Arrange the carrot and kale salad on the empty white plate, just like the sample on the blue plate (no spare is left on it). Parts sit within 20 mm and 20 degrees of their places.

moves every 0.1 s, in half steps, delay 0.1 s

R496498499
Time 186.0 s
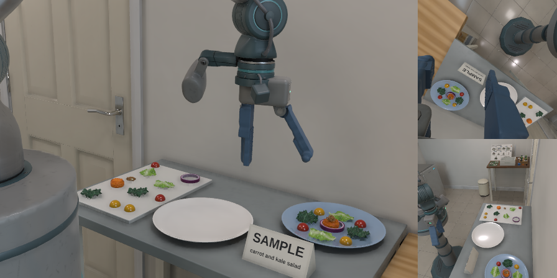C517 R520570448500600500404500527090e458435431

B505500500
B518500500
B533500500
R501498506 B541500500
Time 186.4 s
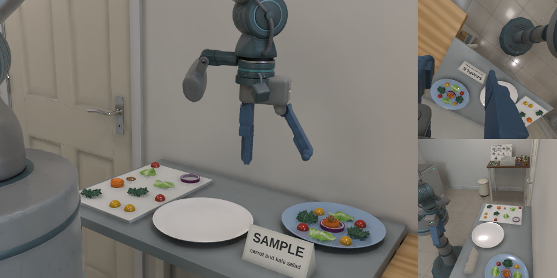C517 R520570451500600501404500527090e459435434

B539500500
B527500501
hold
hold
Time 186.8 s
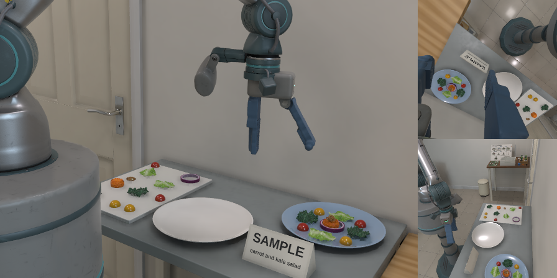C517 R525570466500600499404500526090e463435448

hold
hold
hold
hold
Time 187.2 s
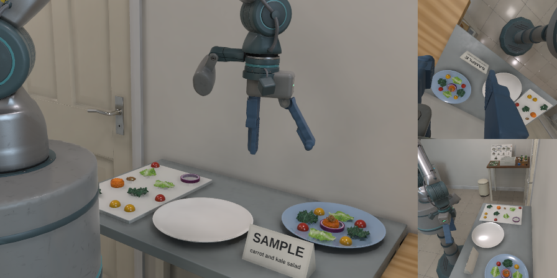C517 R524570464500600500404500527090e463435448

hold
hold
R486498509500500500464
R473500527500498500500
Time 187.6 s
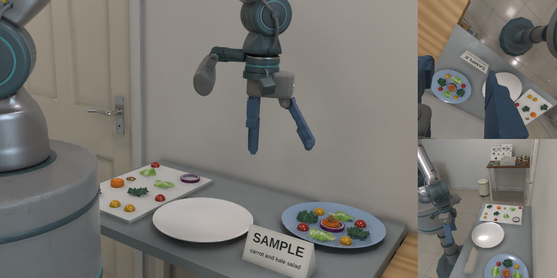C517 R524570465500600500404500527088e463435448

R448502554500496500500
R427502575502494500500
R411502592501492502500
R405500601501492502500
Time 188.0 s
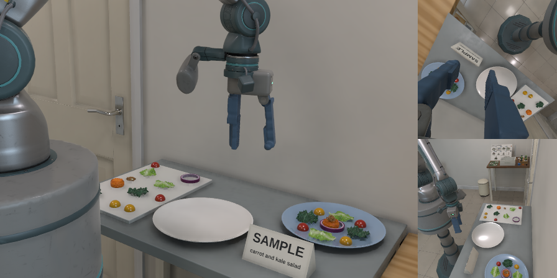C517 R513571476500600500403500524054e459434452

R404500603501492502500
R406500603503490503500
R406502605503490505500
R407502608503492505500
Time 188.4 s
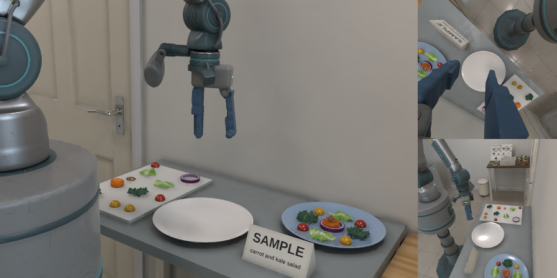C517 R493572500498600500401498517054e449432463

R407502608503492503500
R408502606503492503500
R406504603503492503500
R404504603501492504500
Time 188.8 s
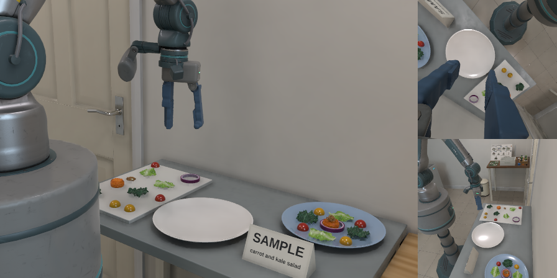C517 R474573521497600500401497511054e442434474

R403504601501492504500
R405502599503492505500
R405502599503490503500
R405502601503490503500
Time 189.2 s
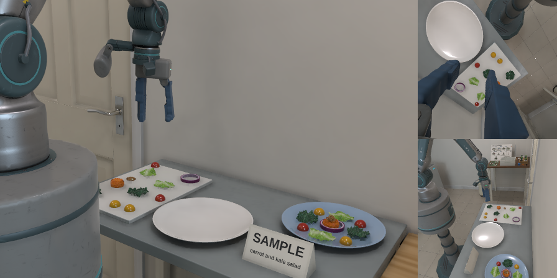C517 R458574539495600500400496507054e437436482

R404504603501492504500
R406502603503492505500
R411502600503492505500
R418502590503492503500
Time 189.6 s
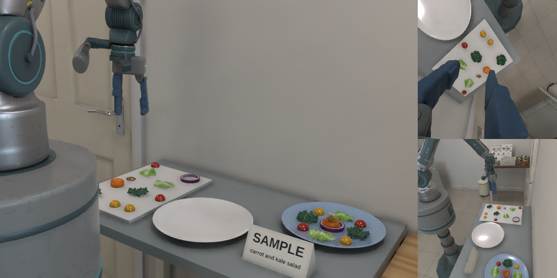C517 R439575559494600499400494500054e429441493

R437504567501494502500
R461502542
R485500519
hold
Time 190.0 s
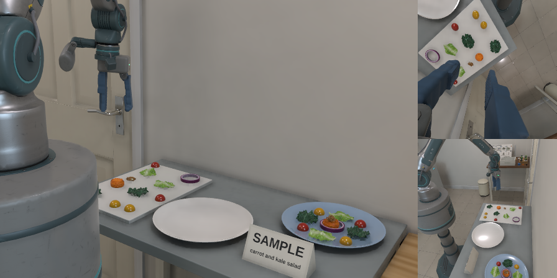C517 R428576571494600499400493497054e423447501

hold
hold
hold
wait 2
R501496496
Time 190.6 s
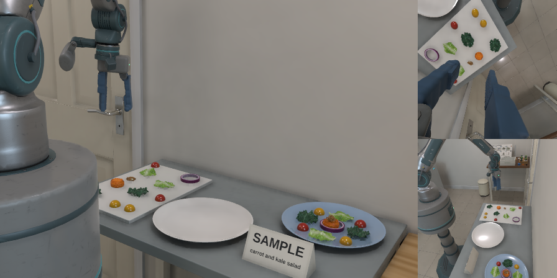C517 R428576572493600500400493497054e423447502

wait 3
R500500498
R500508498e501514504
R500520498e501526502
R501532496e501540502
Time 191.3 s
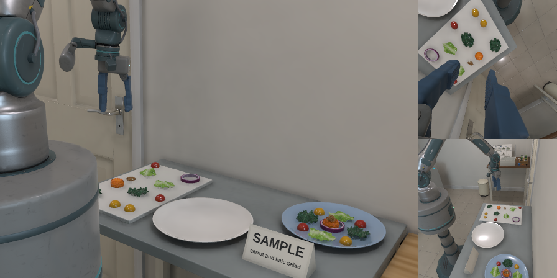C517 R428577572493600500400493497054e423448502

R501542496e501548504
R501552496e502554509
R500554498e502554511
R500546498e503550507
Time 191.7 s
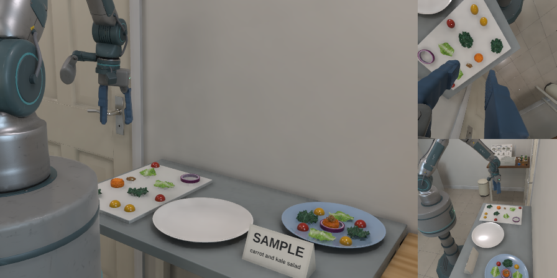C517 R428588571493600500400493497054e423459502

R499540498e501548504
R499540498e501548502
R500542498e501550504
R500544498e503550505
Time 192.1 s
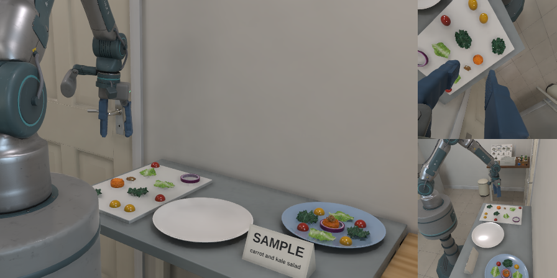C517 R428597572493600500400493497054e423468502

R500542498e501548502
R500542498e501548502
R500540498e501548502
R501544496e503550505
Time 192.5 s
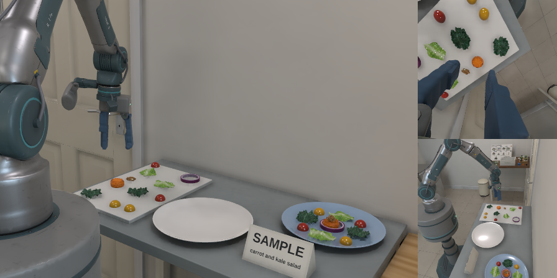C517 R428605572493600500400493497054e423475502

R500544498e501550504
R500544498e501550504
R500542498e501548504
R499540496e501546502
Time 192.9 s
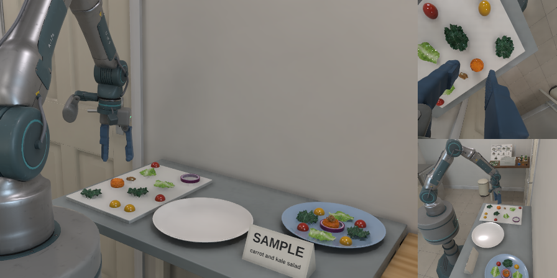C517 R428614572493600500400493497054e423484503

R499538498e501546502
R500534498e500544500
R500524498e500538498
R500510498
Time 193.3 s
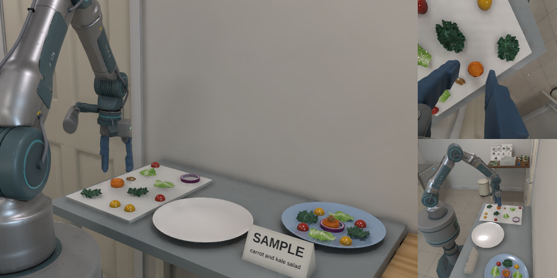C517 R428623571493600500400493497054e423494502

R500500498
hold
hold
hold
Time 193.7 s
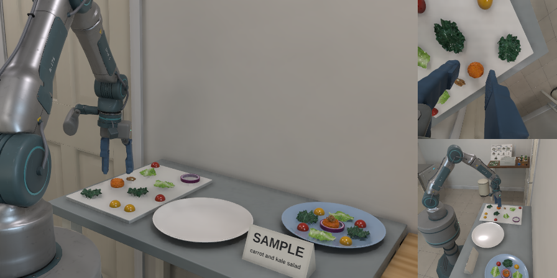C517 R428623571493600500400493497054e423495502

hold
R500508502
R498516508
R500526510500500502500
R500530510
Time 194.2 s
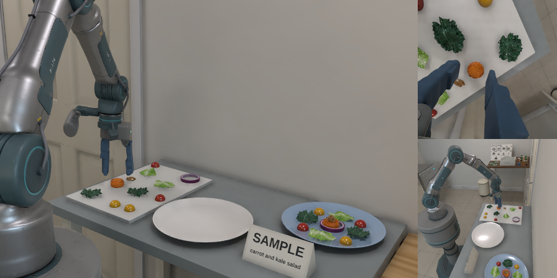C517 R428625572493600500400493497054e423496503

R501534504
R498534500
R499526496
R500518498502500500496
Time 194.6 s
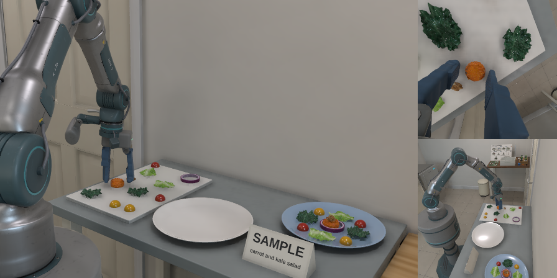C517 R427632574492600499400492497054e424501508

R504508499
R507500497500500500484
R505500497500500500500
R502500499
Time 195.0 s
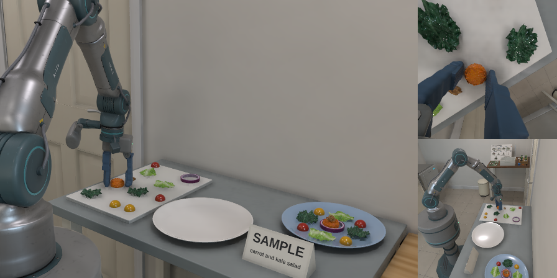C517 R428634574492600500400492497041e424501508

hold
hold
hold
R500486498
R500470498
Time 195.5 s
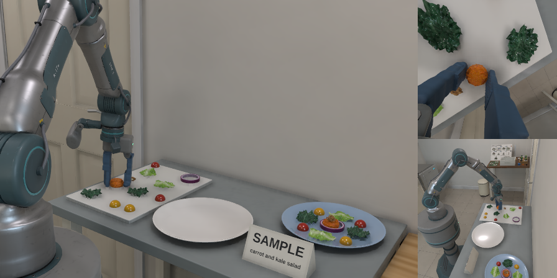C517 R428634574492600500400492497041e424501508

R503448495
R511438486
R534440469
R559454450
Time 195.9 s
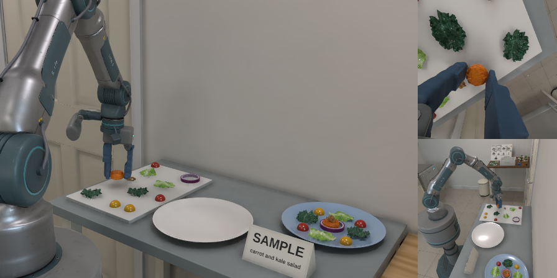C517 R430624572492600500400492497041e425495501

R584466429500502500500
R600474416
R608484408498502500500
R610494407498502500500
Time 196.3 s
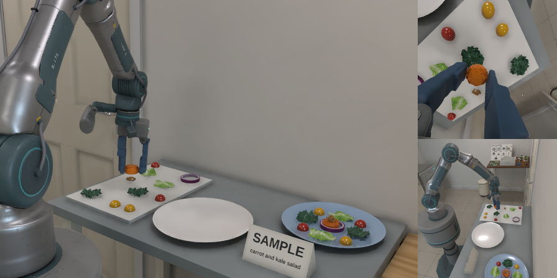C517 R447618559492600501400492498041e433488491

R612500405
R613502403
R611506403499502498500
R608512406
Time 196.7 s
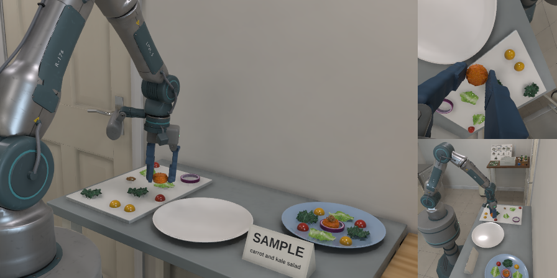C517 R470618540491600501400491499041e443485481

R605520411499502498500
R598528416
R573530435
R546526459
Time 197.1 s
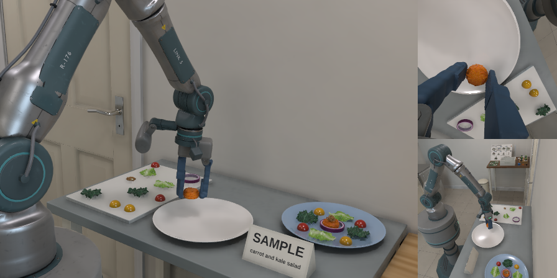C517 R490623523491600501400491500041e454487476

R521514482
hold
hold
hold
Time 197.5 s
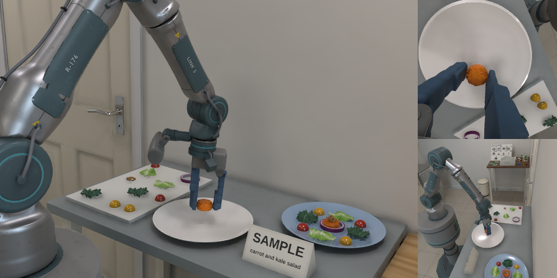C517 R494625520492600500400492500041e456488476

hold
hold
R496498501
hold
hold
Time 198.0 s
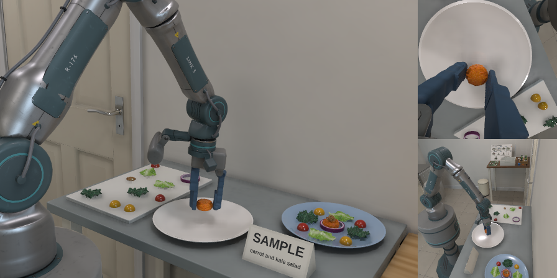C517 R494626520492600500400492500041e456488477

R497498497
hold
hold
R496514499500502500500
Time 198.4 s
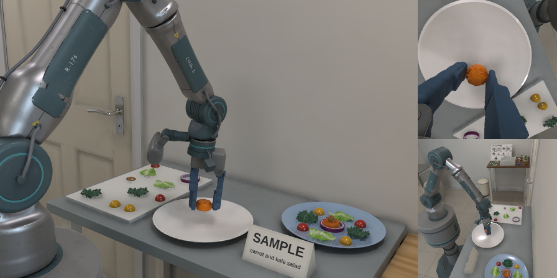C517 R494626520492600500400492500041e456488477

R494532501
R494542501
R496538499
R498526500
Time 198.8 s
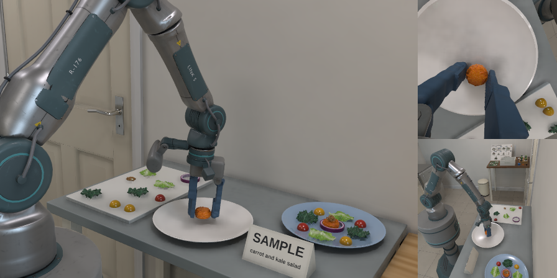C517 R494632520492600500400492501041e458491479

R496516499500500498508
hold
R496500499
hold
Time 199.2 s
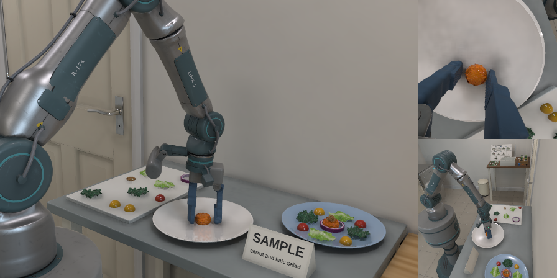C517 R493635520493600500400493501049e460493481

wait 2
R496486499
R494470501
R493448504
R492438515
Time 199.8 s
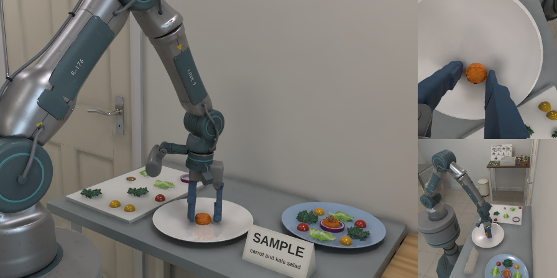C517 R493633520493600500400493501049e459492480

R488440542500498502500
R483452572500496502522
R481466607500496502500
R478476630500496502500
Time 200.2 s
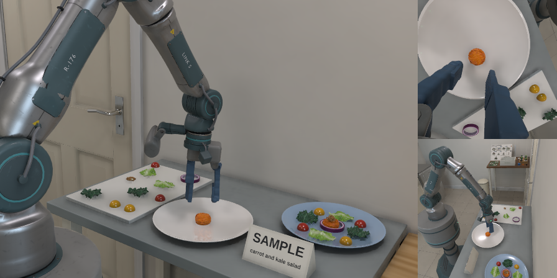C517 R491622528492600500400492500049e453488480

R478484641501496502500
R475492642501496502500
R474500640501496502500
R474506640501494502500
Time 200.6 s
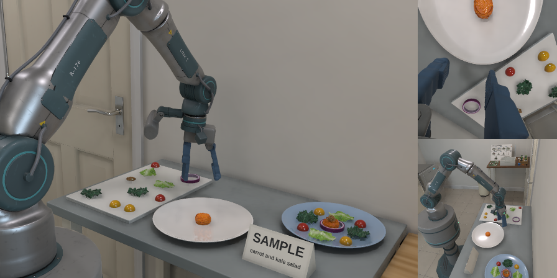C517 R487619555491600499400491497071e452496493

R475512636
R477516626503496503500
R480520594
R489518557
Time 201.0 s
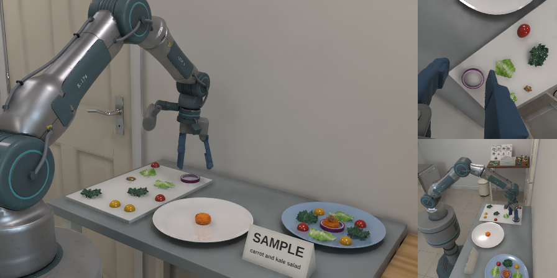C517 R482621583489599498401489494071e451512509

R495510523
R499502506
hold
hold
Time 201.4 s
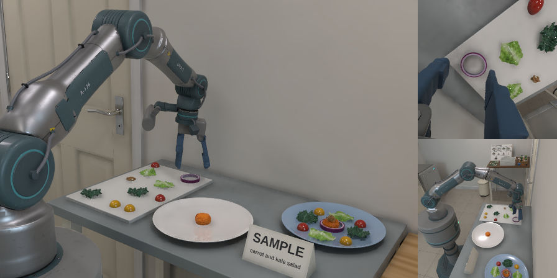C517 R480624590489599499401488493071e451518513

hold
R499498498500498500500
R497508495
R494524492
R492538490
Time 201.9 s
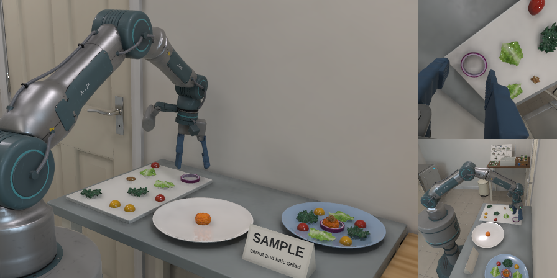C517 R480625590489599499401489492071e451519514

R494542492
R497536495
R499524498
R500510500500500498496
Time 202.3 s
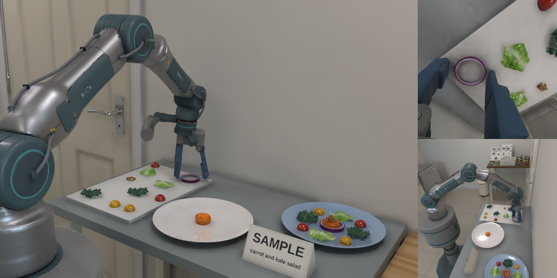C517 R480633589488599499401488492071e452522515

R504502499
R504502499500500500484
hold
hold
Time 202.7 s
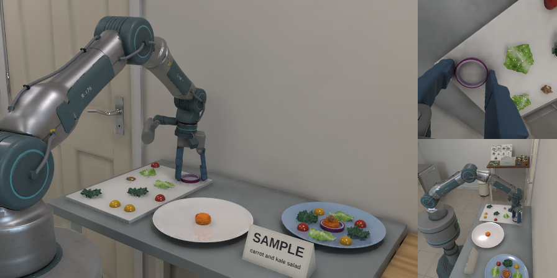C517 R481634589490599499401490492058e452522515

hold
R497504497500500502496
hold
hold
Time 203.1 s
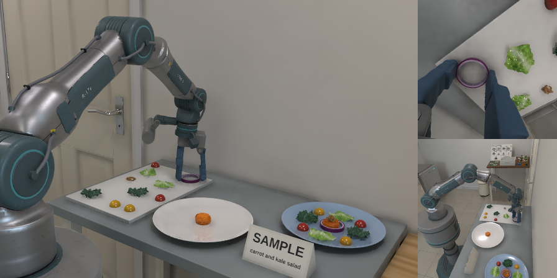C517 R481634589490599499401490492058e452522515

R496490499
R495476497
R497452493
R500438482500504500500
R506440456500512500500
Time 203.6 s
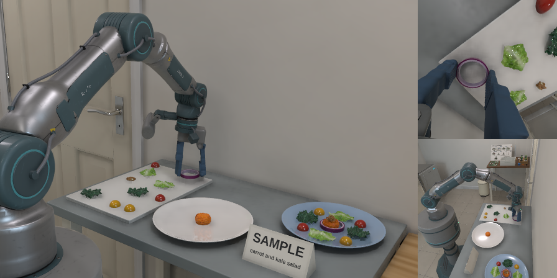C517 R481626588489599499401489493058e451517513

R510452429500518500500
R518462397500526500500
R520470377500532500500
R521482367500534502500
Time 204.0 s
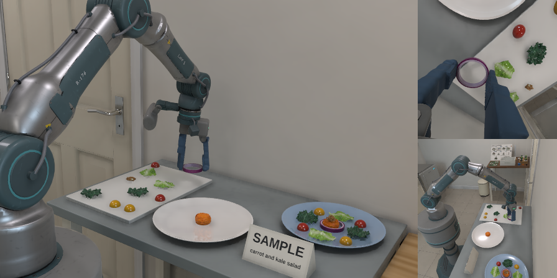C517 R484619573489599502401489507058e451506504

R521492367498534501500
R523502368498534500500
R523508368498536500500
R520516369498534500500
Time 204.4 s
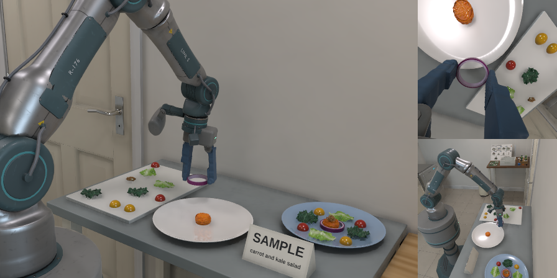C517 R489619544489599505407488534058e453491485

R520520379498530500500
R513522409498522500500
R507520442498516500500
R502514474
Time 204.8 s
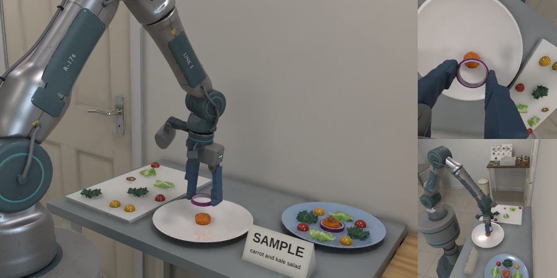C517 R492623526490599507413488548058e454488477

hold
hold
hold
R498518500
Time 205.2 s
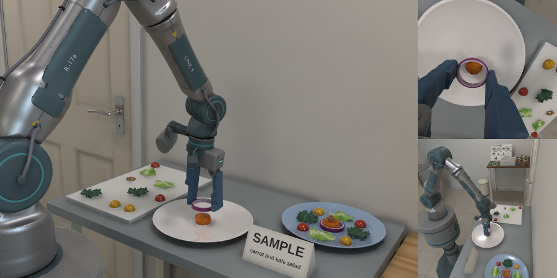C517 R492624524490599506414489550058e455488476

R498538500
R498548500
R496538499
R496526499
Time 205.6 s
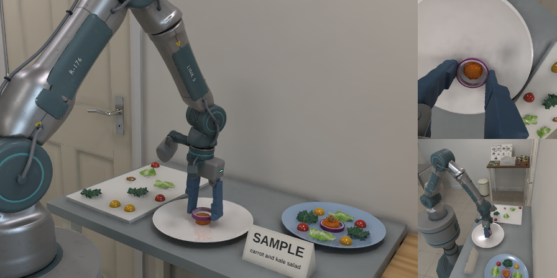C517 R493632524490599506414488550058e458491479

R496516499500500498515
R498506500500500498508
hold
R499496498500500500500
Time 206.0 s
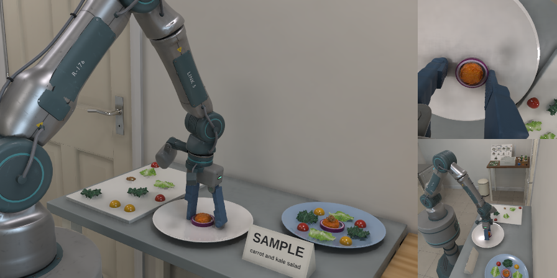C517 R492635524491599506414489550072e460493481

hold
hold
R498498500
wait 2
R496486501
R493470503
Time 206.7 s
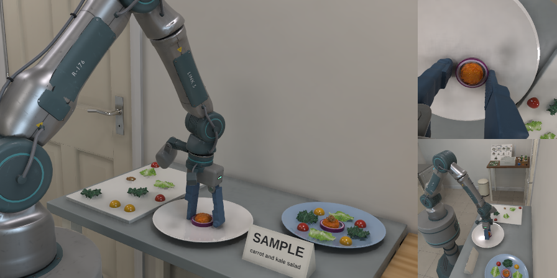C517 R492635524491599506414489550066e460493481

R490450506
R488438509
R479440530
R466450556500500500513
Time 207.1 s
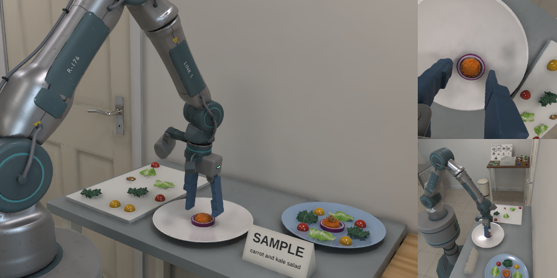C517 R491627525491599506414489550066e456489478

R451468585
R443480606
R437488613500498500500
R435490612
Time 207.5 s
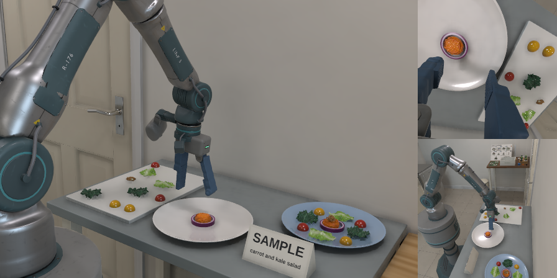C517 R481619544491599505414490550079e447489486

R435498612
R436506615
R441514612500500500500
R446520600
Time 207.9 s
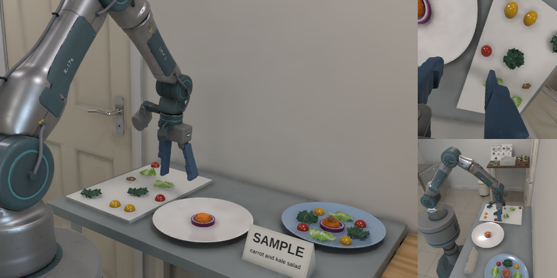C517 R470619564491600505414490549079e444494495

R458522574
R471518545
R487508520
hold
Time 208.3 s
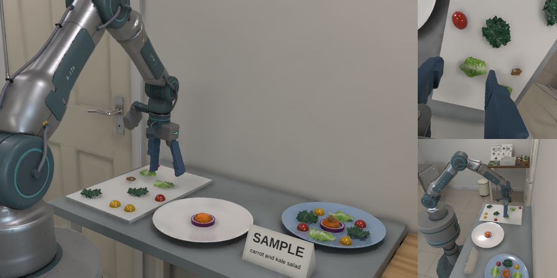C517 R461624580492600504414491549079e440503506

R500498500
hold
hold
R500516498500498498500
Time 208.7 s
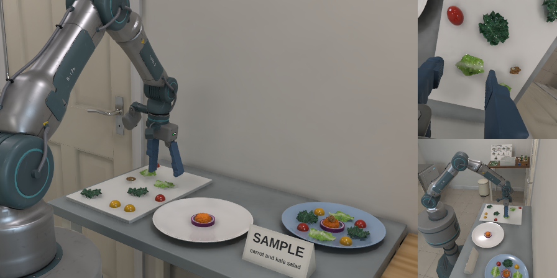C517 R461624581491600505414490549079e440503506

R501534496
R500544498
R500538500502500500500
R500528498
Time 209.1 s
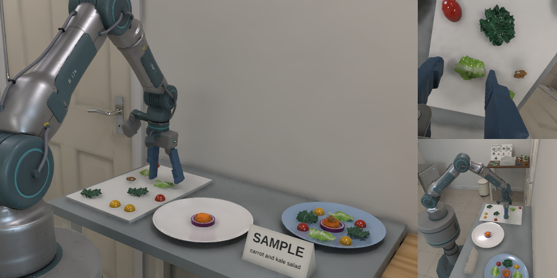C517 R461632581492600505413491549079e441507509

R501516496500500500496
R503506495500500500500
R505502495500500500483
hold
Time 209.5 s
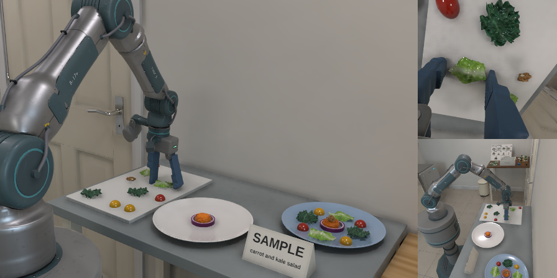C517 R462634581492600505413490549068e442508509

R503502495
hold
hold
hold
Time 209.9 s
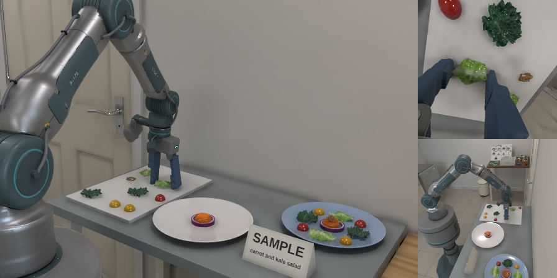C517 R462634580492600505413490549064e442508509

R499490498500500500497
R499476496
R500452492
R502436482
R510436457500502498500
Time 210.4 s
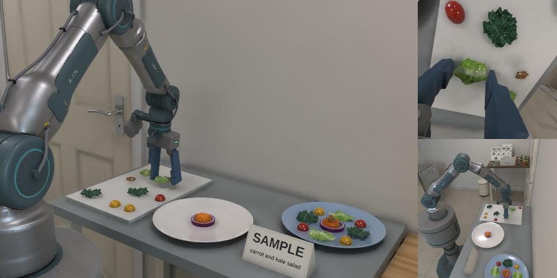C517 R462628579492600505413490549064e442505507

R519452426499504498500
R532468390498506500500
R541478368498506500500
R542486356499508498500
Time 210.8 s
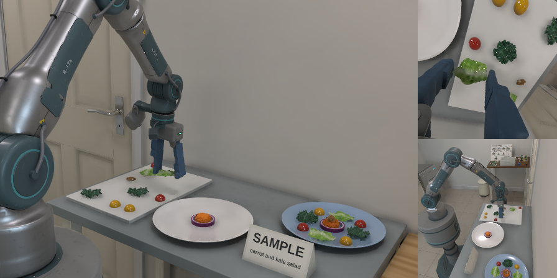C517 R467620563493600505415491551064e441495496

R538492353499508498500
R536500352497508497500
R536510352496506499500
R535520358497506497500
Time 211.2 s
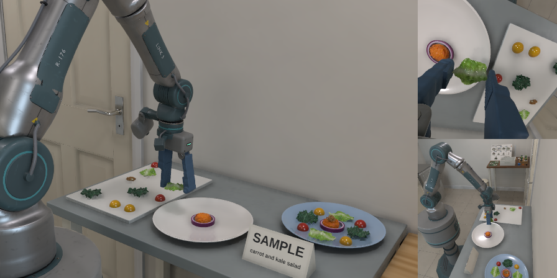C517 R476619531494600505418492556064e444483477

R532524372497506497500
R524526405
R516524442498504500500
R506516473
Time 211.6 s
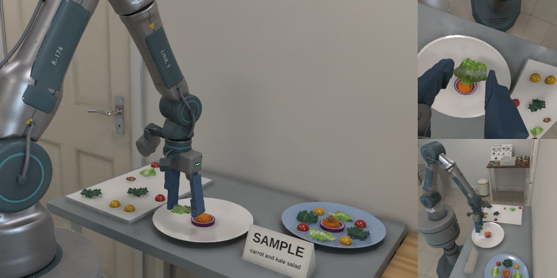C517 R481624512495600505419493558064e447481470

hold
hold
R498498500499500498500
hold
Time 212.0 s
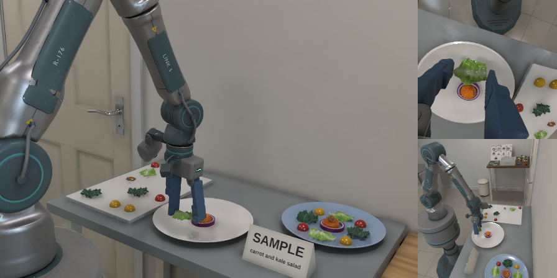C517 R482625510495600504420493560064e449482470

R498498500
hold
R498506501500502500500
R499524504500508500500
R499538504500512500500
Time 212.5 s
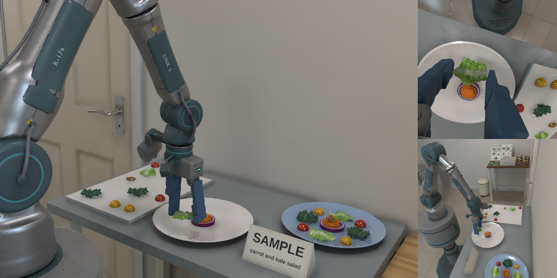C517 R482626510495600504420494560064e449482470

R500540500
R499532496
R497520495
R497510497500500500508
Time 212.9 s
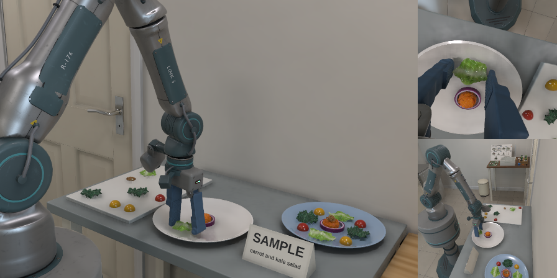C517 R482634510495600504423494564064e453486475

hold
hold
R498498500
hold
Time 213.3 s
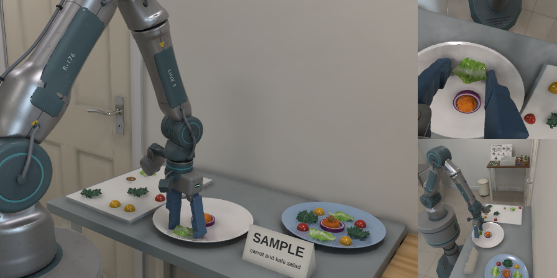C517 R482635510495600504423494564072e454487476

hold
hold
hold
R496486501
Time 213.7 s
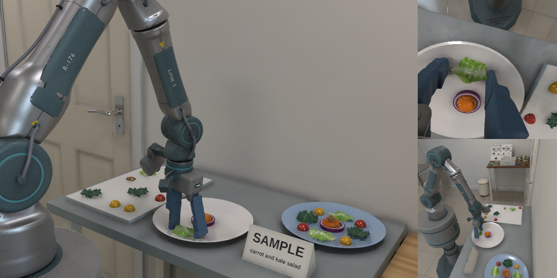C517 R482635510495600504423494564072e454487476

R493470503
R491448504
R488436509500502500500
R476436531500506500500
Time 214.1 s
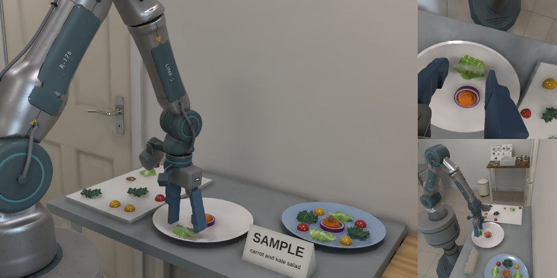C517 R481630511495600504423494564072e451484473

R460448558500510500507
R442464589500514500500
R431476609500518500500
R427486619502520500500
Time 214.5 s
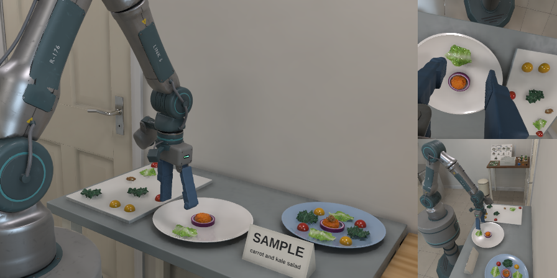C517 R473619525496600504429495570079e440481475

R425492618501520502500
R426500616501520502500
R426510614502520500500
R429518611502520500500
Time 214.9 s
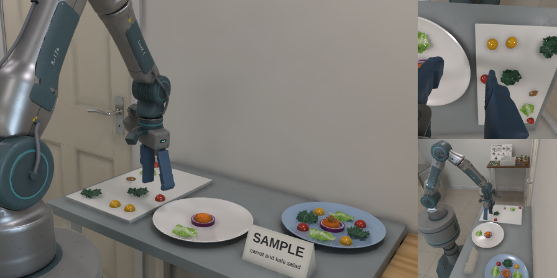C517 R460618546497600504438495578079e436484484

R435520604504518501500
R453520579504514501500
R470518549504508501500
R487510522501504502500
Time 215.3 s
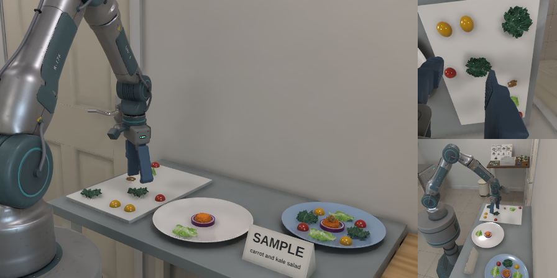C517 R447622566498600505448495585079e431492496

hold
hold
hold
hold
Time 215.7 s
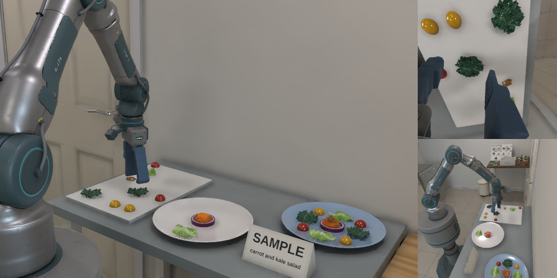C517 R446624569497600505450494586079e430493499

hold
R503500497
hold
hold
hold
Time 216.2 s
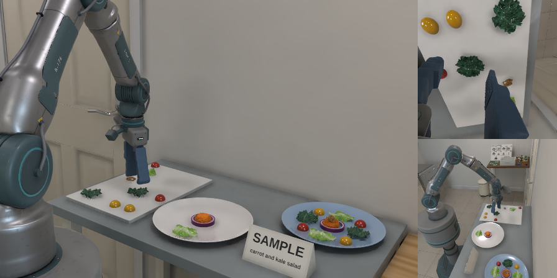C517 R446624569497600505450494586079e431494499

R502514499500502498500
R504532499500504498500
R502546499500504500500
R502542499
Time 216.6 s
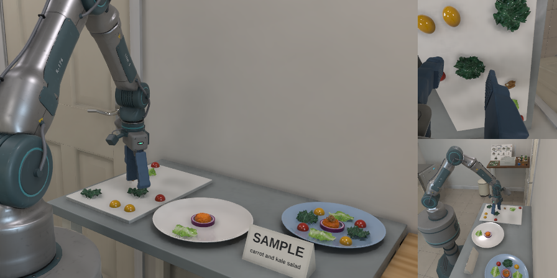C517 R447630569497600505452494587079e432496502

R500530498
R499516498502500500496
R499506494
R502504492500500500484
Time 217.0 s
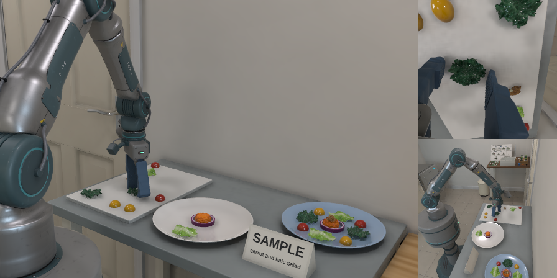C517 R447634569497600506452493587075e432498504

hold
R502504492
hold
R501504494
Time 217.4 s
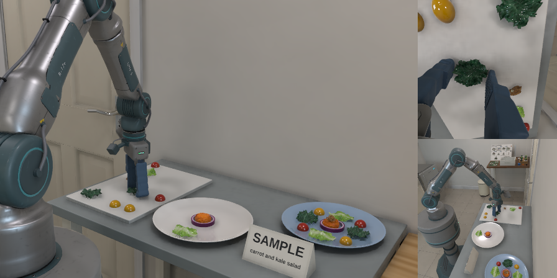C517 R447634568497600506452493587063e433498504

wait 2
R501490496
R501476494
R505450495500502498500
R511434490500504500500
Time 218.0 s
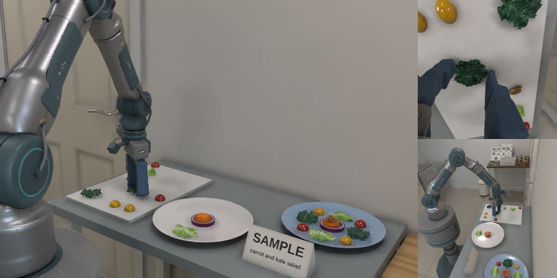C517 R447632568497600505452494587063e432497502

R530434478500514500500
R554448461500524500500
R580464440500536500500
R593476425500542500500
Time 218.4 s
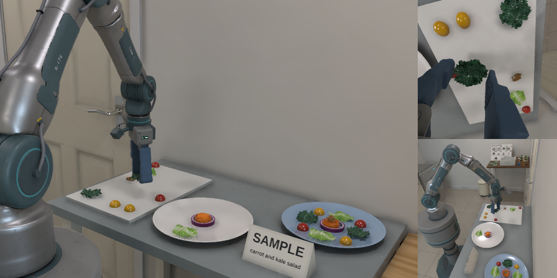C517 R453621564498600506460494591063e433491494

R601486421500546500500
R603494421498546500500
R602498423498548500500
R602496423499548498500
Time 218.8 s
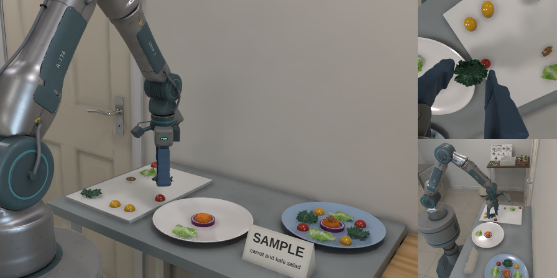C517 R473618550499600507489493599063e441487485

R602494423499546498500
R603496421499546498500
R603502421499546498500
R600510423500548498500
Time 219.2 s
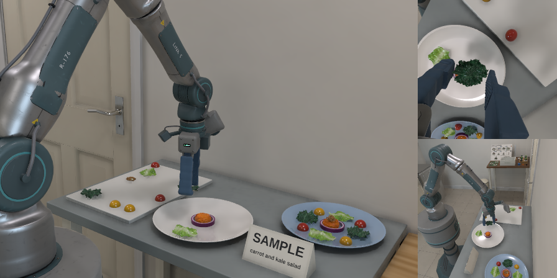C517 R494617535501600506522494597063e450486478

R593520425500546498500
R586528432498542500500
R565530449498530500500
R542526469499520498500
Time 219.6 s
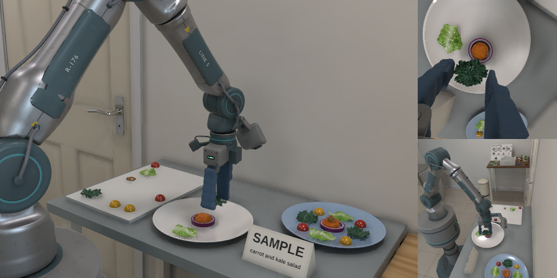C517 R515622519502600506554494584063e462490473

R518516486
hold
hold
hold
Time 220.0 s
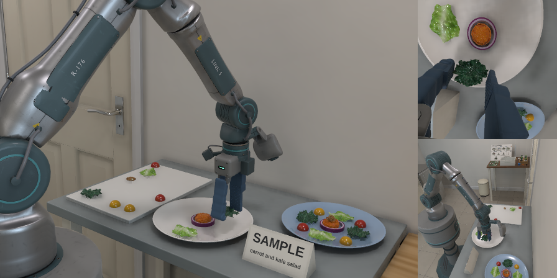C517 R519625516503600505559494581063e464491473

R499498498
hold
R497498497
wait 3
R500514498500502500500
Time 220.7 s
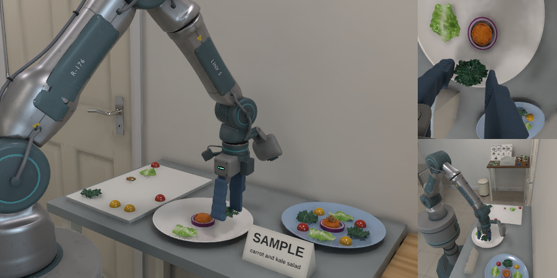C517 R519625516504600505558494581063e464491473

R503532497500504500500
R502542499500504500500
R502534500
R498524500
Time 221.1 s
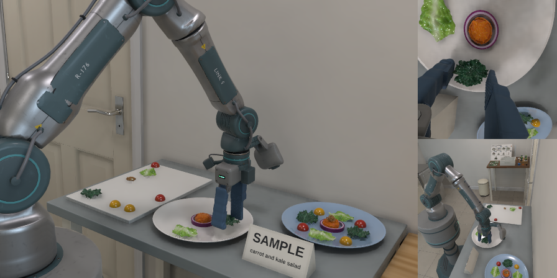C517 R520631516503600505560494580063e467494475

R499514498500500498508
R497506497
R498500500500500500500
hold
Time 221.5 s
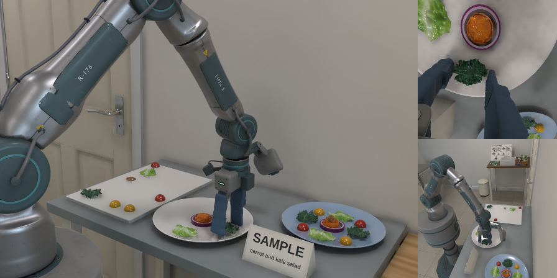C517 R520635516504600505560494580071e469496476

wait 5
R496496499
hold
hold
hold
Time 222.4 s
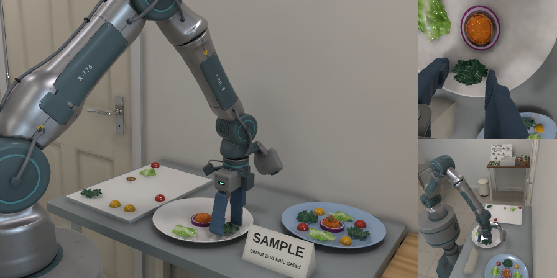C517 R520634516504600505560494580071e469496476

R500484500
R501470502
R497450503
R483440504
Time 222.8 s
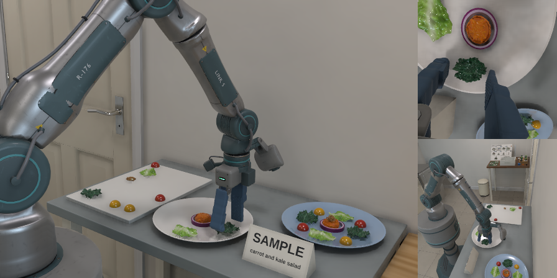C517 R520630516504600505560494580071e467494475

R457440510500502498500
R428450518502502499468
R394466531502502499500
R376476539502504499500
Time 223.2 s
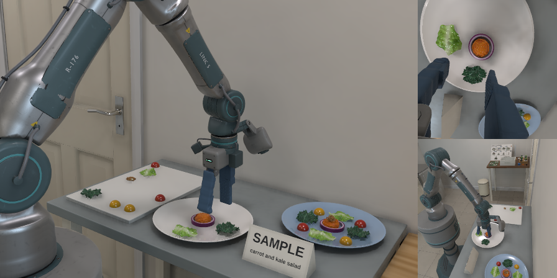C517 R510620519505600506561492579071e459488473

R367488543502504499500
R367496541504504499500
R364504538
R362508538502502500500
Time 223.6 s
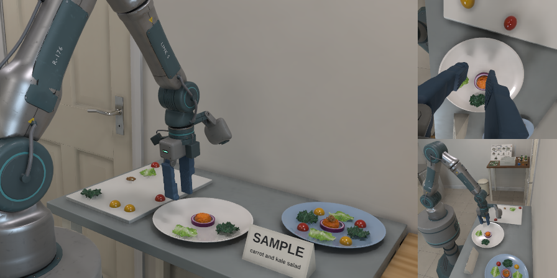C517 R481619528507599508563489577039e441481474

R366512539504502499500
R377516535504504499500
R408518524
R439518515
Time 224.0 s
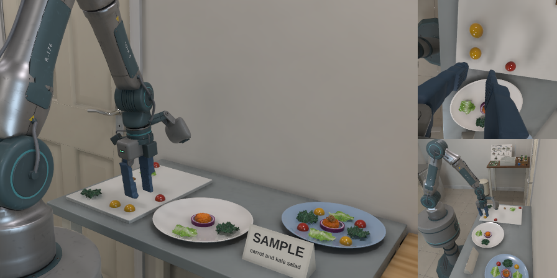C517 R457622535509599509565487575039e431480478

R472512506
hold
hold
hold
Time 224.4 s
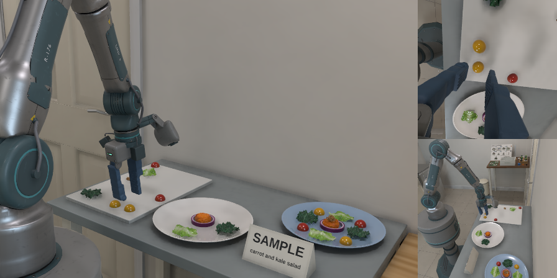C517 R454624536509599509565487575039e430481480

hold
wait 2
R500500498
hold
hold
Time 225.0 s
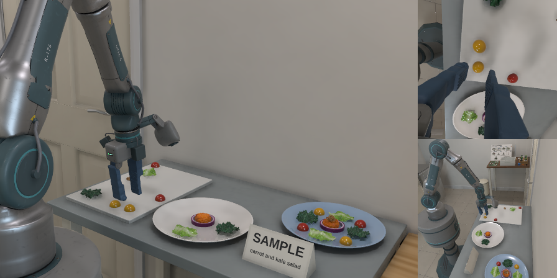C517 R454624536508599509565488575039e430481480

hold
R498516500
R498534500
R498544500
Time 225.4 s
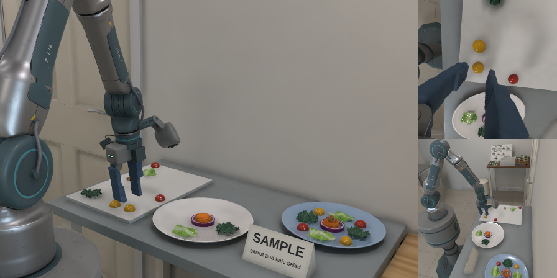C517 R454627536508599509565488575039e431483483

R498540500
R499530498
R499518498502500500496
R497506493
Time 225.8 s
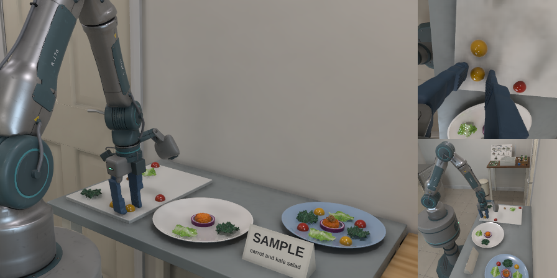C517 R453633536508599509565488575038e433486488

R496506493500500498483
hold
R499504498
hold
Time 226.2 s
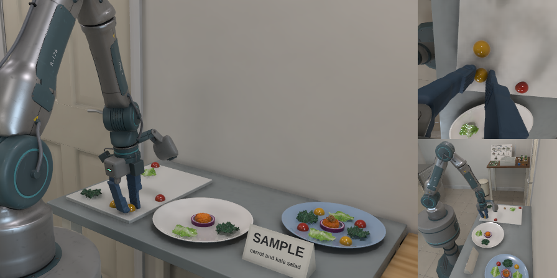C517 R453634536509599509565487575024e432486488

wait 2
R500492498
R500476498
R503454497500498500500
R511438488500494502500
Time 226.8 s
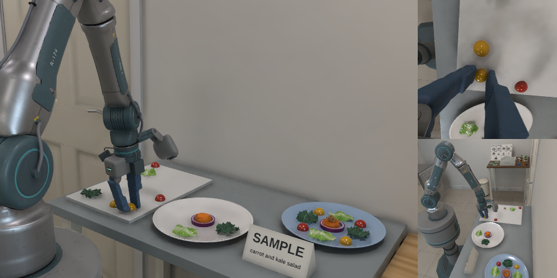C517 R453632536509599509565487575023e432485486

R535440473500480502500
R564452455498466501500
R591470435495452503500
R611482421493444503500
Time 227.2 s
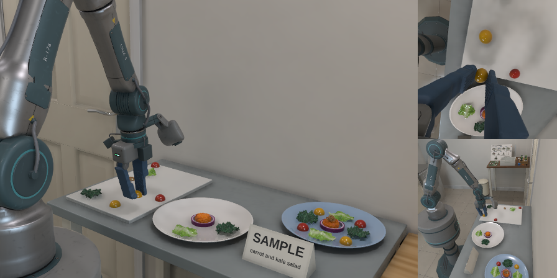C517 R459622531506599510555488583023e433479475

R622494417491438502500
R624502418492436500500
R623514422492438500500
R613522428492442498500
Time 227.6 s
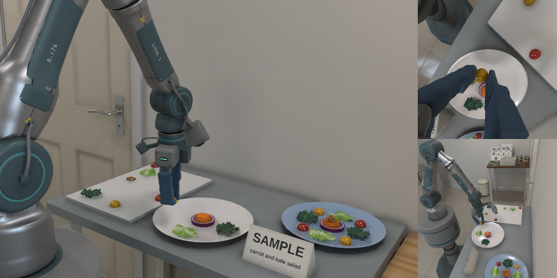C517 R483620516500600507517493598023e444480468

R584524448493456496500
R551520467495472497500
R522510485
R505504495499496498500
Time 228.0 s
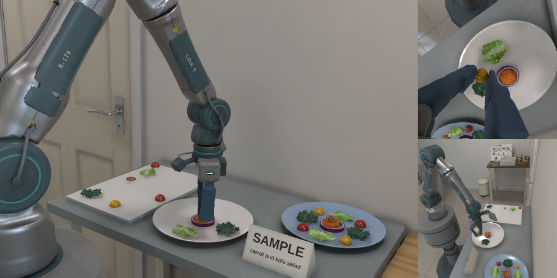C517 R501624505499600503485497599023e456484467

hold
R498498500
hold
R499508498
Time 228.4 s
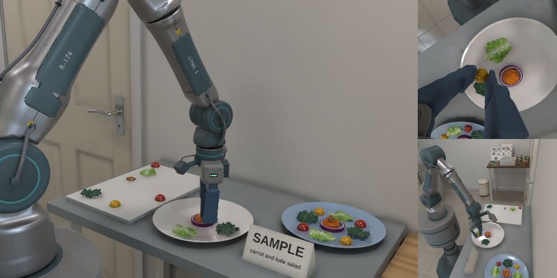C517 R502625504500600503484497599023e457485468

R497524497
R497538497
R497540497
R496532499
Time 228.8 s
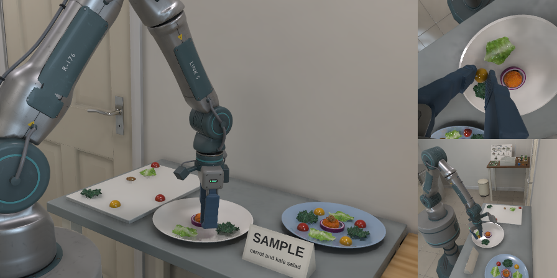C517 R502631504500600502484498599023e461488470

R497520497
R498510500500500500507
hold
hold
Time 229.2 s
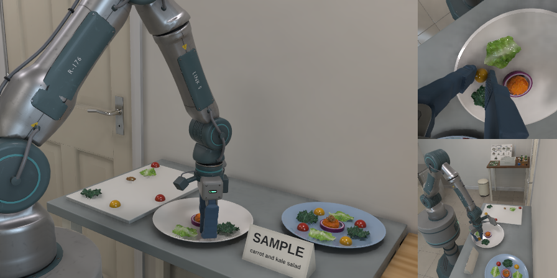C517 R502635504500600502484498599023e462489472

hold
hold
hold
hold
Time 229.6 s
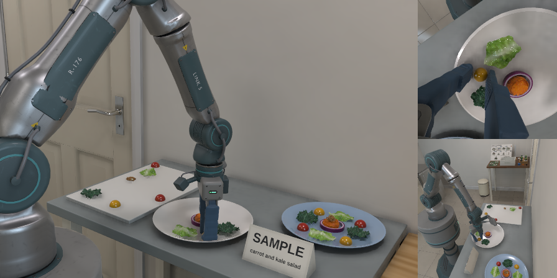C517 R502635504500600502484498599030e463490472

hold
R497496497
hold
hold
R498498500
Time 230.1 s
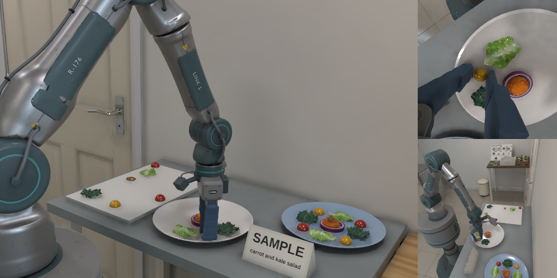C517 R501635504500600502484498599030e462489472

hold
hold
R496486501
R495470503
R493446504
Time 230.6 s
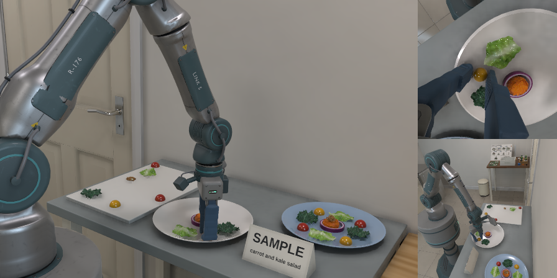C517 R501635504499600502484498599030e462489472

R488432509
R466434523500496500500
R439448541500494500540
R415464558500492500540
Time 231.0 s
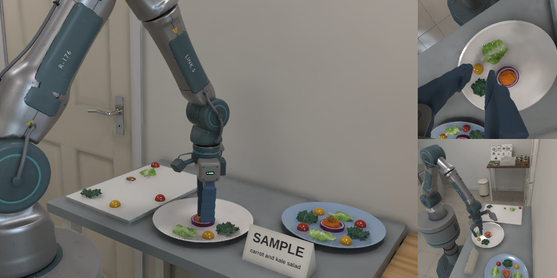C517 R499623507500600502483498599030e454483468

R399474571502492500540
R394484576502490500540
R392492576501490502532
R392496576503490503500
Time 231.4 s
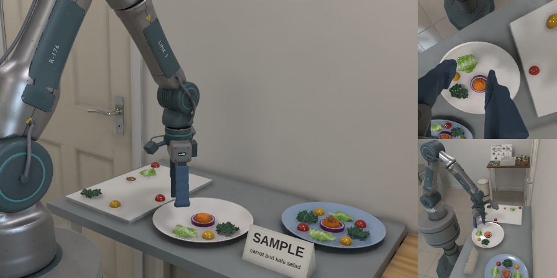C517 R480618520500600502477498597071e442480471

R388496575503490503500
R386494574503490503500
R386494576503492503500
R385496578503492503500
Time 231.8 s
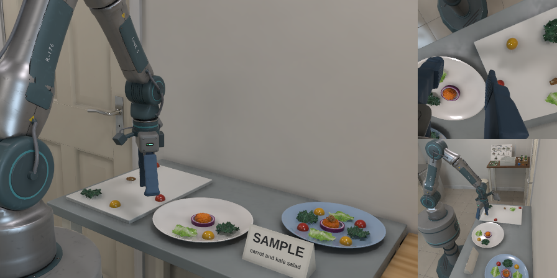C517 R456617537500600503470497595079e431480478

R385500580503490503500
R388508577501490502500
R392514576503490503500
R396522574503490503500
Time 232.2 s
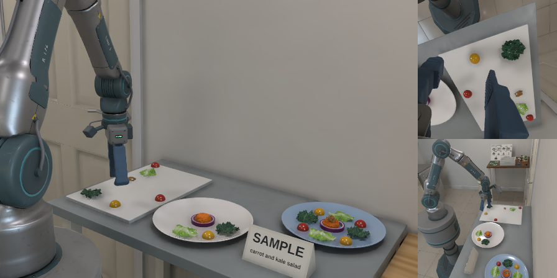C517 R436617550499600504465496593079e424483485

R406526570503492503500
R428526553501494502500
R453522532
R478514513503498503500
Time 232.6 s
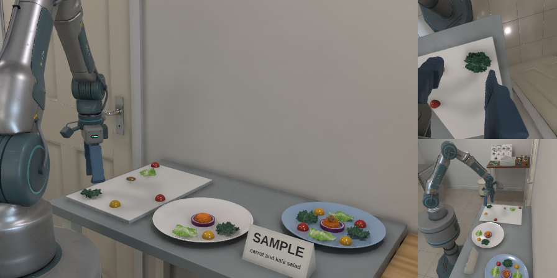C517 R417622564499600504459496591079e416489495

hold
hold
hold
hold
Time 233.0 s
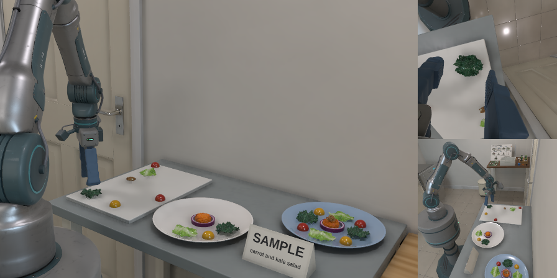C517 R414624566498600506459494591079e415490497

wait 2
R503496497
hold
R502498499
R502498499
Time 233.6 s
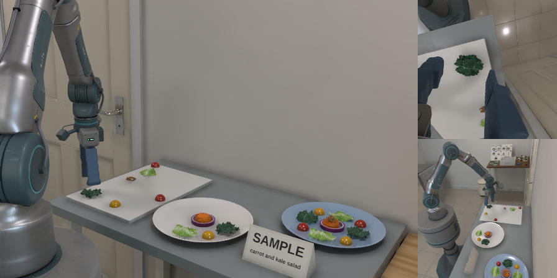C517 R415624566497600506459494591079e415490497

hold
hold
R501514494500502500500
R502532492
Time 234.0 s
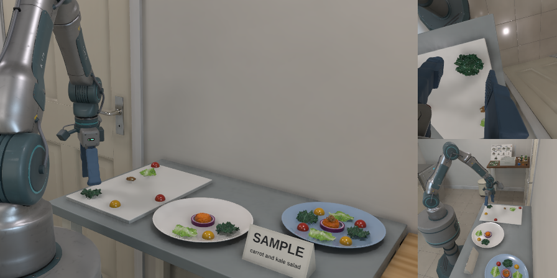C517 R415624566497600506459494591079e415490497

R502544492
R501540496
R501528496
R501516496500500500496
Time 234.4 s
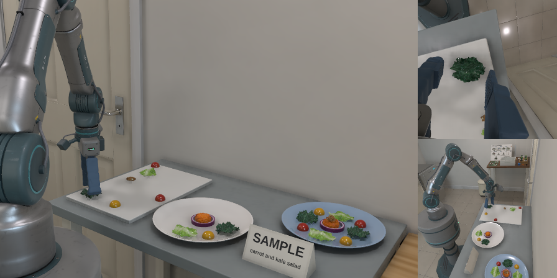C517 R415633565497600505460494591079e415494502

R501506494
R502502492500500500483
R502502490
hold
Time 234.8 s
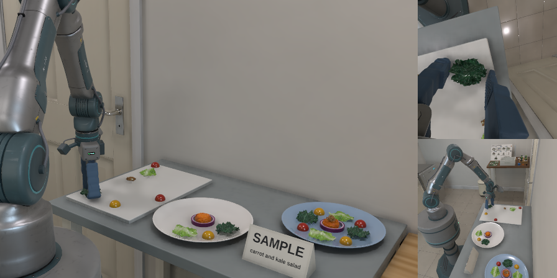C517 R415634564498600506459494591065e415494502

hold
hold
hold
R501488496
R503474497
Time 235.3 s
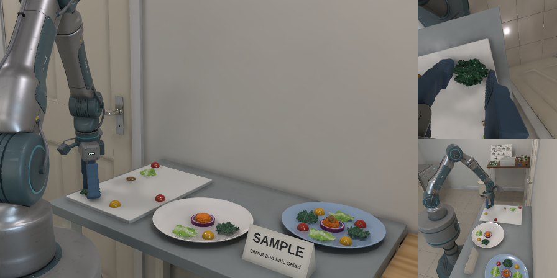C517 R415634564498600505459494591063e416494502

R505452495502498500500
R511440490500492500500
R527440480500474500500
R548450468500454500500
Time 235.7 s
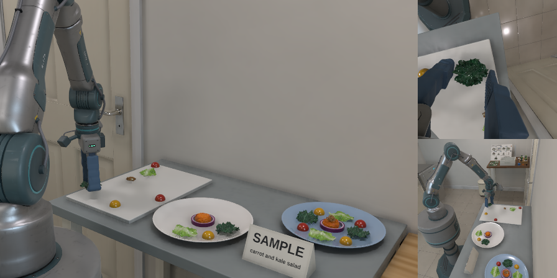C517 R416626563497600506457494590063e416490497

R571466453500434500500
R583476443500422500500
R592486441500414500500
R592490439498412500500
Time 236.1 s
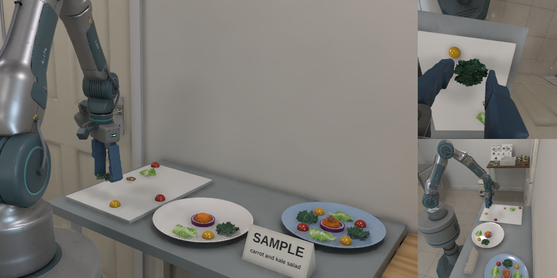C517 R429619555495600505425494566063e422485488

R592494439498412500500
R592496439499412498500
R593500437499412498500
R591502437499412498500
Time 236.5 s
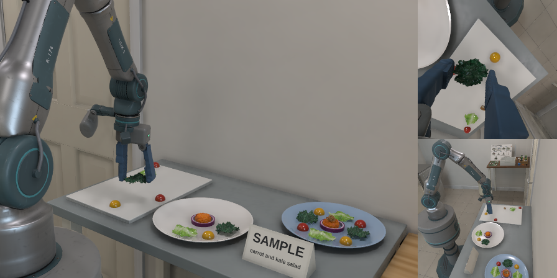C517 R447618544493600501401493510063e431483483

R592506439498412500500
R593510444499412498500
R591520445499414498500
R582528447499422498500
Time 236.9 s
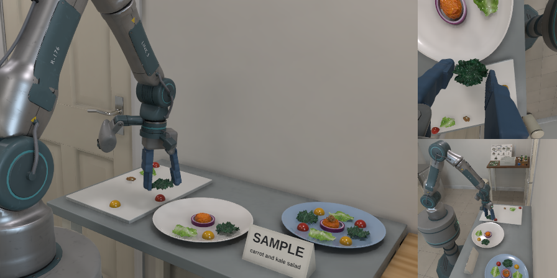C517 R469620530494600497417494445063e441483479

R561528459499442498500
R537524474499462498500
R515514487499482498500
hold
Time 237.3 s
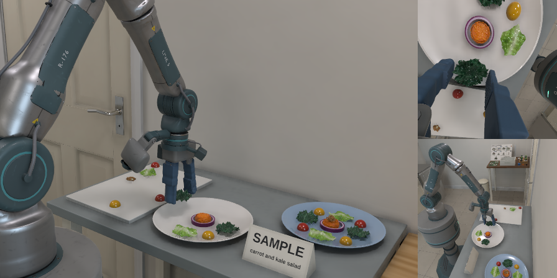C517 R479625524495600496441494419063e447485479

hold
hold
hold
hold
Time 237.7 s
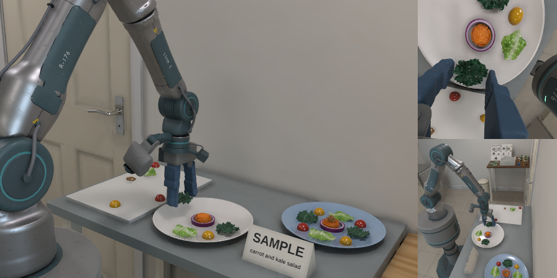C517 R480626523496600495443494418063e447486480

R496498501
hold
hold
hold
R494512501500502500500
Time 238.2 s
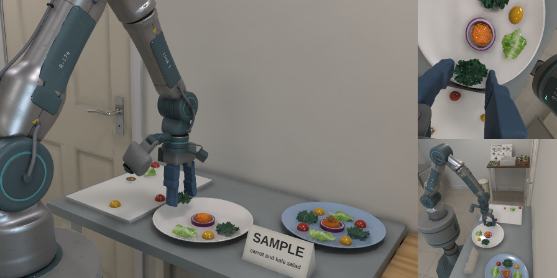C517 R480626523496600495443494418063e447486480

R491528504500504500500
R491538504500504500500
R495534503
R496524501
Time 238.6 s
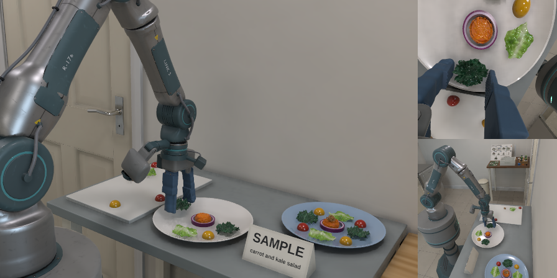C517 R479632524496600495441493419063e450489484

R496516499502500499508
hold
R499500498500500500500
hold
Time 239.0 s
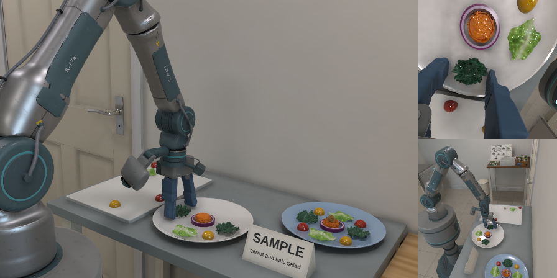C517 R479635524497600495441494419071e450490485

hold
hold
R497484497
R495470497
R493448503500502500500
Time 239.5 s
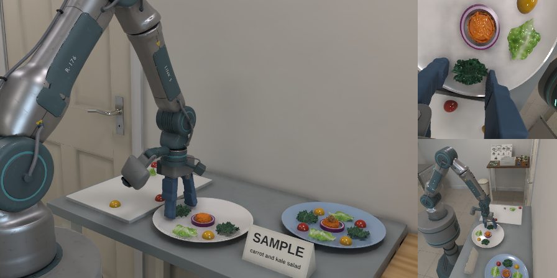C517 R479633524496600495441494419071e449489484

R491438514500506500500
R488436544500520500500
R481448574500534500468
R472464604498548501500
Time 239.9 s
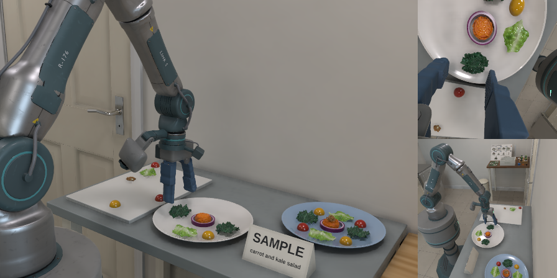C517 R477623528496600495437494423071e445486481

R463476625498556501500
R460486635500560502500
R460492636501562502500
R462498637501564504500
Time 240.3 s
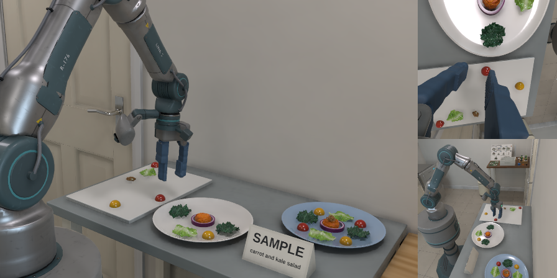C517 R471618551494600495413492451039e442491491

R463500639501564504500
R463500639503562503500
R463498639504562501500
R464502637503562503500
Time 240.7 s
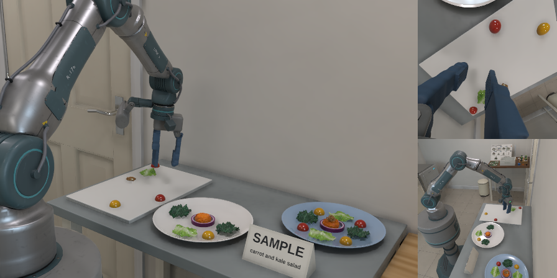C517 R462618583490600499400490498039e440506509

R466508636503562503500
R469520634503560503500
R472526627506556501500
R482528596506542501500
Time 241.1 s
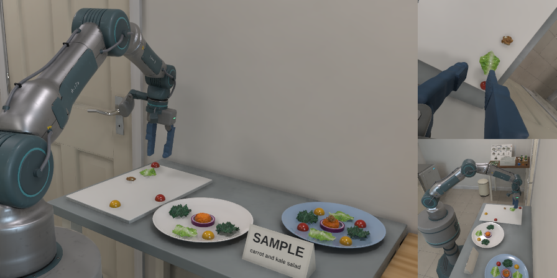C517 R455620610489599503409489540039e438527523

R488520559504528501500
R496510526
hold
hold
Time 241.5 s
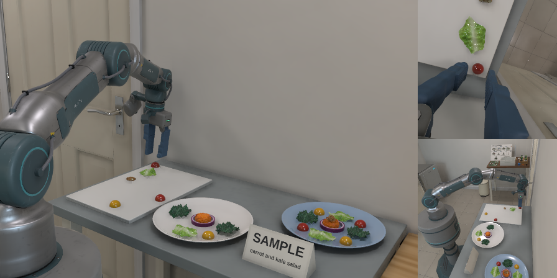C517 R453624621489599505417488555039e437537528

hold
hold
hold
R503496497
hold
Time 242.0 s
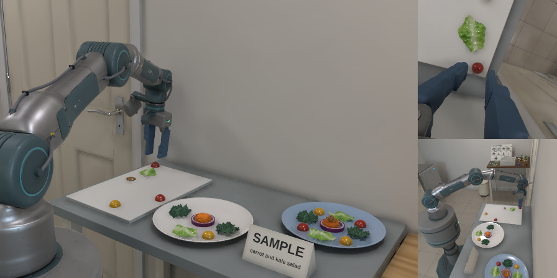C517 R453624622489599506417488554039e437537528

hold
R499498496
hold
hold
R500514498
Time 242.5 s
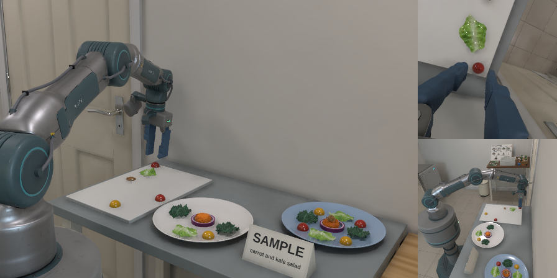C517 R453624622489599506417488554039e437537528

R502532500
R502544499
R502540499
R501528496
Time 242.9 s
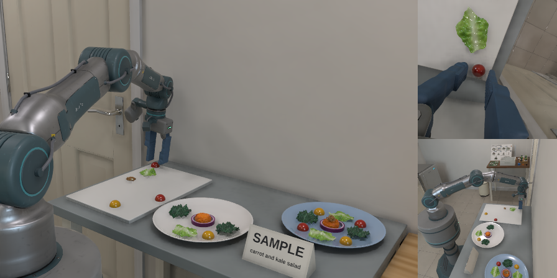C517 R454631622489599506417488554039e438540529

R499516496502502500496
R501504494
R504504493500500500482
R504504493
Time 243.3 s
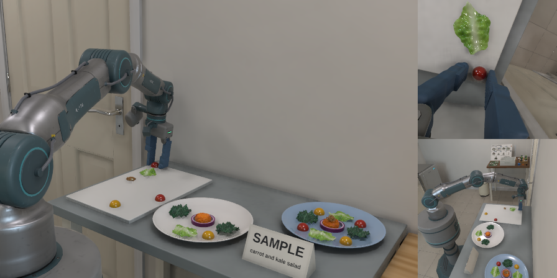C517 R454634622490599507417487555032e438541529

hold
hold
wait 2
R501488496
R503474495
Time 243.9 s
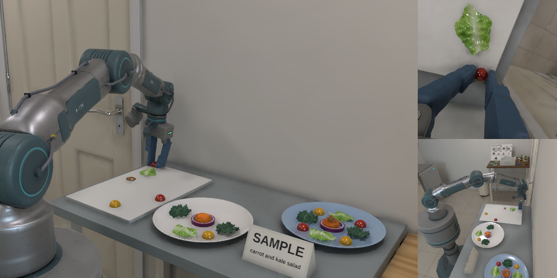C517 R454634622489599507417487554024e438541529

R502448490
R503434480500498500500
R506434456500492498500
R513448427499484498500
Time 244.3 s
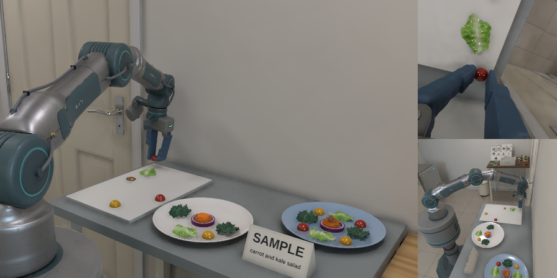C517 R455626620490599507417488554024e438535527

R518464397499478498500
R522476378497476497500
R525486366497474497500
R527492365497472497500
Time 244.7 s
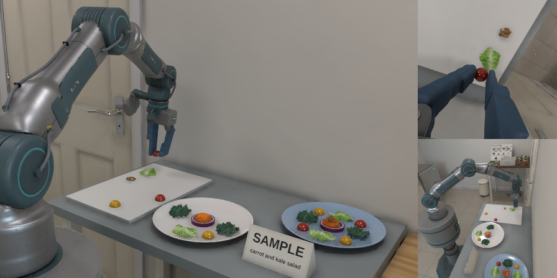C517 R459619602491599506410489542024e439514515

R527494365497472497500
R527496365497472495500
R527496365497472495500
R525498364497472495500
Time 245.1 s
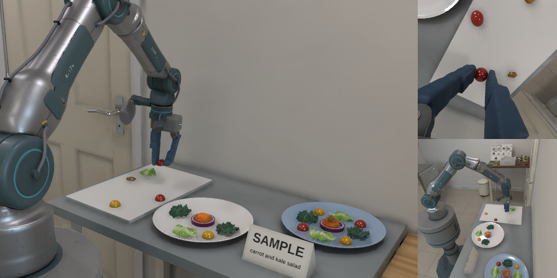C517 R464618575492600503403492524024e440498501

R525498364497472497500
R527500367497472495500
R527504365497472495500
R527510365497472495500
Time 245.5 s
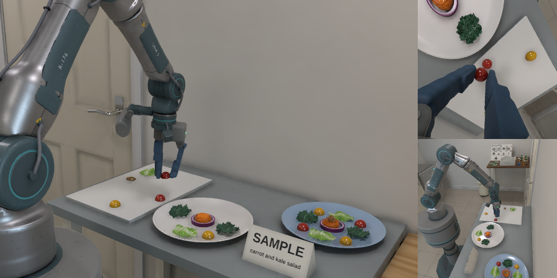C517 R470618548494600502400494505024e441488486

R526518369497474495500
R525524383497476495500
R518528412499482498500
R513526444499488498500
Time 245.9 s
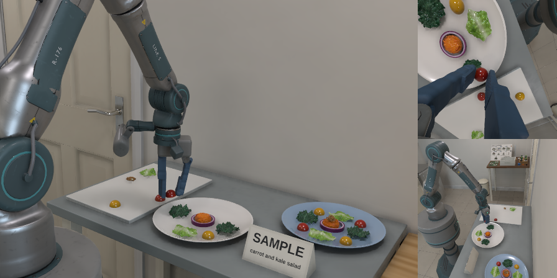C517 R476622520497600501401497485024e444482474

R508516475
R502504492
hold
hold
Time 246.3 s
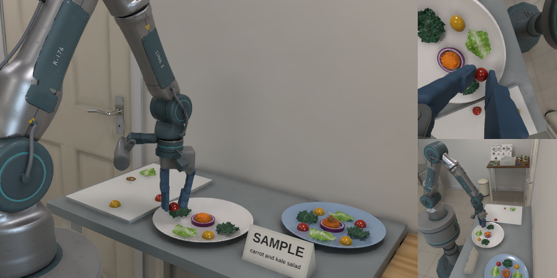C517 R477625516498600500402498482024e445482474

hold
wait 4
R496516499
R496534499
R496542499
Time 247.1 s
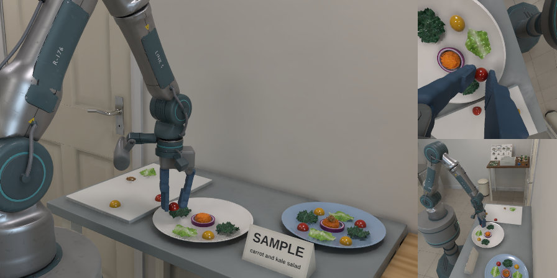C517 R477626516498600500402498482024e445482474

R498536500
R499526498
R499516498500500500515
R500506498500500500507
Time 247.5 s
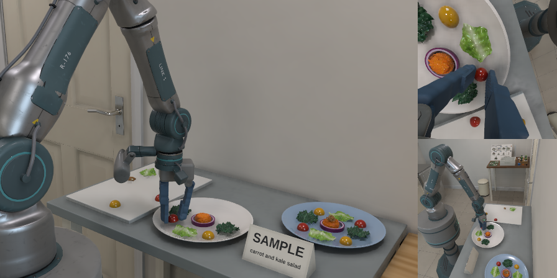C517 R477634516498600500402498482024e449487479

R498500500
hold
hold
hold
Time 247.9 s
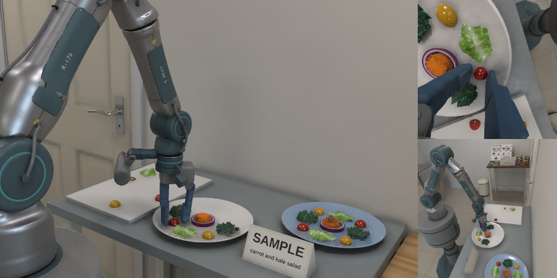C517 R477635516498600500402498482031e450487480

R497484497
R494470499
R493448503500496500500
R491436512500492500500
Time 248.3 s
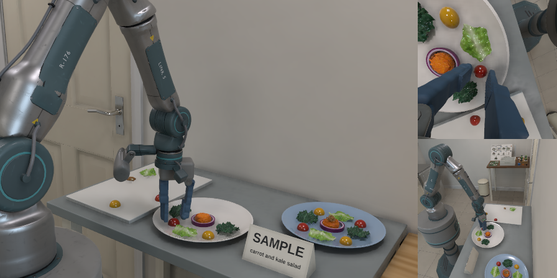C517 R477631516498600500402498481031e448486478

R487436538500482500500
R479446565500468502540
R467462597499452504540
R460474618499442504540
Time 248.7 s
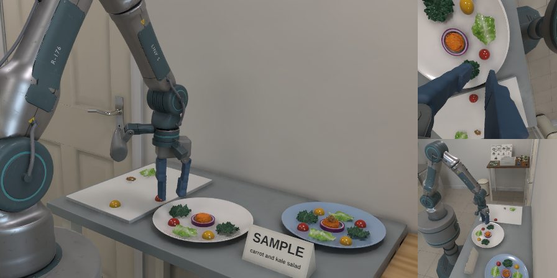C517 R473619528497600499408497461032e441482477

R458488628497438503540
R462494629500436502529
R462500627500436502500
R462500627499438504500
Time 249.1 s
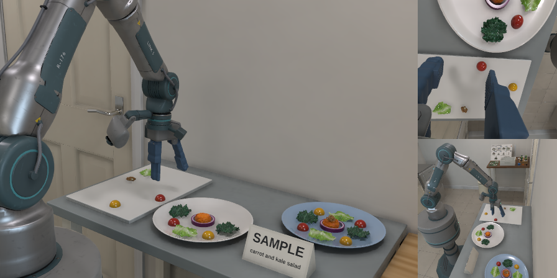C517 R465618554497600495434494426079e439490491

R462504629497438503500
R464506627500438502500
R464514621500440500500
R466518609500444500500
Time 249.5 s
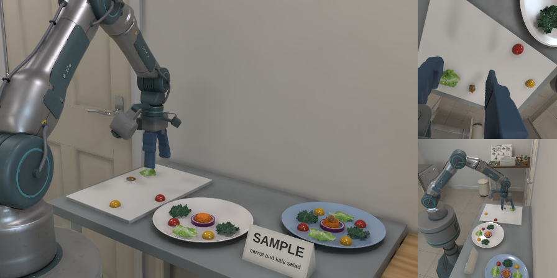C517 R459619576497600492466491406079e437500504

R473522582500458500500
R484520552500474500500
R493512521502488500500
hold
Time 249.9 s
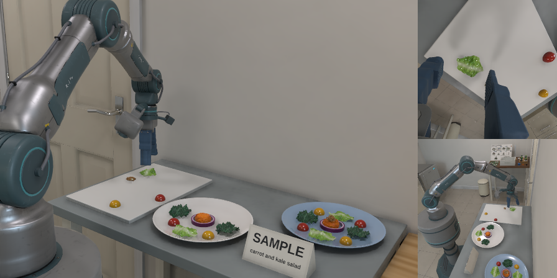C517 R454623591500599489492489401079e434513516

hold
hold
hold
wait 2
R501498496
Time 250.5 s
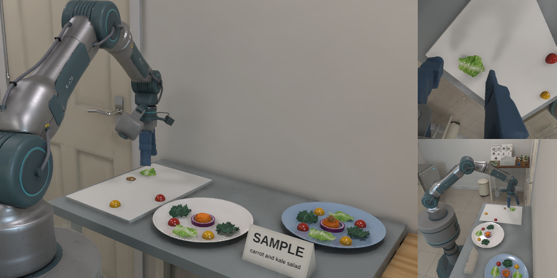C517 R454623592499600491493491401079e434514516

hold
hold
R500496498
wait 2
R497516493
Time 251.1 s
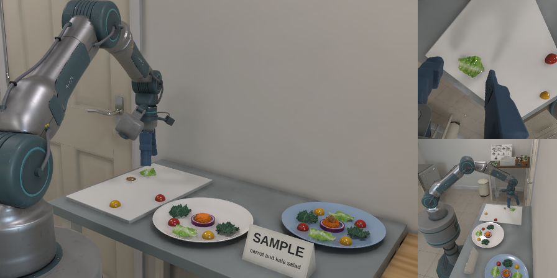C517 R454623592499600491493491401079e434513516

R496536491
R497548493
R499542498
R499530498
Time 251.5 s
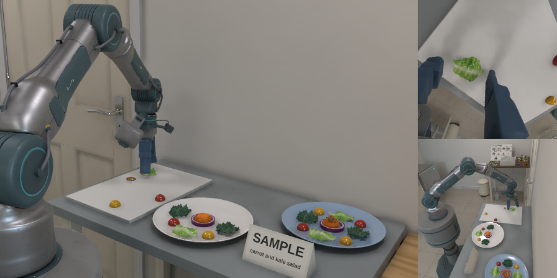C517 R454632591499600490493490401079e434517518

R499516496500500500496
R500506500
R499502504500500500482
hold
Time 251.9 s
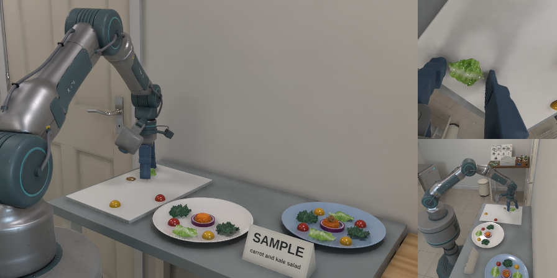C517 R453634591499600490493490401071e434518519

hold
hold
hold
hold
R501488496
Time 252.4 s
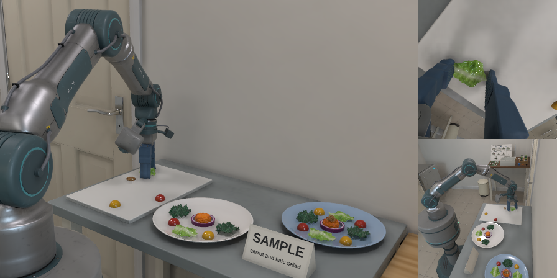C517 R453634592499600491493491401062e434519519

R501474496
R502450492500504500500
R505440487500510500500
R523440472502528500500
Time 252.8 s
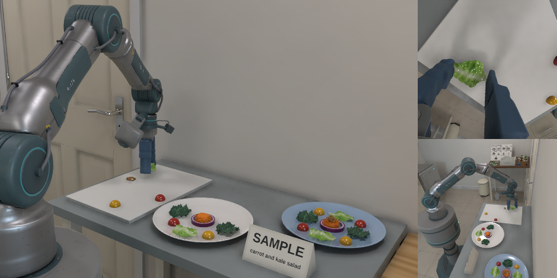C517 R454628591499600490491490401062e434516518

R542454452500548500500
R563466431500572500500
R573476416500586500500
R581486410502592499500
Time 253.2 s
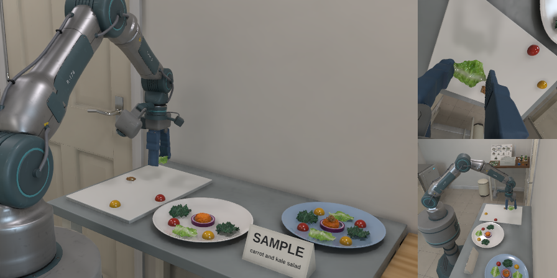C517 R465619579495600493448491415062e440505507

R581492408502592499500
R583496408500594498500
R583496406500594500500
R583502408500592500500
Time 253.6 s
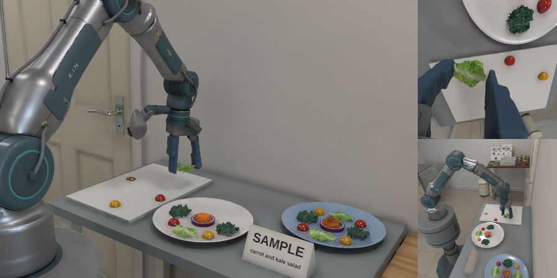C517 R480619563493600497410493457062e446498498

R581506408499592498500
R578516413499588498500
R570522420499582498500
R551524438499562498500
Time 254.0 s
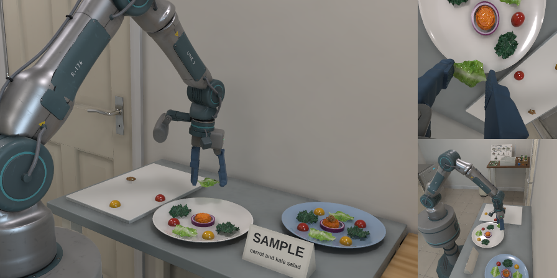C517 R496621545493600502402493519062e455495489

R531520462499538498500
R512512484499516498500
hold
R497498497500500498500
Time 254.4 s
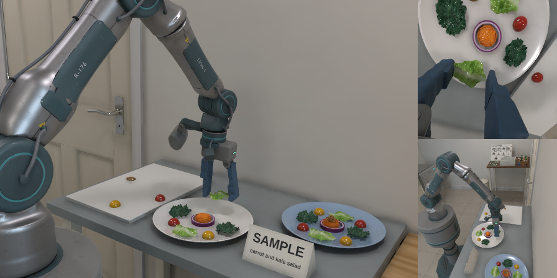C517 R502625539494600503410494543062e460495485

hold
hold
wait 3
R496496501
hold
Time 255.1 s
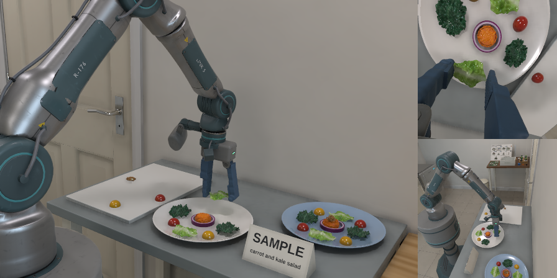C517 R502625538495600503410494543062e459495485

hold
hold
R497516495500494500500
R497534493500490500500
R497544493500492500500
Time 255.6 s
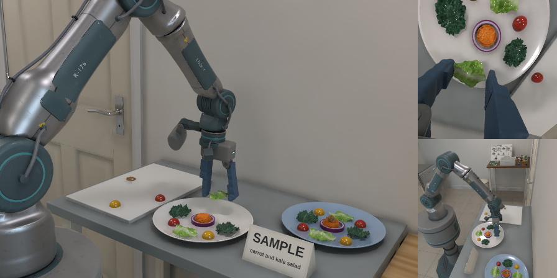C517 R502627538495600503409494540062e460497487

R497536497
R495526497
R496514499500500500508
R498506500
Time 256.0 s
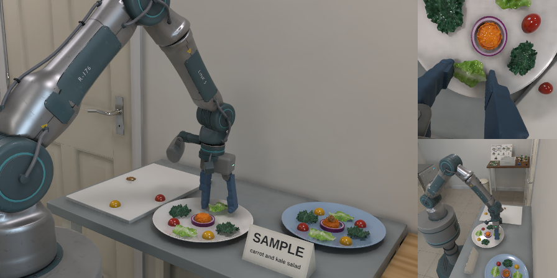C517 R502634538494600502408494538062e462500489

R498500500
hold
hold
hold
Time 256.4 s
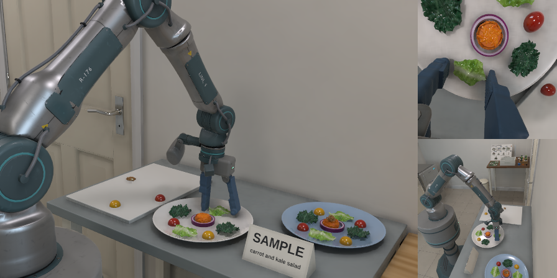C517 R502635538494600502408494538070e463500489

R496484499
R494470501
R489452502500496500500
R483444502500492500500
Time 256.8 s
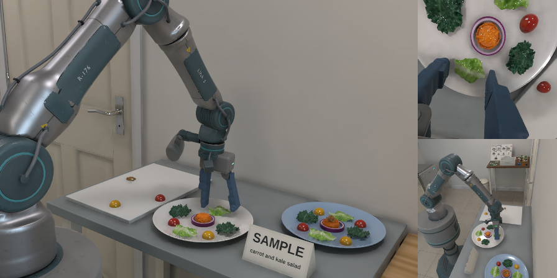C517 R501632538494600502408494538070e462499488

R461446509502480500500
R434456518501468502468
R399470528501452504500
R380484532501444506500
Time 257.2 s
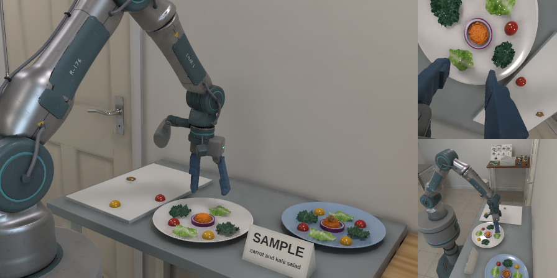C517 R489622542493600502402492517052e452491486

R375498533500440508500
R386510531498444508500
R415514523499458506500
R445512514499474504500
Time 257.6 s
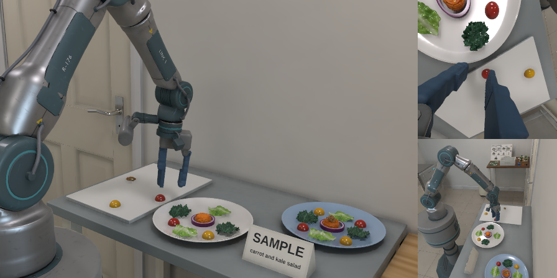C517 R469622547489599498402489483038e445491489

R474506504501488502500
hold
hold
hold
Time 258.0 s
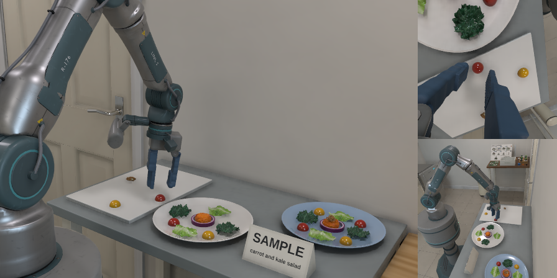C517 R464624548488599497404488475038e442491491

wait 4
R500498498
hold
hold
hold
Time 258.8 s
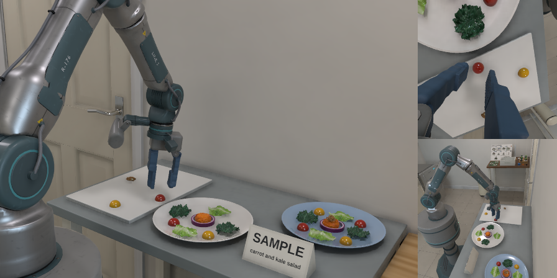C517 R464624548488599497404488475038e442491491

R498516500
R498534500
R500544500
R500538500
R500528500500500500500
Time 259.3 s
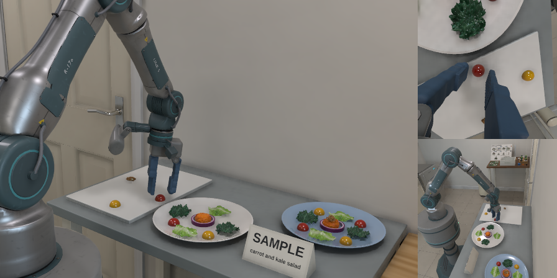C517 R464630549488599497404488475038e444494495

R499518498500500500496
R502508499
R502504499500500500484
hold
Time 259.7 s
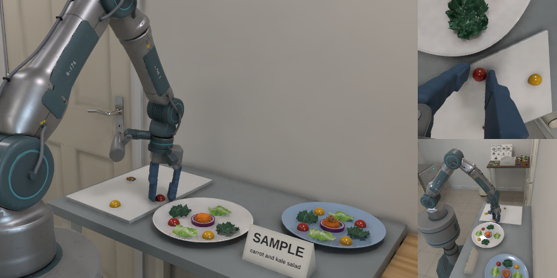C517 R465634549489599497404488475031e445496497

R500502500
hold
hold
R498502500500500500497
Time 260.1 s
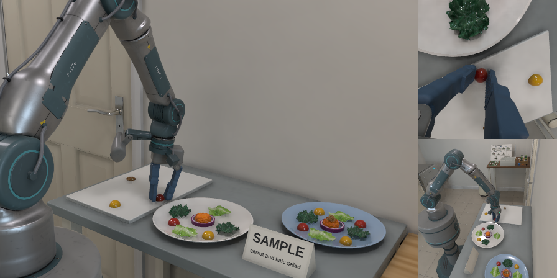C517 R465634549488599497404487475024e445497497

hold
hold
R498490500
R499476498
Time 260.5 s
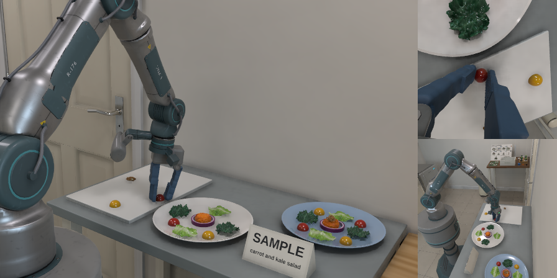C517 R465634549488599497404487475024e445497497

R501454494
R511442488
R536444478500502498500
R565456466501504496500
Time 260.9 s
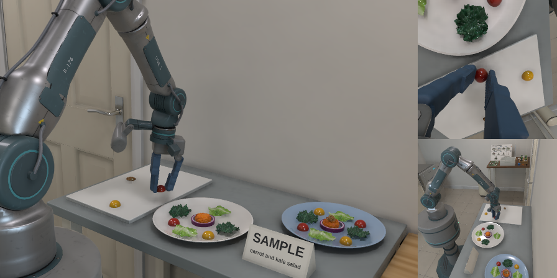C517 R467625548488599497404488475024e444493493

R596470448501504494500
R616480435502506492500
R624490428500506492500
R623500430500506492500
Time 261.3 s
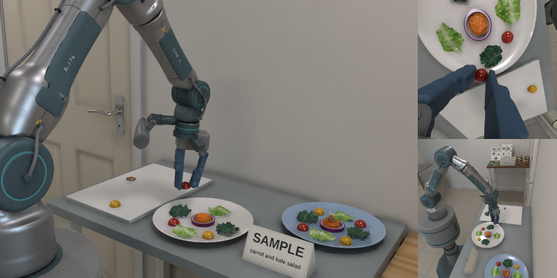C517 R490620536492600499403492479024e452490483

R620512434500506492500
R613520438500506490500
R583522452
R550518471499502494500
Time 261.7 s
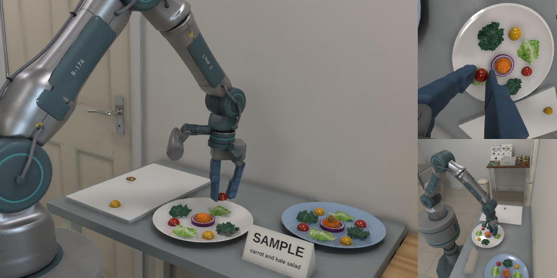C517 R510623525496600500402496483024e461492479

R521510488
R505502495
hold
hold
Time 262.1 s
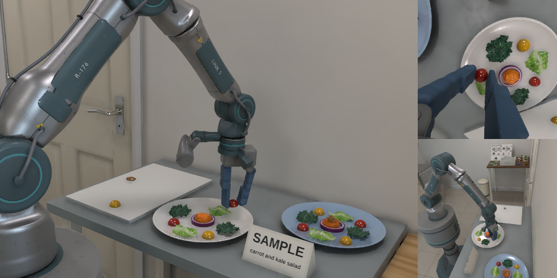C517 R515625522498600499401498483024e465494478

hold
R498516500
R498534500
R498544500
R498538500
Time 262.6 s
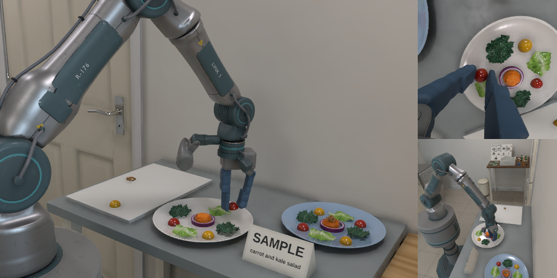C517 R515628522498600499401498483024e466496480

R496526499
R497516497502500500507
R497506497
hold
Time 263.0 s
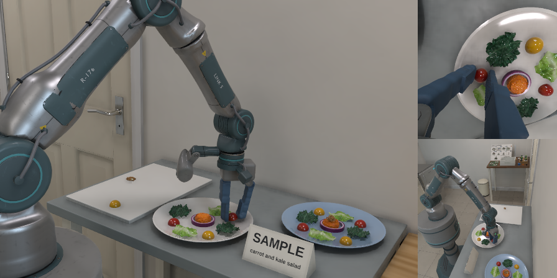C517 R515635523498600500401498483030e469499482

hold
hold
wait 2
R496484499
R494470499
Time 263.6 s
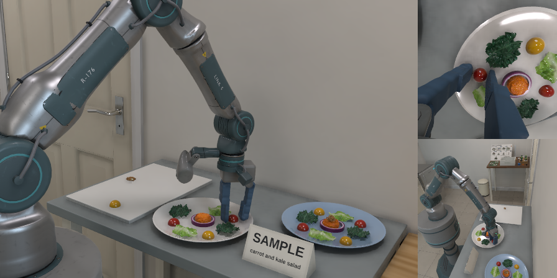C517 R515635522498600500401498483031e469499482

R490448498500498500500
R482436498500492500500
R460436503500478500500
R433448507498462501508
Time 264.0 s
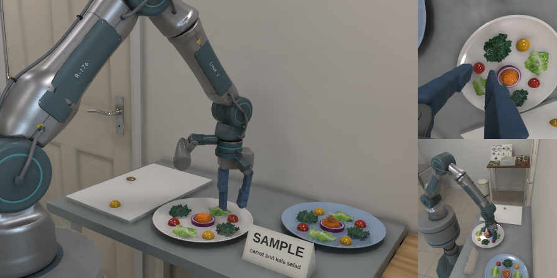C517 R511624523498600500403498477031e462492478

R401464512497446503500
R384474514497434505500
R373486516497428505500
R375492518497426505500
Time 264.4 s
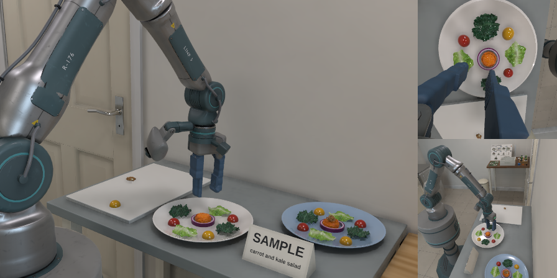C517 R493619525496600497418495444039e453487477

R372498520497428505500
R372500520495428505500
R373504518495428505500
R377508519495428503500
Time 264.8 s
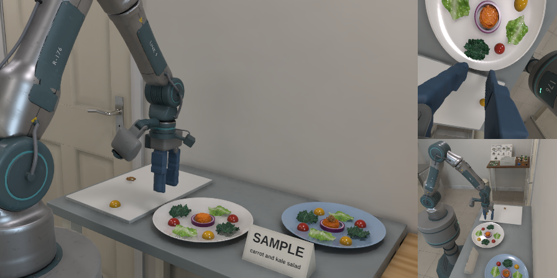C517 R468618529497600492456492411039e440483479

R381514517495430503500
R388520515495436503500
R415522511497452503500
R445520506498470501500
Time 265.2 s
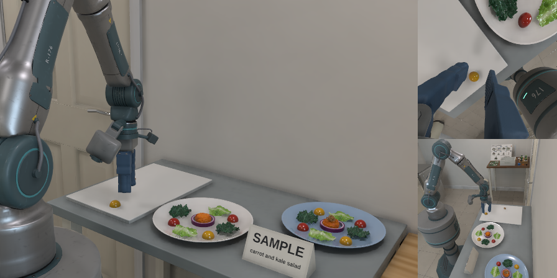C517 R445622532501599488501488401039e429483483

R475512502500486502500
hold
hold
hold
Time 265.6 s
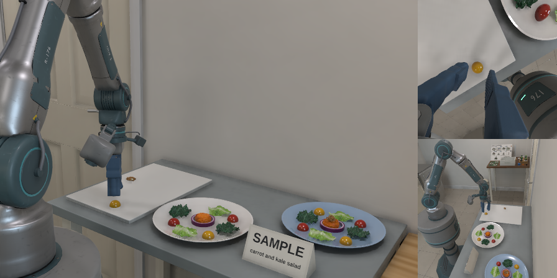C517 R441624533501599487510487401039e426484486

hold
R498516500
R497534497
R497544497
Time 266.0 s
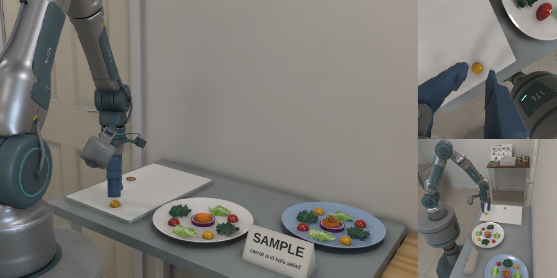C517 R440626533501599487510487401039e426484487

R498538500
R500528500
R500518500500500500496
R499506504
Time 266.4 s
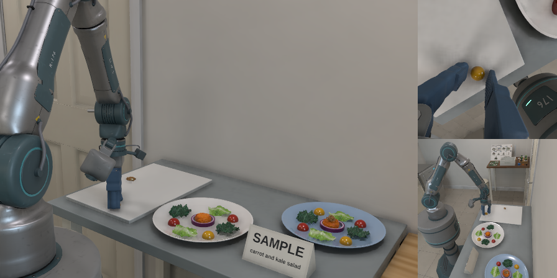C517 R440633533501599487510487401038e428488493

R499506506500500500484
hold
hold
hold
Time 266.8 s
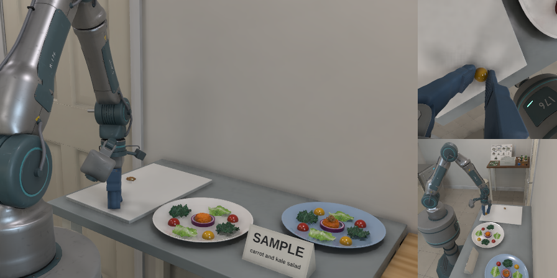C517 R440634534501599488510487401025e428489494

hold
R500502500500500500497
hold
hold
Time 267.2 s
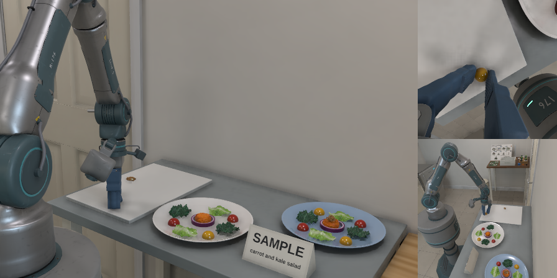C517 R440634534501599487510487401024e428489494

R498490500
R500474500
R504454499
R517442496502498500500
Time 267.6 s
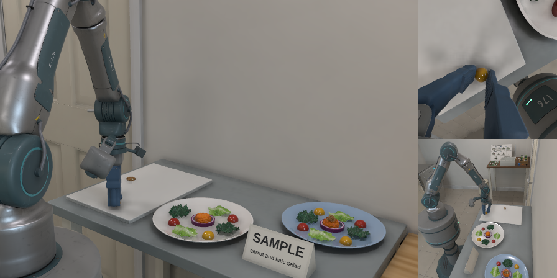C517 R440630535501599487510487401024e427487491

R544444498504498501500
R576454501504498501500
R608468503506496499500
R631482502506494499500
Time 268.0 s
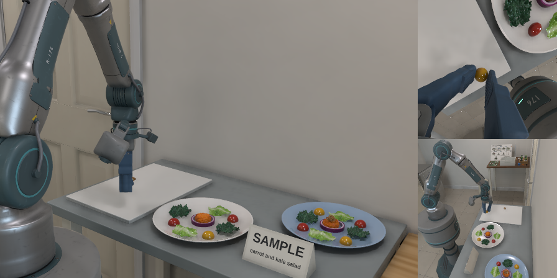C517 R454620535501600490512490401024e432483484

R642494498506494499500
R644506501506496499500
R639516502508496500500
R631522502506496499500
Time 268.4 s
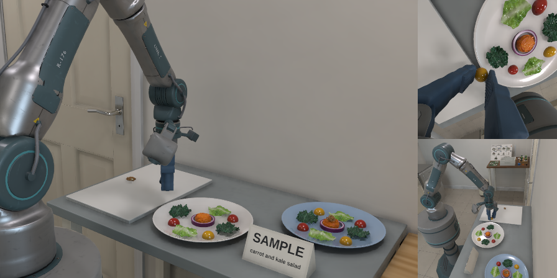C517 R482621536499600495516495401024e446488484

R598524500505496497500
R559520501505498497500
R522512501503498497500
R506502499
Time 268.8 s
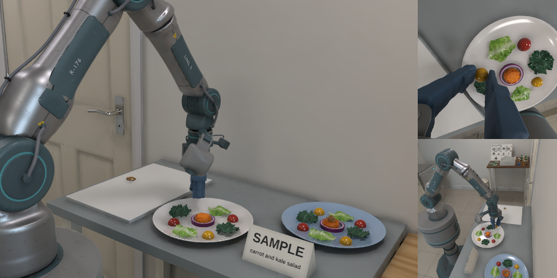C517 R497626536499600498518498402024e455493485

hold
hold
hold
R498514500
R500530500
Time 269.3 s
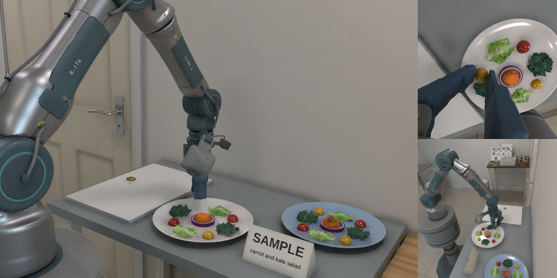C517 R497626536500600498518498402024e455493486

R500538500
R499534498
R497524497
R497516497500500500507
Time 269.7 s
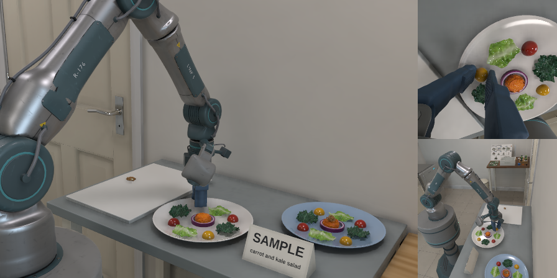C517 R497633536500600498518498402024e458497489

hold
hold
hold
hold
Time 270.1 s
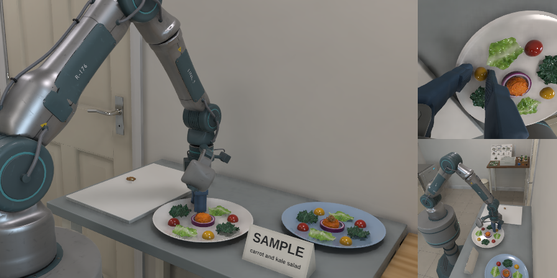C517 R497635536500600498518498402031e458498490

hold
R499484496
R499470496
R494448499
R486438507500496500500
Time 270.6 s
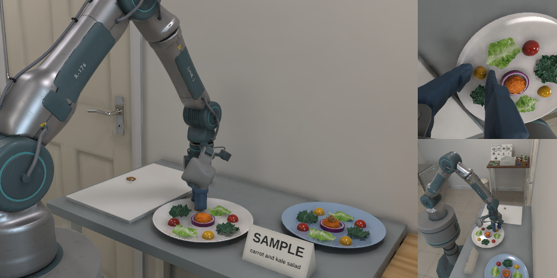C517 R497631536500600498518498402031e456495487

R469438528498488500500
R447450549496480499506
R419464574496472499500
R399476589496466499500
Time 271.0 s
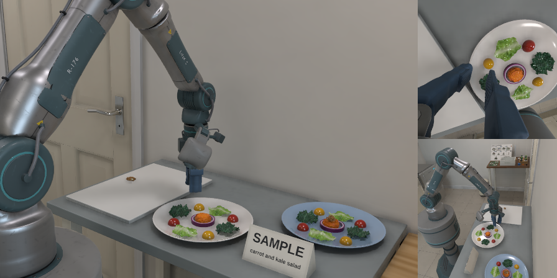C517 R492621541501600497525497403031e451491487

R393486596496462499500
R393494596497462497500
R394500594497462497500
R390504593497462497500
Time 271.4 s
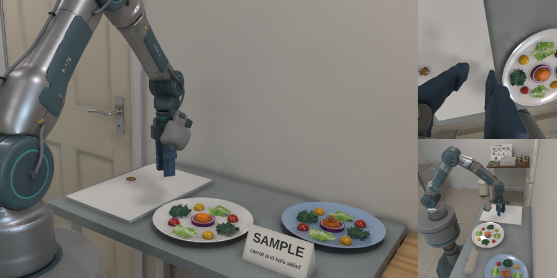C517 R472618559504600494548493413037e440494496

R396512595496464499500
R407520591498466500500
R433524567500474500500
R460520540500484500500
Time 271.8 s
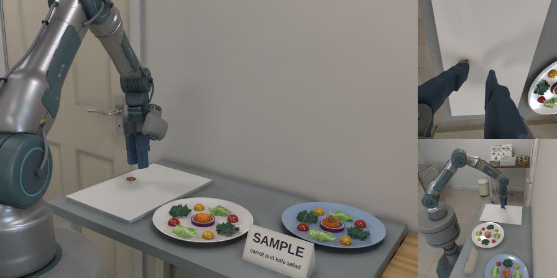C517 R449621581508599492570489430037e428504510

R484510515502494500500
R495502503502498500500
hold
hold
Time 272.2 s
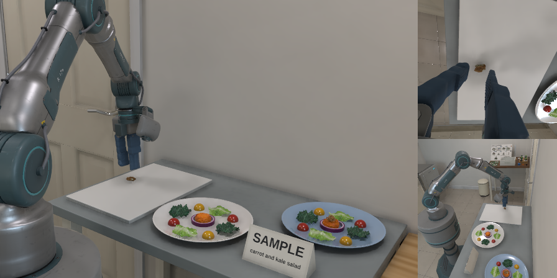C517 R446624584508599492574488433037e427505511

hold
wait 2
R503498497
hold
hold
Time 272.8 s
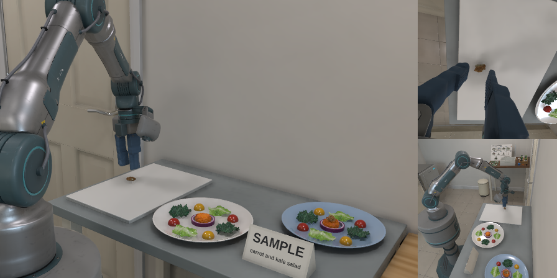C517 R446624584508599492573489433037e427505511

hold
R501516496
R501532494500502500500
R499544494
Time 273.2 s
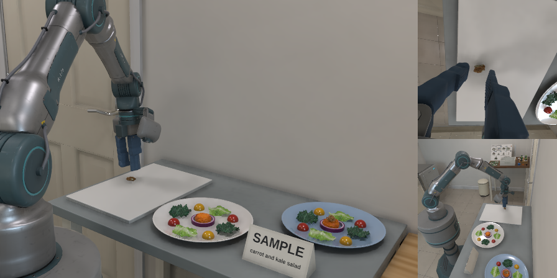C517 R446626584508599492573489433037e427506512

R499540496
R499530496
R500516498500500500495
R498506500
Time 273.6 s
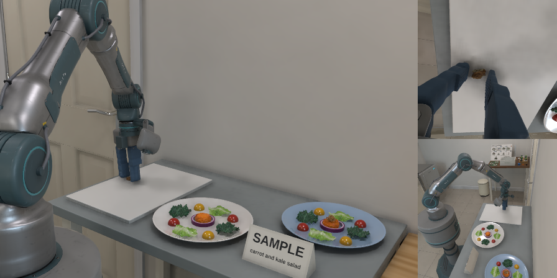C517 R446633583508599492573489432037e428509515

R495502503499500498490
R496502501495500495500
R496502501494500492486
R498502500494500492500
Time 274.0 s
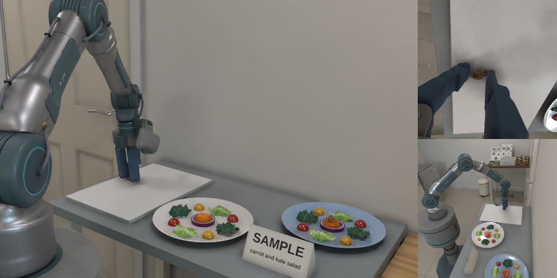C517 R446633584510599490572486433034e427511516

hold
hold
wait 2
R501488496
R501474494
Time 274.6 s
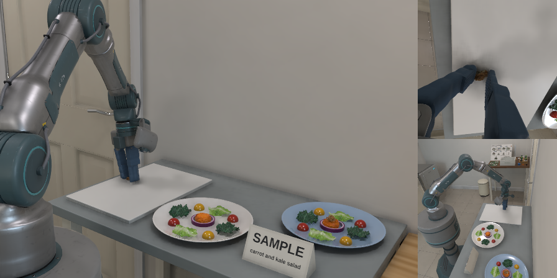C517 R445634584512599489572483433023e426512517

R502450492500504500500
R505436489500510500500
R512436482500528500500
R520450476500548500500
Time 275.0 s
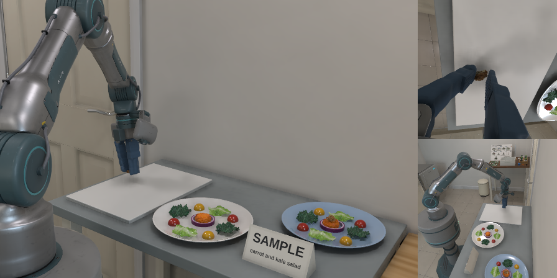C517 R446624583512599488569483430024e426506512

R528464468500570500500
R532476460500586500500
R537484457500594502500
R541490456500594502500
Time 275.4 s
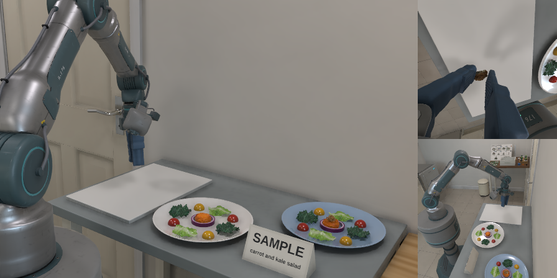C517 R451618577506599484534483407024e429503509

R541496456500594502500
R539498458500594500500
R539498458500594500500
R537498455498594500500
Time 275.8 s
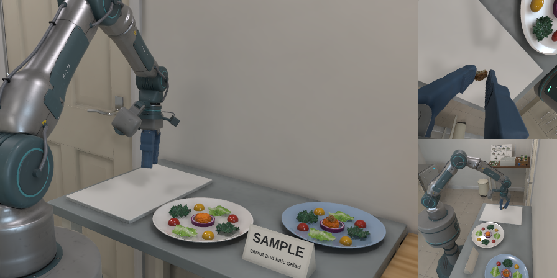C517 R460617568494599485462484409024e438499503

R537498455500594502500
R537498457500592500500
R537498455500592500500
R537498457500594500500
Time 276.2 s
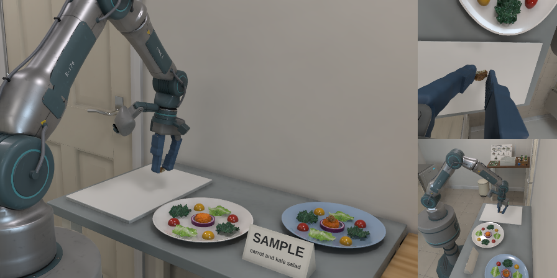C517 R467618559485599492414483451024e444496496

R537496457500594500500
R537496457500594500500
R537498455500594500500
R537498457500594498500
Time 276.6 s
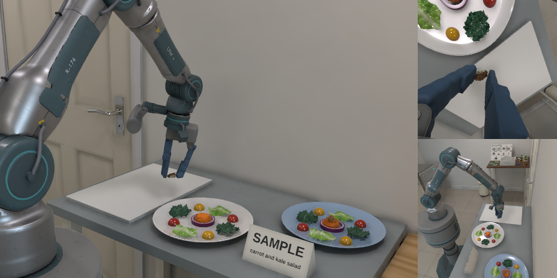C517 R475618551483598502403483515024e448491488

R536498459500592498500
R534498461500592498500
R534498459500594500500
R535496457500594500500
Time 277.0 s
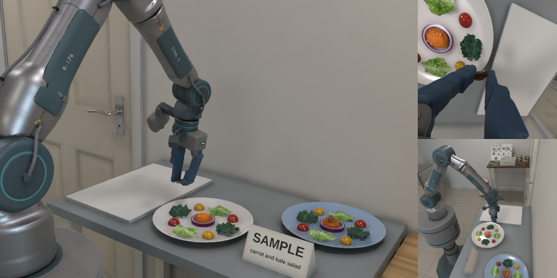C517 R481618544487599511426483565024e449488482

R535496457500594498500
R535496457500594498500
R537496457499594498500
R537496457498594500500
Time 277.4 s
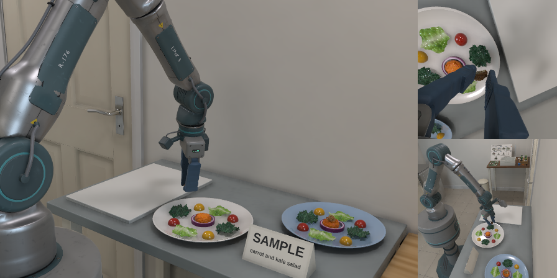C517 R490618535498598517490482598024e449484474

R537500457498594500500
R537502455500594498500
R535504457500590498500
R531506462499584498500
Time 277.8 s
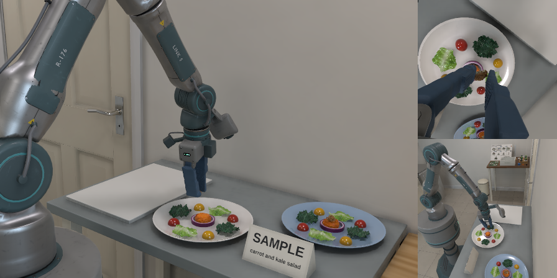C517 R497618528507599515545483588024e449483472

R523508472498562500500
R512506482498540500500
R504502491499518498500
hold
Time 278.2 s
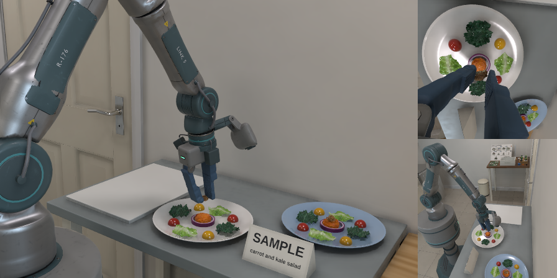C517 R503620522513599511579483559024e451483472

hold
R499498498500500500500
hold
hold
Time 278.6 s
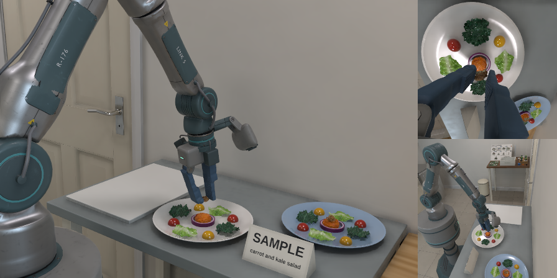C517 R503620522514599510581483557024e451483472

R498516500500508500500
R500532500500514500500
R500542500500512500500
R500536500
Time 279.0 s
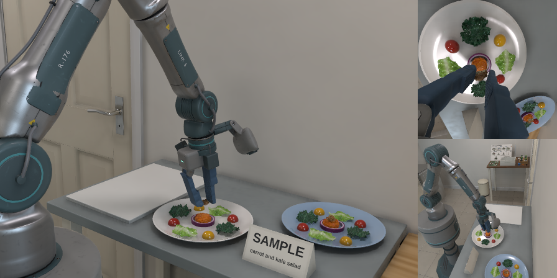C517 R503623522514599509583483553024e452485474

R496526499
R496516499500500500508
hold
hold
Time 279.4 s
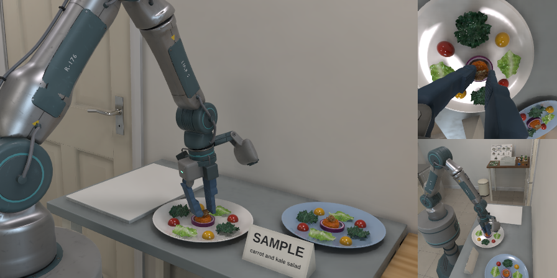C517 R503630522514599508585483551028e456488477

hold
hold
hold
hold
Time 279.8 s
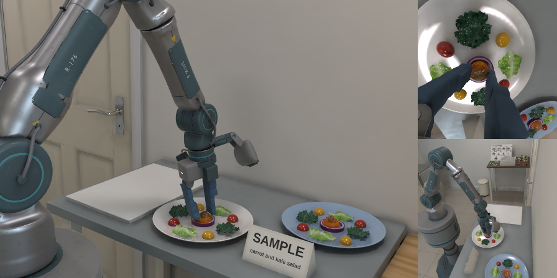C517 R503630522514599509585483551032e456488477

hold
R496498499
hold
hold
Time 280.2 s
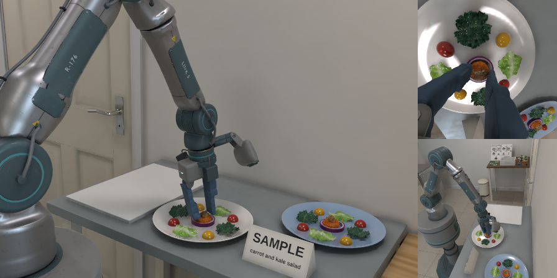C517 R503630522514599509585483551032e456488477

hold
R498488500
R501476502
R501458502500500502500
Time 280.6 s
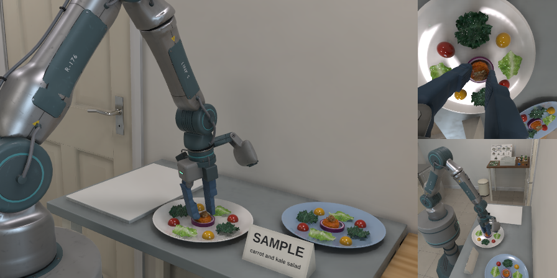C517 R503630522514599508585483551032e455488477

R501444502497500505540
R505420503494500509540
R509402504493500511540
R515388508493500513540
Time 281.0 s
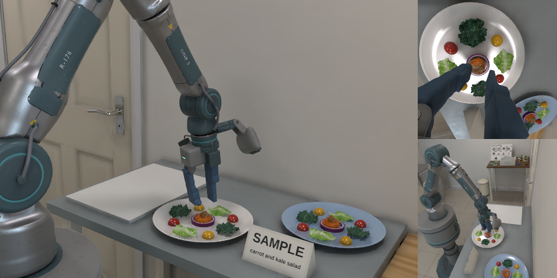C517 R504616523510599506585488551046e450483471

R519388508493500513532
R520402511493500513500
R519424508494500509500
R511456505497500505500
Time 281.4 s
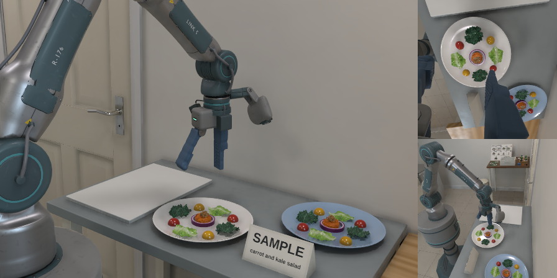C517 R508598525503600502586497551090e449481468

R502482500
hold
hold
hold
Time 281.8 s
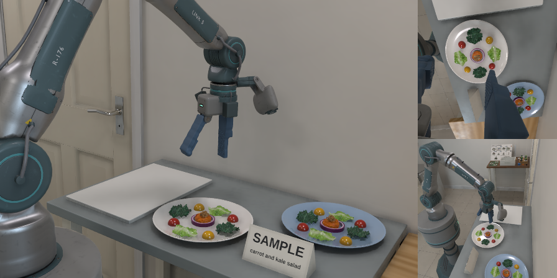C517 R509593525500600500586500551090e449481468

hold
hold
hold
hold
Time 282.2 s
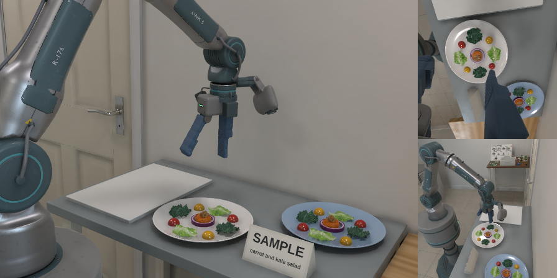C517 R509593526500600500586500551090e449481468

hold
hold
hold
hold
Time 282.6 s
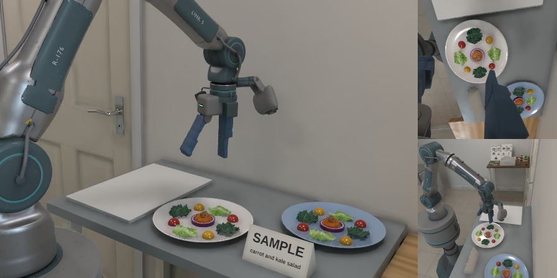C517 R509593525500600500586500551090e449481468

done
